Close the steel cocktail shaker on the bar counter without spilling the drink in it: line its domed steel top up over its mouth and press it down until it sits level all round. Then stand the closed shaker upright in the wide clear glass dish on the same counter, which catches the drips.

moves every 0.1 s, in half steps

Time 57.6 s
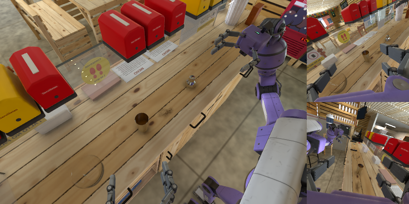C557 R569602363419515444443495582128e651667374 L489619267482535592598510515128e485665162

R500500500500500500496
R500510507500504497500
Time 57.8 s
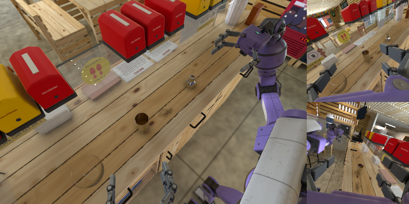C557 R569602363418515444443495582128e651667374 L489619267482535592598510515128e485665162

R502526516501510494490
R504544529501516492500
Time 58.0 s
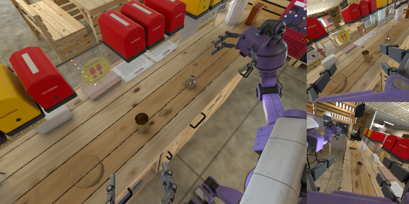C557 R569606365416517448447496585125e653668373 L489619267482535592598510515128e485665162

R504560539500522487483
R506570545501528484500
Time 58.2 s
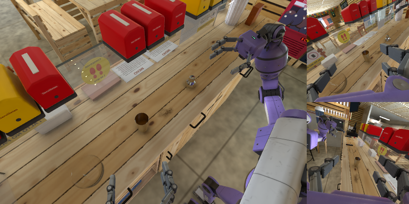C557 R570613370413522456455499589111e656671371 L489619267482535592598510515128e485665162

R507578550502530483492
R507580552502530483500
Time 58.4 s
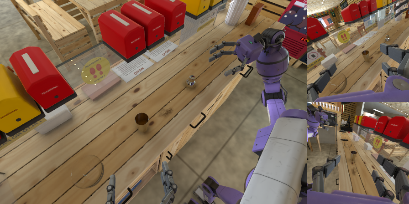C557 R570622376410527467465500594103e661674367 L489619267482535592598510515128e485665162

R507582552501530482492
R508582554501530482500
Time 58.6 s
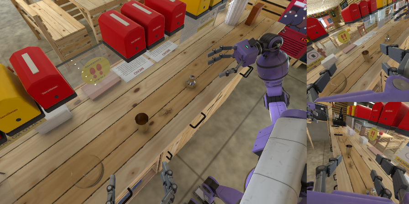C557 R571631381409533477476502597097e665677364 L489619267482535592598510515128e485665162

R508580554502530483492
R508580554502532483500
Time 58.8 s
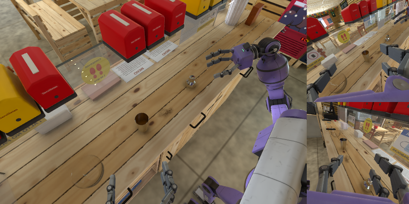C557 R572639387409539488488503599089e668680361 L489619267482535592598510515128e485665162

R507580552501532482492e524520475
R508580551501530482500e522516476
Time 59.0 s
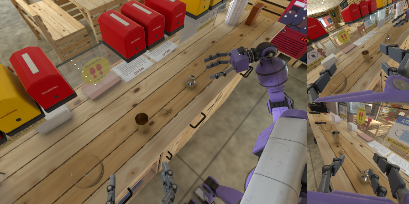C557 R573648393411545499500503600082e671682358 L489619267482535592598510515128e485665162

R508580551501530482494
R508572547502528483500
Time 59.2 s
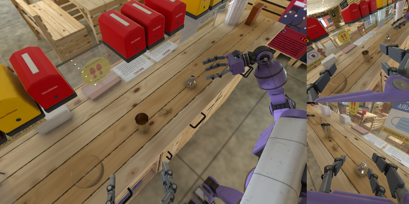C557 R574657399414551508511502599077e674683355 L489619267482535592598510515128e485665162

R507560540502524486497
R506548531502520489500
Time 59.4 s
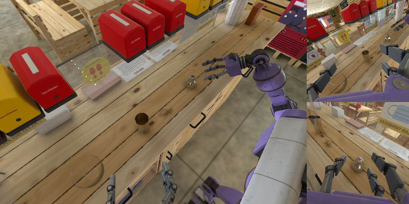C557 R575663403418555516519501598075e676684354 L489619267482535592598510515128e485665162

R504538525501516492500
R502524516
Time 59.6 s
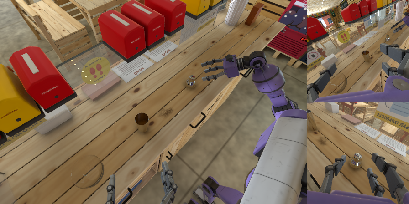C557 R575667405420557520524500597075e677684353 L489619267482535592598510515128e485665162

R502510506500504497500
hold
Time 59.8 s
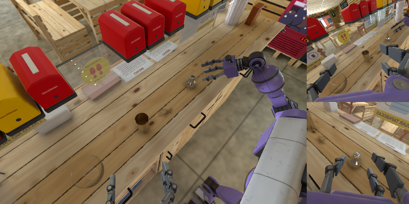C557 R575668406421558521525500597075e677684352 L489619267482535592598510515128e485665162

R499498498500500500500
hold
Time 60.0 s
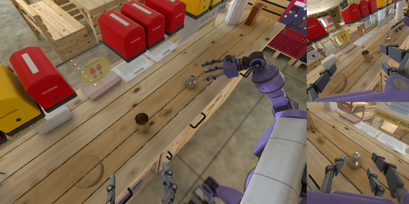C557 R575667405421557521525500597075e677684352 L489619267482535592598510515128e485665162

R491506502
R479514506
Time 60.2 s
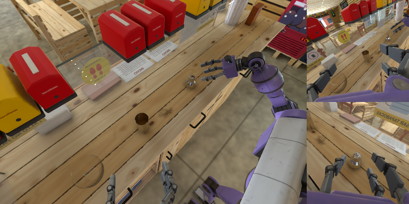C557 R574668406421557521525500597075e677684353 L489619267482535592598510515128e485665162

R466524508
R457530510500500500491
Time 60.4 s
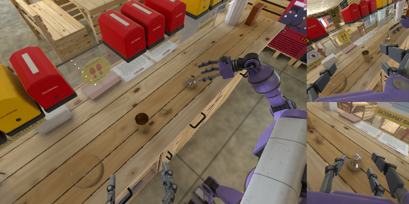C557 R570671407421557520525500597075e675684354 L489619267482535592598510515128e485665162

R454530509
R460526507501500502479
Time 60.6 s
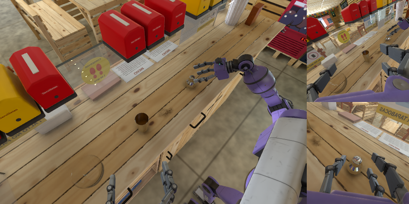C557 R565674408421557520525500597075e673685355 L489619267482535592598510515128e485665162

R469520506
R476516505e482510506
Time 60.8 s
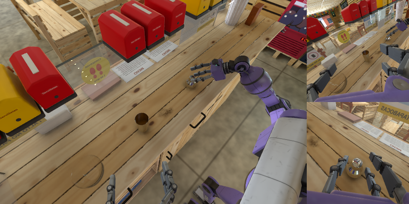C557 R561676409420557520525500597055e671686356 L489619267482535592598510515128e485665162

R487510502e488508504
R496504501
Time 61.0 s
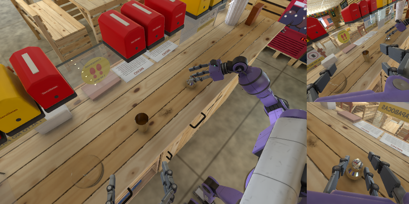C557 R560677409420557520525500597054e669687356 L489619267482535592598510515128e485665162

hold
R500500500500500500468
R500500500
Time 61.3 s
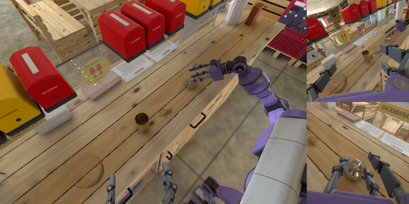C557 R560677409420557521525500597054e669687356 L489619267482535592598510515128e485665162

hold
hold
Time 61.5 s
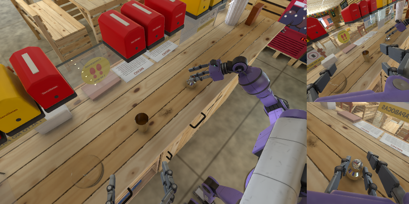C557 R560677409420557521525500597038e669687357 L489619267482535592598510515128e485665162

hold
hold
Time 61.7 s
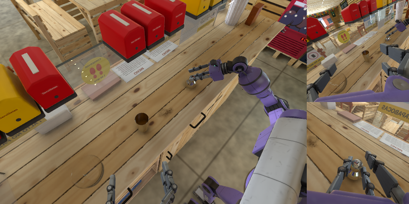C557 R560677409420557521525500597035e669687356 L489619267482535592598510515128e485665162

hold
hold
R496478495
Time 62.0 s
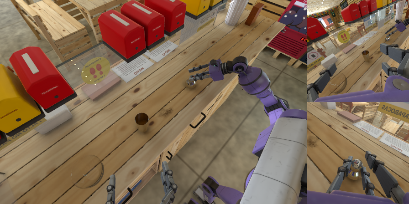C557 R560677409420557520525500597035e669687356 L489619267482535592598510515128e485665162

R489454488
R471438472
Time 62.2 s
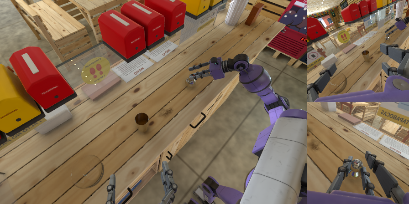C557 R559671407421557521525500597035e669684359 L489619267482535592598510515128e485665162

R454436455500498500500
R440446440
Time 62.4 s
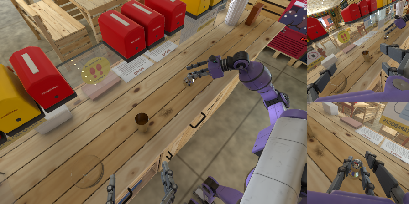C557 R554666403421557520525500597035e666679362 L489619267482535592598510515128e485665162

R433460430500498500500e461468534
R428466427e451472534
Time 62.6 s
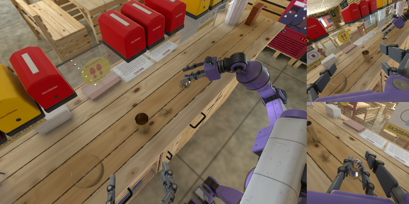C557 R545660393421558520524500597035e662675366 L489619267482535592598510516128e485665162

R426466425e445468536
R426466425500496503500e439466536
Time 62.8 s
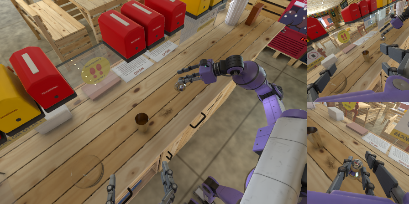C557 R537657385421558520524500597035e656671371 L489619267482535592598510516128e485665162

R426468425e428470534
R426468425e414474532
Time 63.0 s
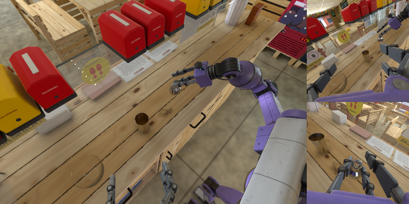C557 R529653377420557519523500597035e649667374 L489619267482535592598510516128e485665162

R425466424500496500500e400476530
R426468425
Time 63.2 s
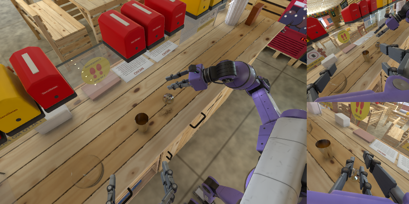C557 R523650371420557519522499597022e638665378 L489619267482535592598510516128e485665162

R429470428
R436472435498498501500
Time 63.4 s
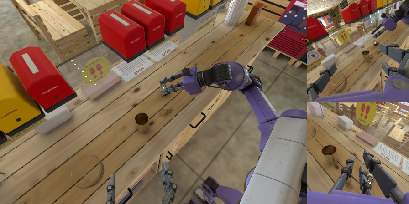C557 R513646362420558518522499598022e626662380 L489619267482535592598510516128e485665162

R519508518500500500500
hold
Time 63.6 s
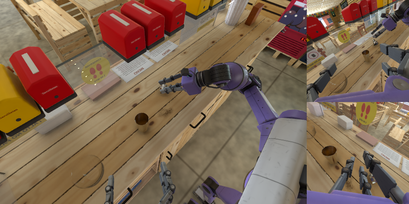C557 R516648365421558519523499597022e626661380 L488619267482535592598510516128e485665163

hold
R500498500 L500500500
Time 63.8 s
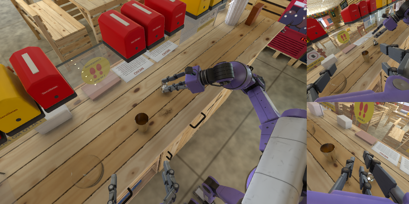C557 R518648366420557518522500598022e630662380 L490618267482535592598511515128e485665162

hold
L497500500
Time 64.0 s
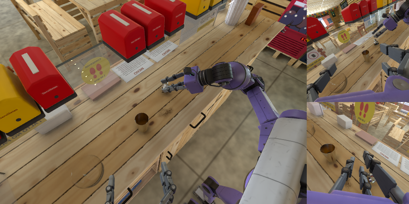C557 R516648365420558518522499598022e630662380 L488619267482535592598510515128e485665162

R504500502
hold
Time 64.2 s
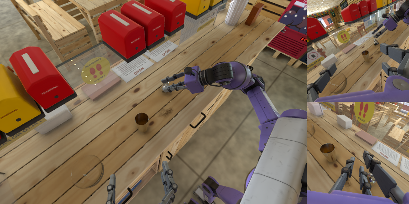C557 R517648366420558518522499598022e630662380 L489618267482535592598510515128e485665162

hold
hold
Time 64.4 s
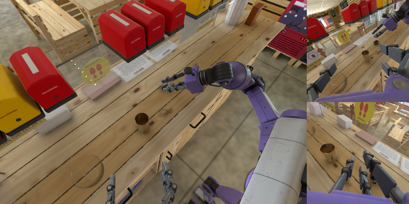C557 R517648366420558518522499598022e630662380 L489619267482535592598510515128e485665162

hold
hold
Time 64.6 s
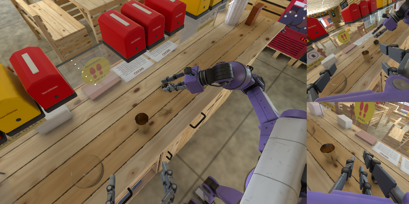C557 R517648366420558518522499598022e630662380 L489618267482535592598510515128e485665162

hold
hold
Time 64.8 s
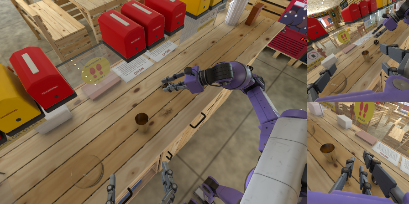C557 R517648366420558518522499598022e630662380 L489618267482535592598510515128e485665162

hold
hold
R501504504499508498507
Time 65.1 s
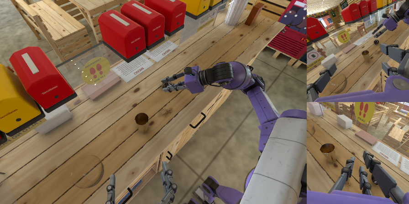C557 R517648366420558518522499598022e630662380 L489618267482535592598510515128e485665162

R500508510499516498520
R501512514497522500500
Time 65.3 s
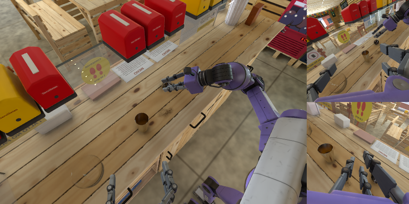C557 R517649367422558523528500596022e629662380 L489618267482535592598510515128e485665162

R502514519496528498535
R504518522498532497500
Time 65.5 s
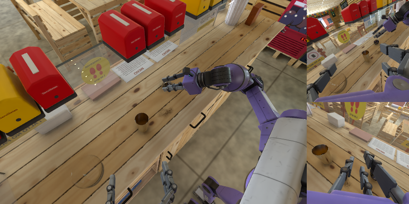C557 R517650369425559530537501593032e627662380 L489618267482535592598510515128e485665162

R502520523498534497540
R502522523498536497500
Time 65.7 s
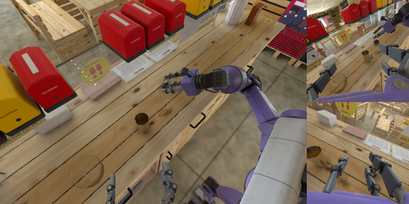C557 R518653371430560538549501587069e624661380 L489618267482535592598510515128e485665162

R505522524496536495517
R504522522496534498500
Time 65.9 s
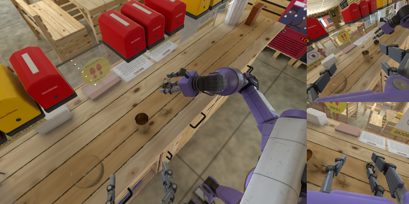C557 R518655374437562547560502580080e620661380 L489618267482535592598510516128e485665162

R504522522496534498512e467490500
R504526522496536495500e474476505
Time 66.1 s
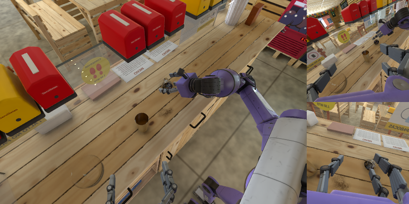C557 R518657376442562552568503573088e617661380 L489618267482535592598510516128e485665162

R505526524496536495500e472470503
R505528524498536497500e474474502
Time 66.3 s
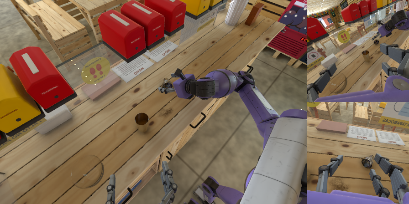C557 R519661379453565560580502561092e614657381 L489618267482535592598510516128e485665162

R504528522498534497500e474474502
R504528522495534496500e470476500
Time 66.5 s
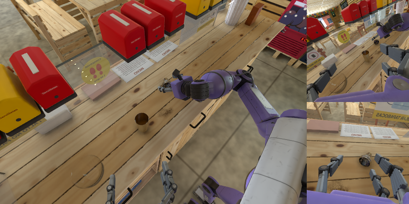C557 R520664382461565565587502549092e611655381 L489619267482535592598510515128e485665162

R504528522495534496500e469480498
R504530522498534497500e472480499 L500500500
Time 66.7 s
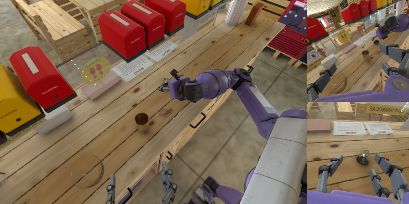C557 R520667384471567568593502537092e608653381 L489618267482535592598510516128e485665162

R504530522498534497500e470482497
R504528519496530498500e472482496
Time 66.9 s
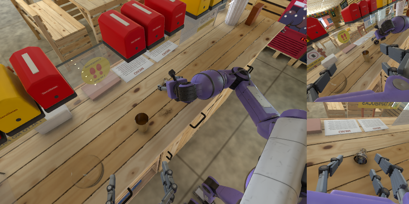C557 R520670387481568571597501525092e605651381 L489619267482535592598510515128e485665162

R504524515496526498500e475484496
R501518512498518497500e480486497
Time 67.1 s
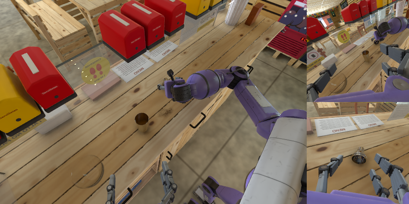C557 R521673388489569571599501515092e602649380 L489619267482535592598510515128e485665162

R502512509499514498500e489484498
R502508506e497490500
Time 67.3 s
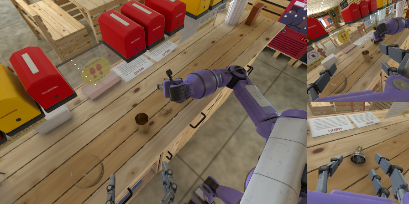C557 R521674389493569572600500509092e601647380 L489618267482535592598510515128e485665162

hold
R500500500
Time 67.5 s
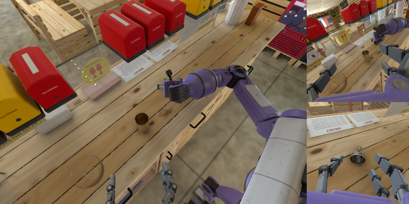C557 R521675390494570572600500509092e601647380 L489619267482535592598510515128e485665162

hold
R498502501500500500497
R498516514e507492502
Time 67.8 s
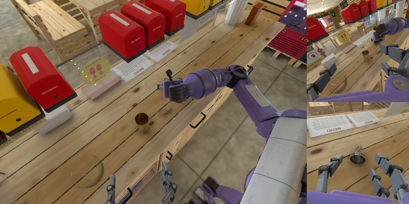C557 R521675390494570572600500509092e601647380 L489619267482535592598510515128e485665162

R497530530500500500492e512482503
R496538541e518476504
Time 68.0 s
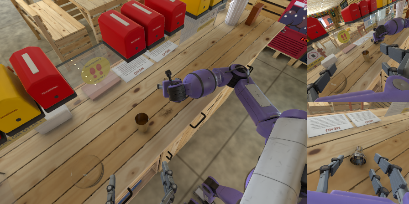C557 R521678393494569572600500508084e602645381 L489619267482535592598510515128e485665162

R495540544500498500497e518486504
R496536535e511500502
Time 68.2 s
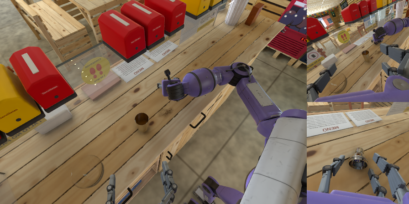C557 R520683398494569572600500509081e604643381 L489619267482535592598510515128e485665162

R498526524
R498510514
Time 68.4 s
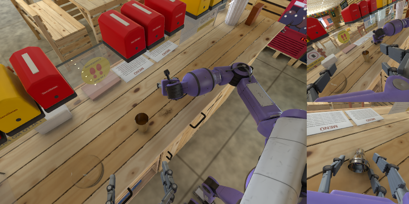C557 R520685401494569572600500509081e604644381 L489618267482535592598510515128e485665162

hold
R500500500
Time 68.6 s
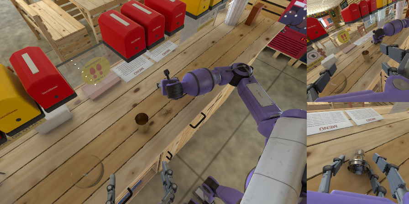C557 R520686401494569572600500509081e605644381 L489619267482535592598510515128e485665162

R500500500500500500470
R500500500
hold
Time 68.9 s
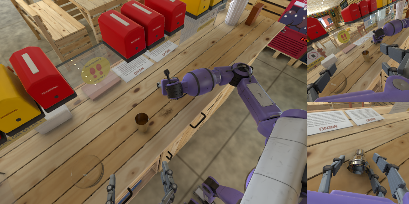C557 R520686401494569572600500509081e605644381 L489619267482535592598510515128e485665162

hold
hold
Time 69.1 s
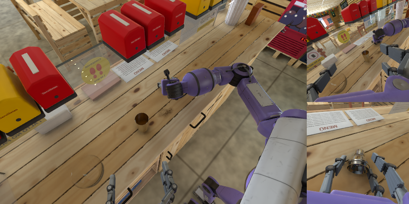C557 R520686401494569572600500509067e605644381 L489619267482535592598510515128e485665162

hold
hold
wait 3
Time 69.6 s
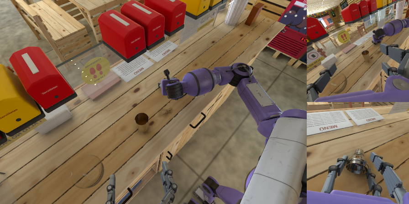C557 R520686401494569572600500509065e605644381 L489619267482535592598510515128e485665162

R505490496498502501500
R512480493498506501500
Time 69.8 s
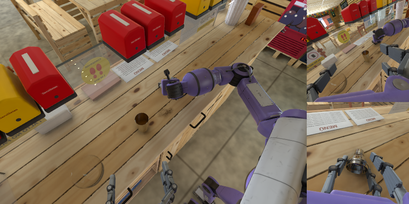C557 R520685401494570571600500509065e605644381 L489619267482535592598510515128e485665162

R528480484500514500500e497472500
R545488474502522499500e500458500
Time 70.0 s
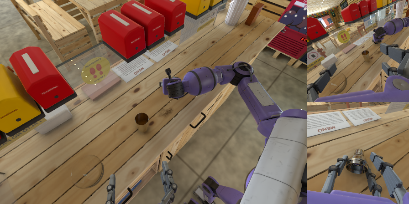C557 R523683399497570572600500504065e605641381 L489619267482535592598510515128e485665162

R558492467500530500500e499456498
R565496464499534498500e495456496
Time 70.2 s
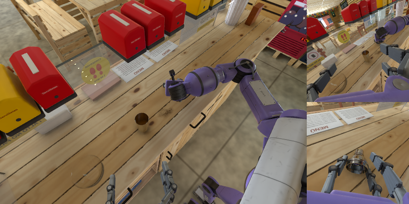C557 R529682396504569572600501493065e605637381 L489619267482535592598510515128e485665162

R568500461499536498500e498460497
R568500461499536498500e499456496
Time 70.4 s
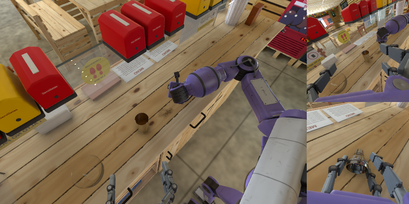C557 R536682391514569571598501481065e605632381 L489619267482535592598510515128e485665162

R567502462499534498500e498450494
R561504464499532498500e498452491 Le500502500
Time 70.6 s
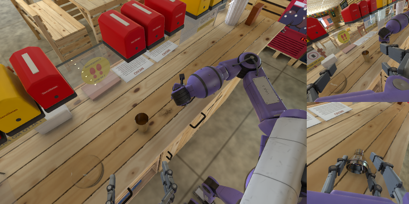C557 R543682387522569569595501469065e606627380 L489619267482535592598510515128e485665162

R550506470499528498500e497460492
R538508477499522498500e495472494
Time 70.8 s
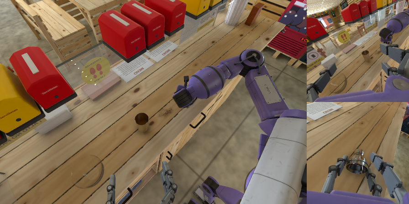C557 R549683384529569566591500459065e605622379 L489618267482535592598510515128e485665163

R524514485499514498500e499488498
R512518493e500496500
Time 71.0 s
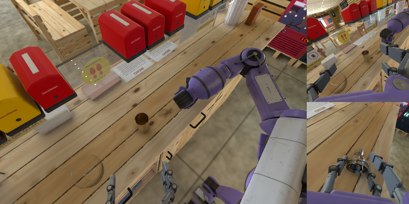C557 R552684382533569564589500454065e605621379 L489619267482535592598510515128e485665163

R503512498e500494500
R500504500
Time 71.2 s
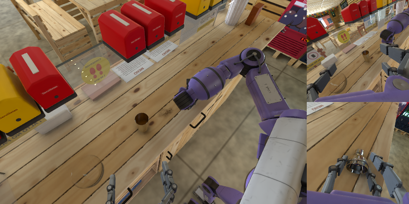C557 R553686382534569564589500453065e605621379 L489619267482535592598510515128e485665163

hold
hold
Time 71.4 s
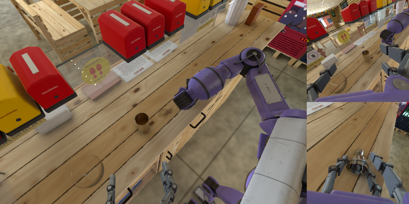C557 R552686382534569564588500453065e605620379 L489619267482535592598510515128e485665162

R500500500500500500524
hold
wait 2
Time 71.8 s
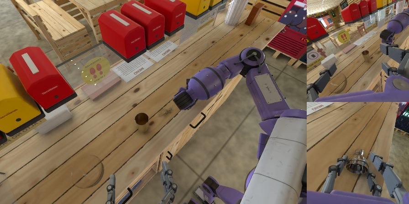C557 R552686382534569563588500453065e605620379 L489619267482535592598510515128e485665162

hold
hold
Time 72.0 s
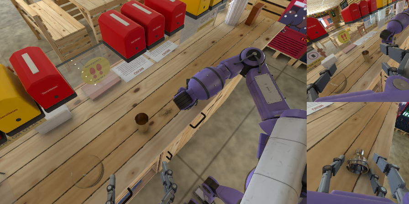C557 R552686382534569563588500453089e605620379 L489619267482535592598510515128e485665162

hold
hold
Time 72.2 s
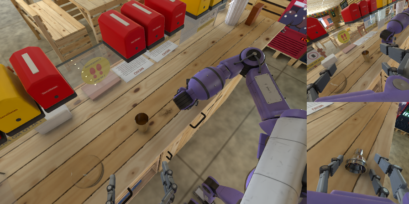C557 R552686382534569563588500453089e605620379 L489619267482535592598510515128e485665162

R500498497498500501500
R497488492494500505500e508482497
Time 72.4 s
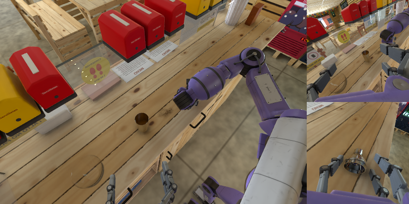C557 R552686382534570563588500453089e605620379 L489619267482535592598510515128e485665162

R493476488486500508505e514462492
R494468489478500511500e534452492
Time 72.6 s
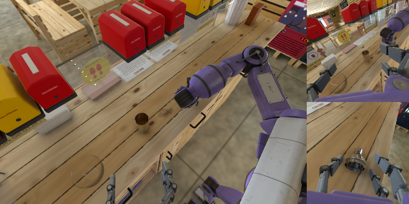C557 R552683380531574560589500453089e606616378 L489619267482535592598510515128e485665162

R499466496474502515500e550458493
R504472505469502516500e560476497
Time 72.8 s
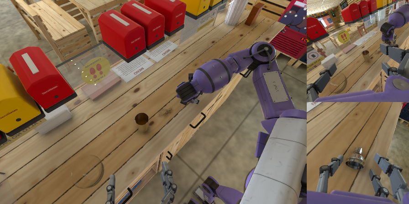C557 R551680380528581552588500453090e611612377 L489619267482535592598510515128e485665163

R508480514468500517503e570492500
R510486523469500518493e573502500
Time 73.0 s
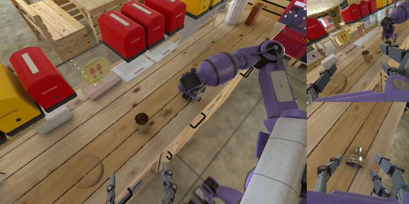C557 R552677381522588542588500453094e619611377 L489618267482534592598510515128e485665163

R513490528469502518492e570502497
R516492531468502517500e568508497
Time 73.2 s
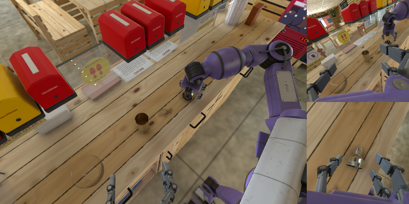C557 R553676384516594531588500452094e627611377 L489619267482535592598510515128e485665163

R518492534469500516489e562512496
R518496534470500517500e554512495
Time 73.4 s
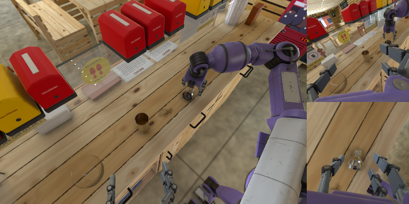C557 R555675387511598519588500452083e633612377 L489619267482535592598510515128e485665163

R516500531469502518497e548510494 L500500500
R515502526469502518500
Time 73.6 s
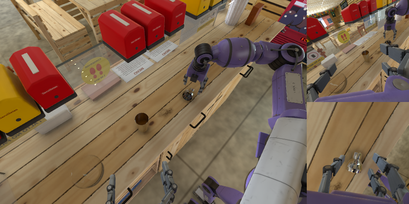C557 R557675391504600507588500452080e639613376 L489618267482535592598510515128e485665163

R514502525470500517496
R512504523469500516500
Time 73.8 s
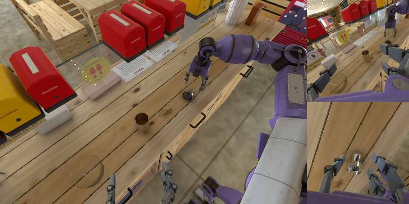C557 R559675394497600496587500452076e642615375 L489619267482535592598510515128e485665162

R512504523469502516497
R511504522474502515500
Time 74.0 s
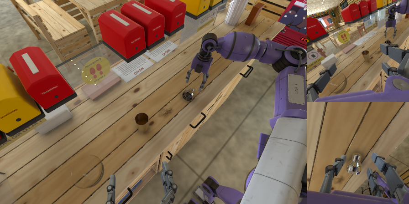C557 R560676396491598484587500451073e644616375 L489619267482535592598510515128e485665162

R509504518478500514500
R506504515483500510500
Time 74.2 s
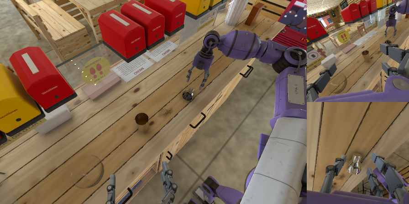C557 R561676398486596475587500451073e645617375 L489619267482535592598510515128e485665162

R506504511488500507500
R504502505494500505500
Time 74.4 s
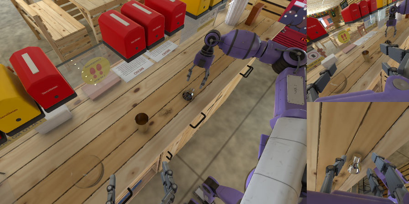C557 R562677399483594470587500451073e645618376 L489619267482535592598510515128e485665162

R501500502498502501503
R500500500
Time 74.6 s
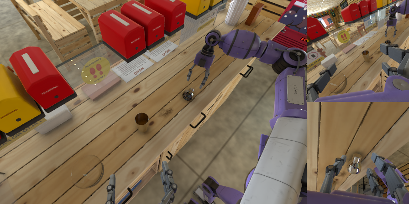C557 R562677400482593469587500451073e646619375 L489619267482535592598510515128e485665162

hold
hold
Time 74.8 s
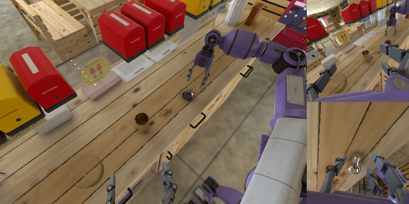C557 R562677400482594469587500450073e646618375 L489619267482535592598510515128e485665162

R500500500500500500503
R500500500500500500495
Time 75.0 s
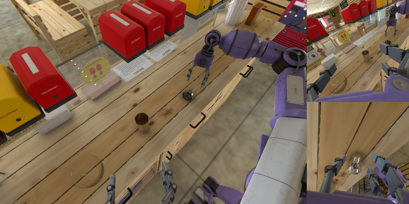C557 R562677400482594469587500450076e646618375 L489619267482535592598510515128e485665162

hold
hold
R494518495500502500505
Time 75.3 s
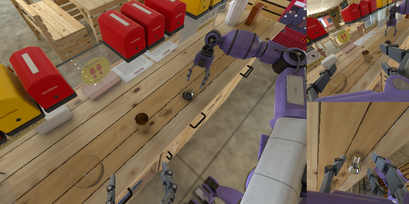C557 R562677400482594470587500450076e645618375 L489619267482535592598510515128e485665162

R489538488500504500490
R489548486500504500492
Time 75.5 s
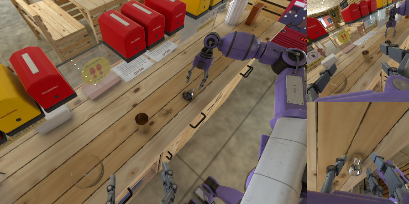C557 R561681398482594470586500449071e645619376 L489619267482535592598510515128e485665162

R489548486500504500487
R492538489
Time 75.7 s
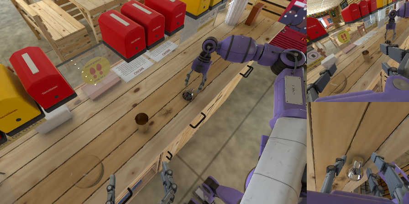C557 R559686397482594470585500448071e645621376 L489619267482535592598510515128e485665162

R494526492
R496512495
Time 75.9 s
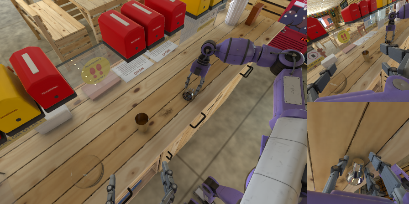C557 R559689396482594470585500448058e645622376 L489619267482535592598510515128e485665162

hold
hold
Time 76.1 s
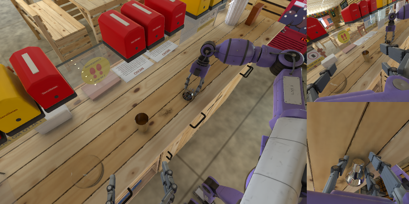C557 R558690396482594470585500448058e645622376 L489619267482535592598510515128e485665162

R500500500500500500464
hold
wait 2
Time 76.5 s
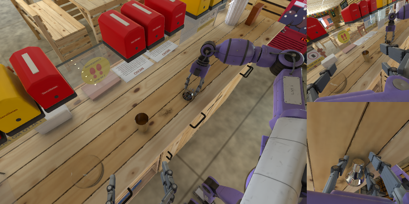C557 R558690396482594470585500448058e645622376 L489619267482535592598510515128e485665162

hold
hold
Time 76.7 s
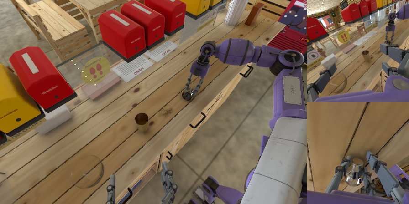C557 R558690396482594470585500448035e645622376 L489619267482535592598510515128e485665162

hold
hold
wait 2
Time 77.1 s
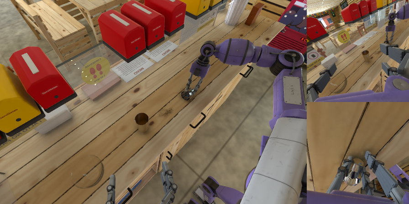C557 R558690396482594470585500448034e645622376 L489619267482535592598510515128e485665162

R500484500505496504500
R497464500510492507500
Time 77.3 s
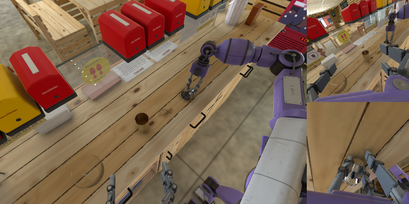C557 R558689396481594471586501449034e645621376 L489619267482535592598510515128e485665162

R491444494516486508500
R484438489520484510500
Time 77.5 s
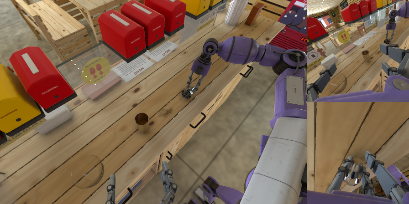C557 R558683395480595476588507453034e647620375 L489619267482535592598510515128e485665162

R479446488522482513500
R478460487524480512500e513482490
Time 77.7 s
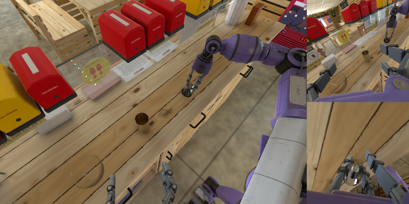C557 R555677394477596483590515460034e649618374 L489619267482535592598510515128e485665162

R476470485525478514500e511486492
R472470483525478514500e514490492
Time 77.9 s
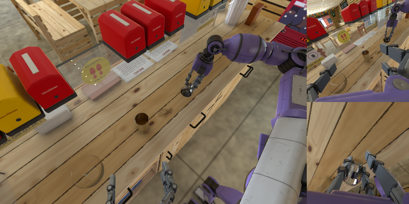C557 R553673392473596490592523469034e650616373 L489619267482535592598510515128e485665163

R471472482525480514500
R469472478525480514500
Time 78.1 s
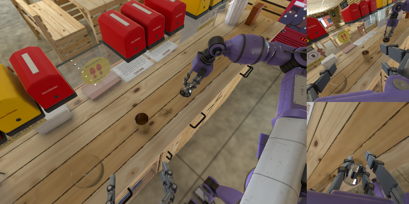C557 R550670390469595498593530479034e651615373 L489619267482535592598510515128e485665163

R466472478525480514500
R466470478525478514500
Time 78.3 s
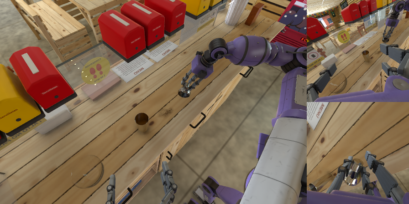C557 R546667388464593505593536490034e651615372 L489619267482535592598510515128e485665163

R469472478525478514500
R470474480524480515500
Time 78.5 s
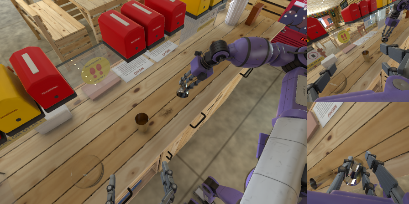C557 R542664386459591511591541502034e652614372 L489619267482535592598510515128e485665163

R472478483524480515500
R472478483525478514500
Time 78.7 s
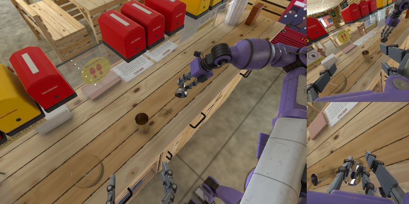C557 R539661384453587516588545512034e652614372 L489619267482535592598510515128e485665163

R474478482525478514500
R474478482525480514500
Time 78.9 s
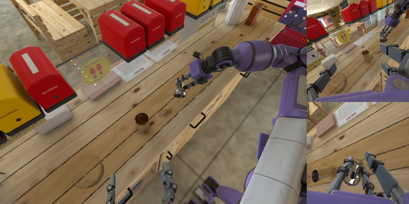C557 R536659382448583520585547524034e653614371 L489619267482535592598510515128e485665163

R475478484525480514500
R475476484525480514500
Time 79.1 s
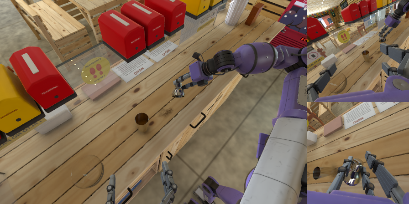C557 R533656380442578524580548535034e653614371 L489619267482535592598510515128e485665163

R474476482525478514500
R473478480526478515500
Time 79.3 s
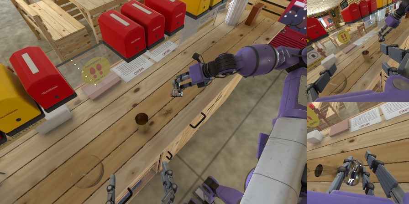C557 R531654378436573526574548546034e654614371 L489619267482535592598510515128e485665163

R472480483526480515500
R471482482525480514500
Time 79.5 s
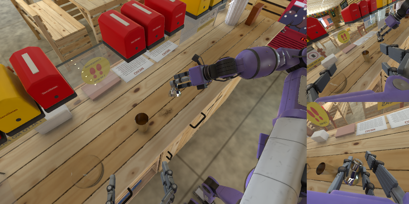C557 R528652376430566529568547557034e654614371 L489619267482535592598510515128e485665163

R473484480525478514500e499498498
R473484480525478514500e502498499
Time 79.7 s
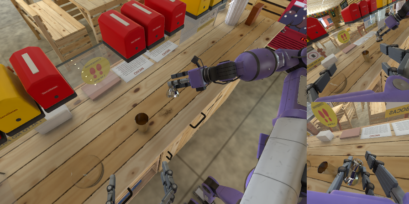C557 R524650374425560529561544567034e654614371 L489619267482535592598510515128e485665163

R473484480525478514500e498502501
R474490482525480514500
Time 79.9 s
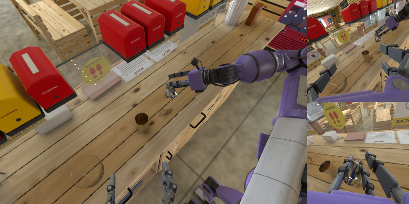C557 R521648372420553528553540575034e654614371 L489619267482535592598510515128e485665163

R474492482525480514500
R477492482525480514500
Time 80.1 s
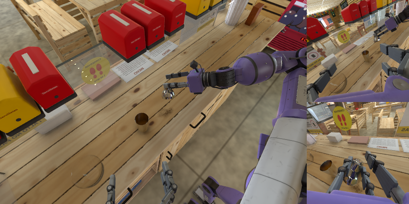C557 R518647370415546527545534583034e653615372 L489619267482535592598510515128e485665162

R477492482525478514500
R476492481525478514500
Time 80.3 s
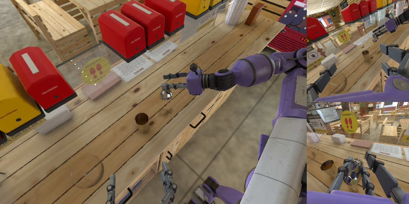C557 R516646368411539524536528589034e653616372 L489619267482535592598510515128e485665162

R476494481525480514500
R474496482526480515500
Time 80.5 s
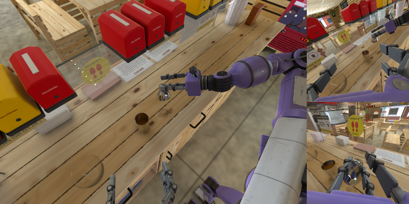C557 R513646366408533520528520594034e652618373 L489619267482535592598510515128e485665162

R474498482526478515500
R476498481527478512500
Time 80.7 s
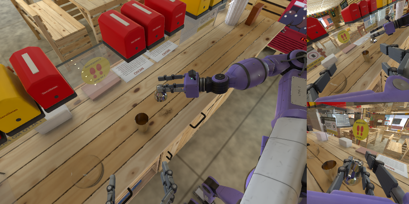C557 R510645364405525516519512597034e651620374 L489619267482535592598510515128e485665162

R476498481527480512500
R476498481524480512500e485544514
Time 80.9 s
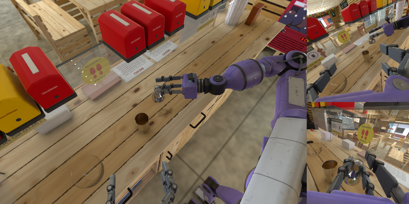C557 R507645362403520510511502599034e649622375 L489619267482535592598510515128e485665162

R478500484521482512500e488558514
R483500488518486511500e490556513
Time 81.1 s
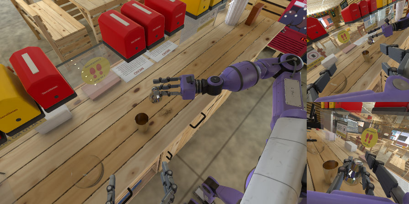C557 R505645360401515505504494600034e648629377 L489619267482535592598510515128e485665163

R487498490514488509500e492544509
R490496493509492506500e492532503
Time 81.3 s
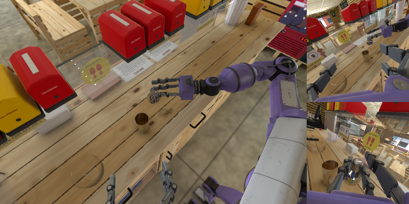C557 R503645359401512501500488599034e647633378 L489619267482535592598510515128e485665163

R494498495505496504500
hold
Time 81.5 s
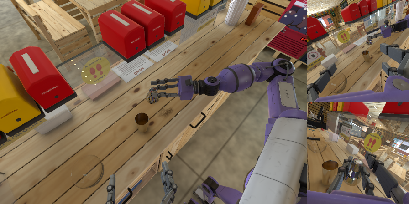C557 R502645358401511500498486599034e646636378 L489619267482535592598510515128e484665163

hold
hold
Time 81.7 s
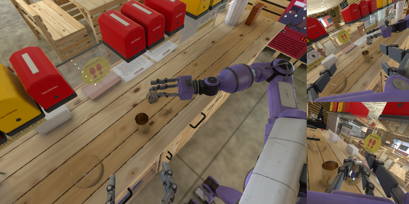C557 R502645358401510499498486599034e646636378 L489618267482535592598510515128e484665163

R491502482500500497500
R480502460501500492500e466506511
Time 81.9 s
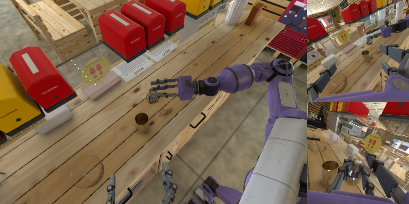C557 R502645357401511499498486599034e645636378 L489619267482535592598510515128e484665163

R468498441500500487500e441512514
R462498429499500486500e421508514
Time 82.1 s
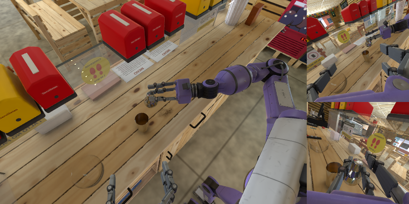C557 R498645351401516499497486599034e639637380 L489619267482535592598510515128e484665163

R461502424502500486500e411500511
R460506427502500486500e409496508
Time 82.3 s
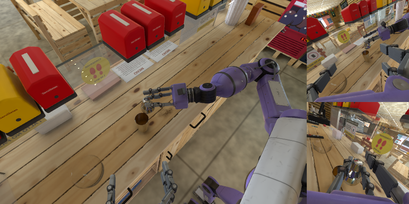C557 R494645343402521500497485599034e629637382 L489619267482535592598510515128e485665163

R463508440499500488500e418498504
R466512458500500493500
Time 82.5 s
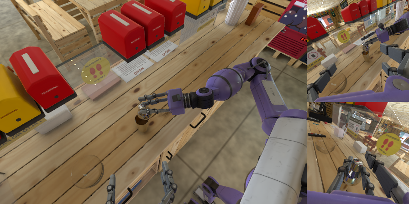C557 R490646336403526500496486599034e620637382 L489619267482535592598510516128e485665163

R477516480
R488516494
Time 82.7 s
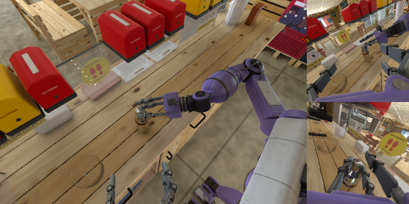C557 R487647333404527500496486599034e615639382 L489619267482535592598510515128e485665163

R497516500
R498514501
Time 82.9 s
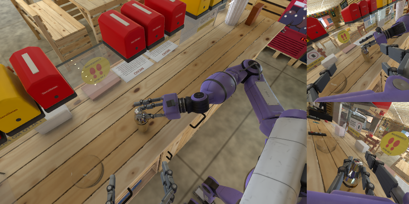C557 R486649333404527500496486599034e614641382 L489619267482535592598510515128e485665163

R496508501499500498500
R493504500
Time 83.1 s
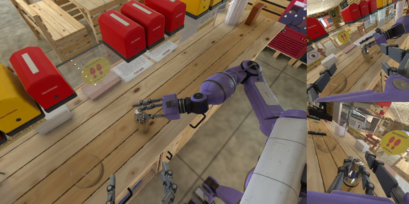C557 R486651333404527500496486599034e614641382 L489619267482535592598510515128e485665163

R494502499500500503500
R499502498500500510500
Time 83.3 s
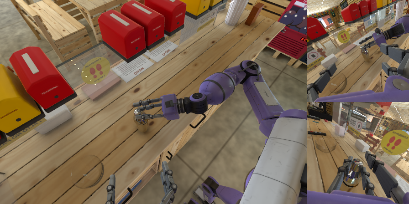C557 R485651333404527500496486599034e613642382 L489619267482535592598510515128e485665163

R504504499500500517500e512552499
R512508499500500520500e519578496
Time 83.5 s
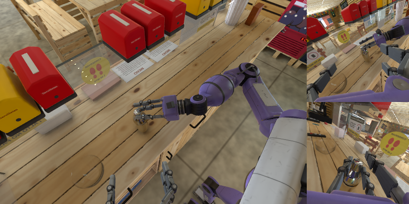C557 R486651333402521500497486599034e614647382 L489619267482535592598510515128e485665163

R514510499499498518500e523596490
R513510500499500516500e520594487
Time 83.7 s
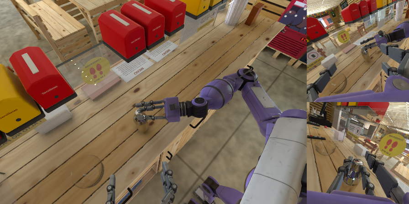C557 R487652333401514499497486599034e617657381 L489619267482535592598510515128e485665163

R507508502500502510500e510566487
R503508500e504534492
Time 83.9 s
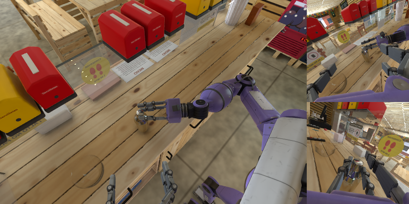C557 R488653333401510500498485599035e618664380 L489618267482535592598510515128e485665163

R500510500e502518496
Re500512497
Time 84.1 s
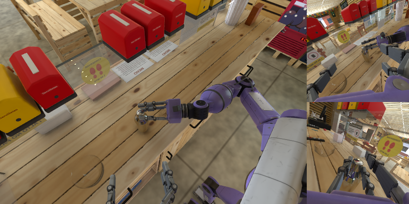C557 R489653333400509500499485599035e618666379 L489619267482535592598510515128e485665163

hold
hold
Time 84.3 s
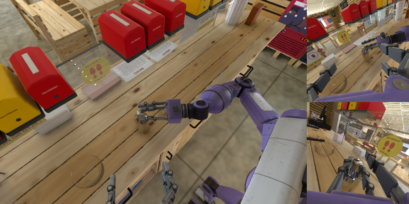C557 R489653333400509500499485599035e618667379 L489618267482535592598510515128e485665162

hold
R497506500498500497515e497506500
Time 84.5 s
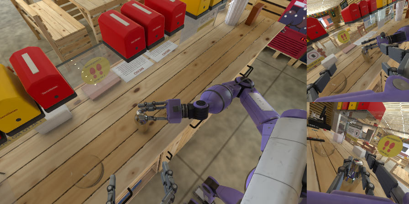C557 R489653333400509500499485599035e618667379 L489619267482535592598510515128e485665162

R498502501498500497540e499508498
R498502501499498498540e502506499
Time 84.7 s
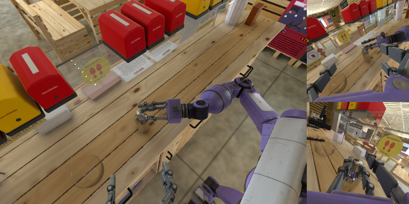C557 R488653333400510500499485599035e618668379 L489619267482535592598510515128e485665163

R499502498499500498540e501504502
R500500500499500498540e498500501
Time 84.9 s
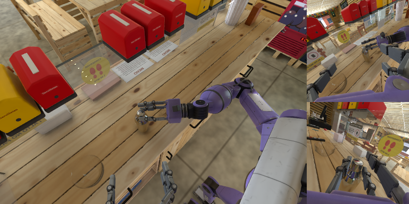C557 R488654333401510500498485599048e618668379 L489619267482535592598510515128e485665163

R500498500500500500537e500496500
R500500500
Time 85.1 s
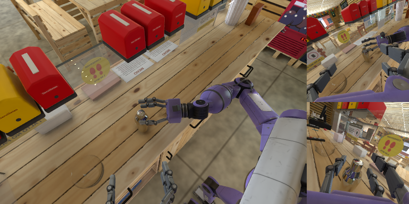C557 R488653333401510500498485599075e618668379 L489619267482535592598510515128e485665163

hold
hold
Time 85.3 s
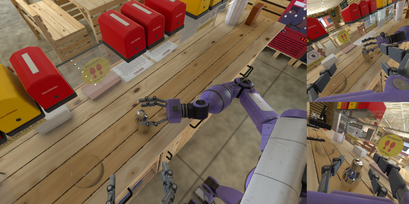C557 R488653333401510500498485599085e618668379 L489619267482535592598510515128e485665162

R500500500499500498500
R497506500498500494500
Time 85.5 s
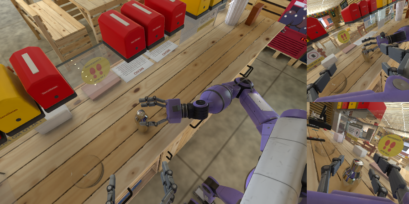C557 R488653333401511500498486599085e618668379 L489619267482535592598510515128e485665162

R496514501496500488500e490492503
R494522502496502481500
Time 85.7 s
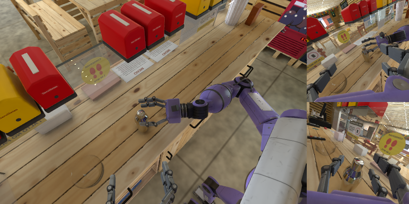C557 R488655333401515500498487599085e617667379 L489619267482535592598510515128e485665163

R494526502494502475497
R491528502493502470500
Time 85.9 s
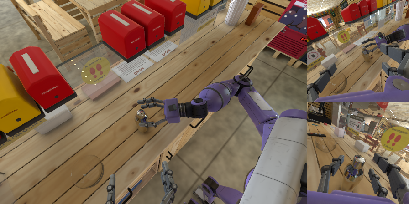C557 R487658333403524500497490599085e615663380 L489619267482535592598510515128e485665163

R491532502492502469496
R493532500492502469506
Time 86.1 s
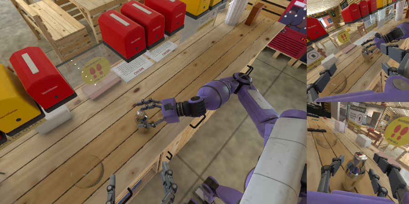C557 R486661333406535500497493600084e612659381 L489619267482535592598510515128e485665163

R493530500493502470500
R494524499495502476500
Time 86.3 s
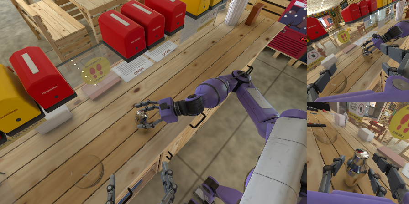C557 R485664333411545499497497600081e608656381 L489619267482535592598510515128e485665163

R496520501496500481500e479476498
R497516500496500485500e484478499
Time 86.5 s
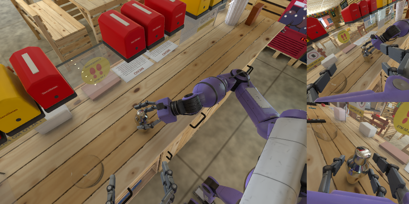C557 R485667333414551498497499600081e606654381 L489619267482535592598510515128e485665163

R498510501497502490500
R500506500498500494503
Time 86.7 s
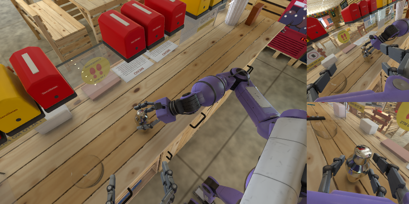C557 R485668333416555498498500600081e605652381 L489619267482535592598510515128e485665163

hold
R498500501500500500496
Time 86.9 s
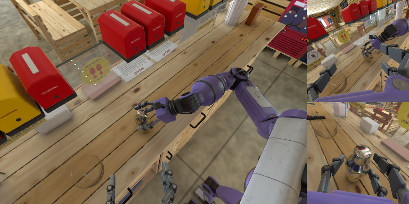C557 R485668333417556498498500600084e605652381 L489619267482535592598510515128e485665163

R500500500500500500463
R500500500
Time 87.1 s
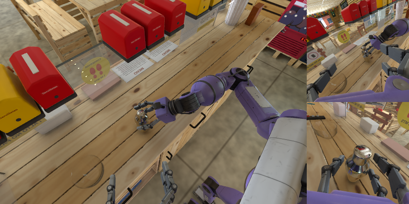C557 R485668333417556498498500600084e605652381 L489619267482535592598510515128e485665163

hold
hold
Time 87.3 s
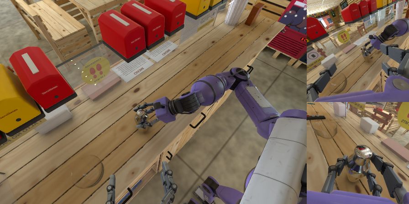C557 R485668333417556498497500600066e605652381 L489619267482535592598510515128e485665163

hold
hold
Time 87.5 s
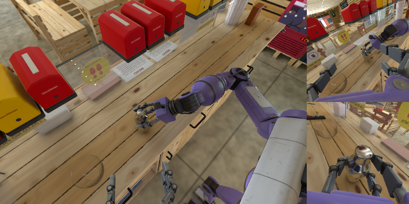C557 R485668333417556498497500600064e605652381 L489619267482535592598510515128e485665163

hold
hold
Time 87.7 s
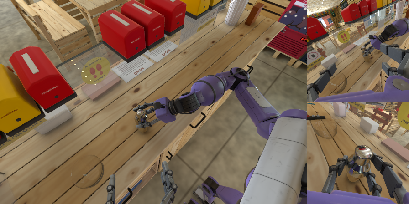C557 R485668333417556498497500600064e605652381 L489619267482535592598510515128e485665163

R498480497500498500500
R492458493500496500500
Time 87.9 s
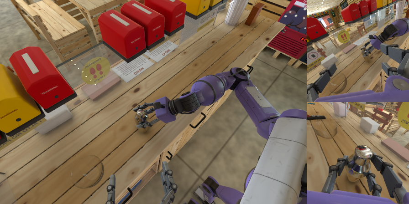C557 R484667333417556497497500600064e604651381 L489619267482535592598510515128e485665163

R481438482500492500500
R470430467501490502500
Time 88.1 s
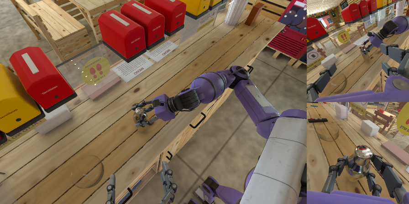C557 R483661332417556495494500600064e602648380 L489619267482535592598510515128e485665163

R458430457501490502500
R449434448500488500500e431464482
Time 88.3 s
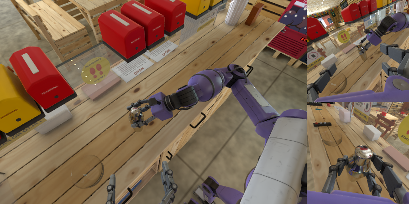C557 R478653327417556492490500600064e595644379 L489619267482535592598510516128e485665163

R443444440500488500500e422464473
R439456436501488502500e420472467
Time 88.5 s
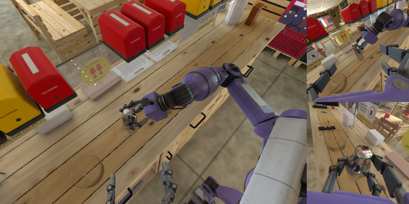C557 R472647321418556488485500599064e586640376 L489619267482535592598510516128e485665163

R437472432500488503500e422484463
R434484429500488503500e426492461
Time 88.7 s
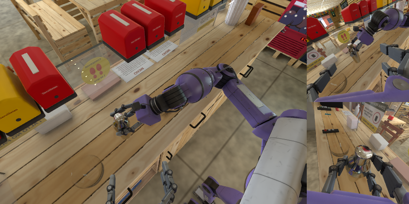C557 R465644313419556484481500598064e578638372 L489619267482535592598510516128e485665163

R432496429500488503500e428496457
R432500429498488501500e430498453
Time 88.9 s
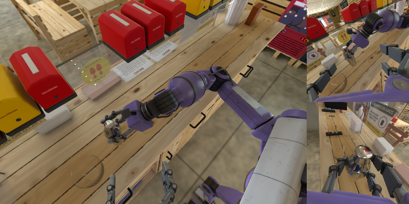C557 R457643305419556480476500597064e569637367 L489619267482535592598510516128e485665163

R433500430500488500500
R433500430501488502500
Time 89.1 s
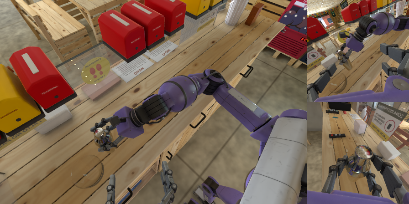C557 R449643298421556476472500596064e561637362 L489619267482535592598510516128e485665162

R433500430500490503500
R437502432498490501500
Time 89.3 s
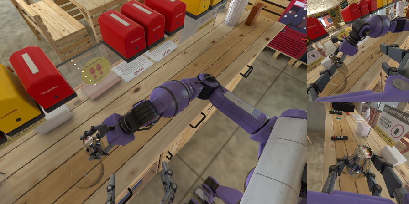C557 R442643290421556473467500595064e554636355 L489619267482535592598510516128e485665162

R444502442500492500500
R453500450501492502500
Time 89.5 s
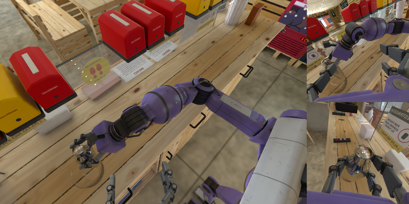C557 R435644283423556470464500593064e548636349 L489619267482535592598510516128e485665163

R464500462500494503500
R475498474500496503500
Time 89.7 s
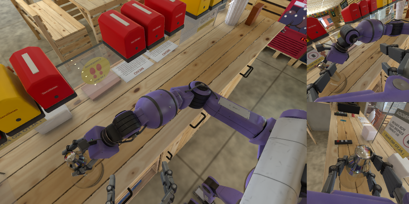C557 R431644279423556468462500592064e545636344 L489619267482535592598510516128e485665163

R486498488
hold
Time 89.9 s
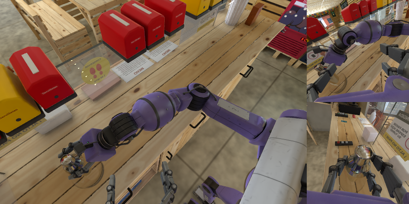C557 R429644277423556468461499592064e543635342 L489619267482535592598510516128e485665163

hold
hold
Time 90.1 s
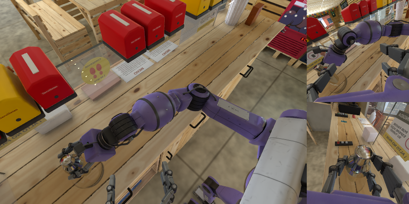C557 R429644277423555468461499592064e543636342 L489619267482535592598510515128e485665162

R501500502499500498500
R500504500
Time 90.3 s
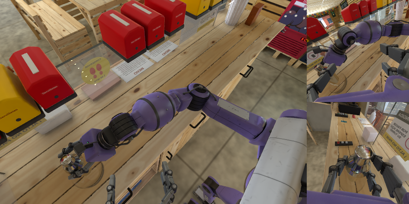C557 R429644277423555468461499592064e543636342 L489619267482535592598510515128e485665163

R499520498
R499542498
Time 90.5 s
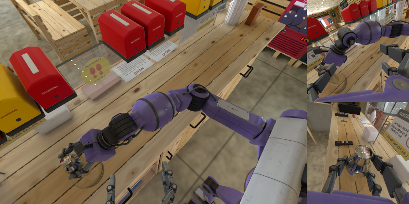C557 R429646277424556467461500592064e543637342 L489619267482535592598510515128e485665163

R500560497
R499566496
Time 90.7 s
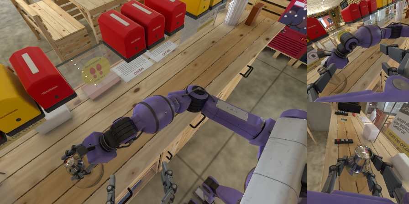C557 R429652277423556468461500592064e544640343 L489619267482535592598510515128e485665163

R499562496
R499548498
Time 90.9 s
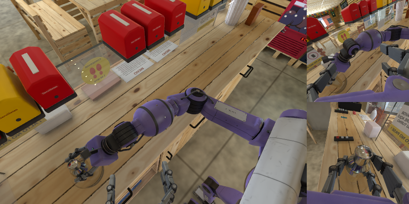C557 R429659276423556467461500592064e544645343 L489619267482535592598510515128e485665163

R500536500
R502528499
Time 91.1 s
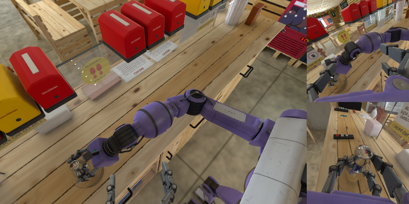C557 R429664276424556467461500592064e544647343 L489619267482535592598510515128e485665163

R502522499
R502518499
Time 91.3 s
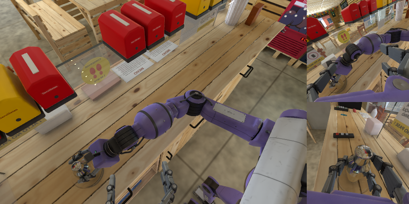C557 R429666276424556467461500592064e544649343 L489619267482535592598510515128e485665163

R500512500
hold
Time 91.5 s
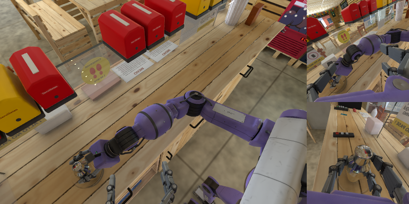C557 R429667276423555467461500592064e545650343 L489619267482535592598510515128e485665163

hold
hold
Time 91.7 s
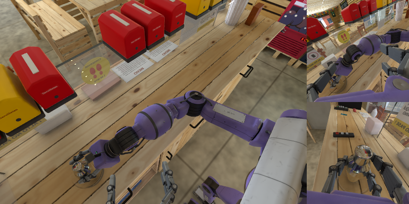C557 R429667276423555467461500592064e545650343 L489619267482535592598510515128e485665163

R500500500
hold
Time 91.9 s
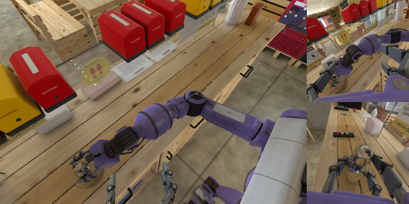C557 R429667276423555467461500592064e545650343 L489619267482535592598510515128e485665163

hold
hold
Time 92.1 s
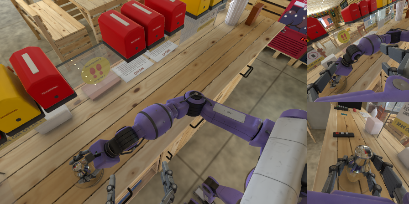C557 R429667276424556467461500592064e544650343 L489619267482535592598510515128e485665163

hold
hold
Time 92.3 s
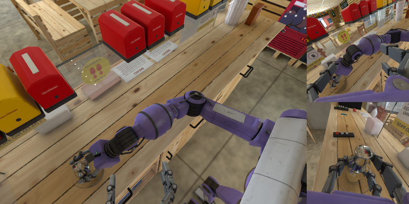C557 R429667276423556467461500592064e544650343 L489619267482535592598510515128e485665163

hold
hold
R500500500500500500523
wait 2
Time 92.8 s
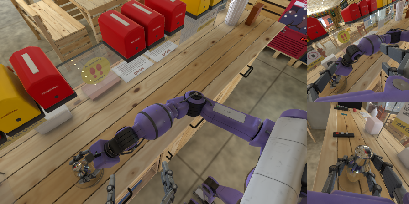C557 R429667276423556467461500592064e544650343 L489619267482535592598510515128e485665163

hold
hold
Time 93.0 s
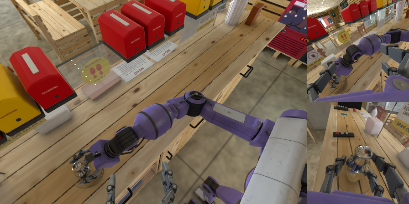C557 R429667276423556467461500592081e544650343 L489619267482535592598510515128e485665163

hold
R504498502500500500509
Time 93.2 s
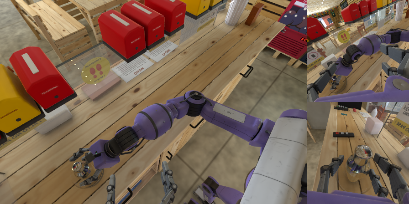C557 R429667276423556467461500592087e544650343 L489619267482535592598510515128e485665163

R519488508
R535476516500500500515
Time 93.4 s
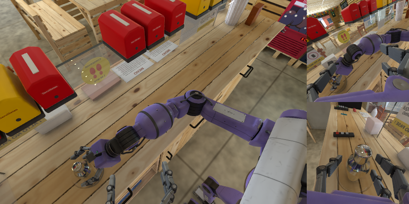C557 R430666277424556468461500592096e546649345 L489619267482535592598510515128e485665163

R550460523
R559450526500500500518
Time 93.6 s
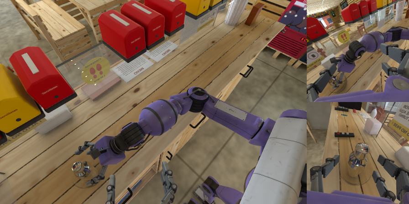C557 R436662279423555468461500592109e549648349 L489619267482535592598510515128e485665163

R559448526
R555452524499498498512
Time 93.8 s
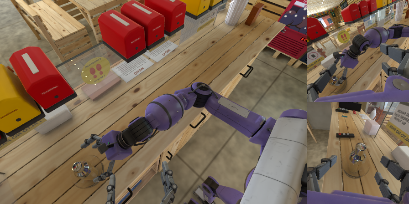C557 R442657282423555468461500592121e553646354 L489619267482535592598510515128e485665163

R544460519
R534470515
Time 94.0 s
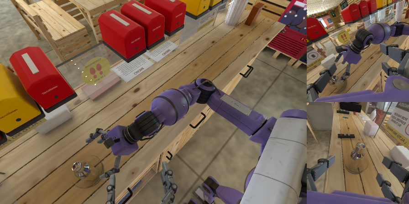C557 R448652284423555467461500592128e556644357 L489619267482535592598510515128e485665163

R518484507
hold
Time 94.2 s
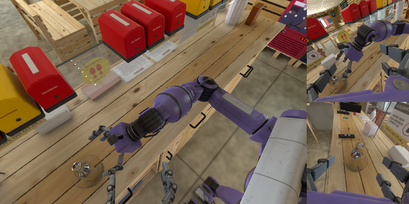C557 R450650285423555467461500592128e557643358 L489619267482535592598510515128e485665163

hold
hold
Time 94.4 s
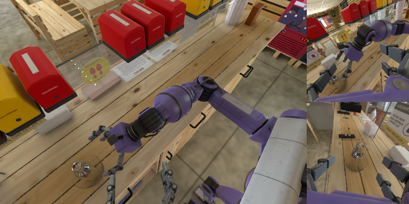C557 R450650285424556467460500592128e557643358 L489619267482535592598510515128e485665163

hold
hold
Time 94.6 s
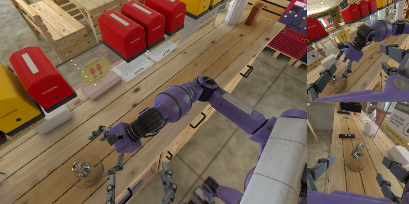C557 R450650285424556467460500592128e557643358 L489619267482535592598510515128e485665163

R500500500
hold
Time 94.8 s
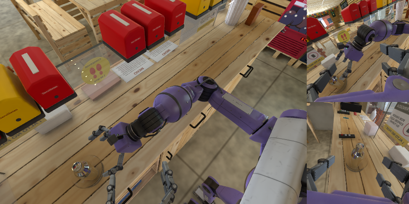C557 R450650285424556467460500592128e557643358 L489619267482535592598510515128e485665163

hold
hold
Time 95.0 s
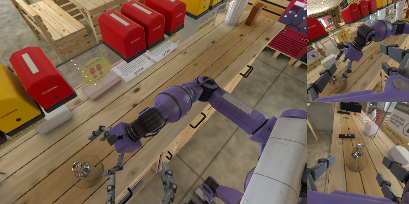C557 R450650285424556467460500592128e557643358 L489619267482535592598510515128e485665163

hold
hold
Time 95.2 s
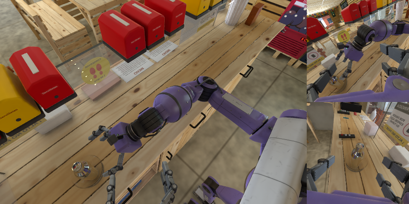C557 R450650285424556467460500592128e557643358 L489619267482535592598510515128e485665163

hold
hold
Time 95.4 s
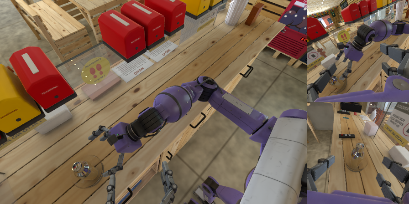C557 R450650285424556467460500592128e557643358 L489619267482535592598510515128e485665163

done
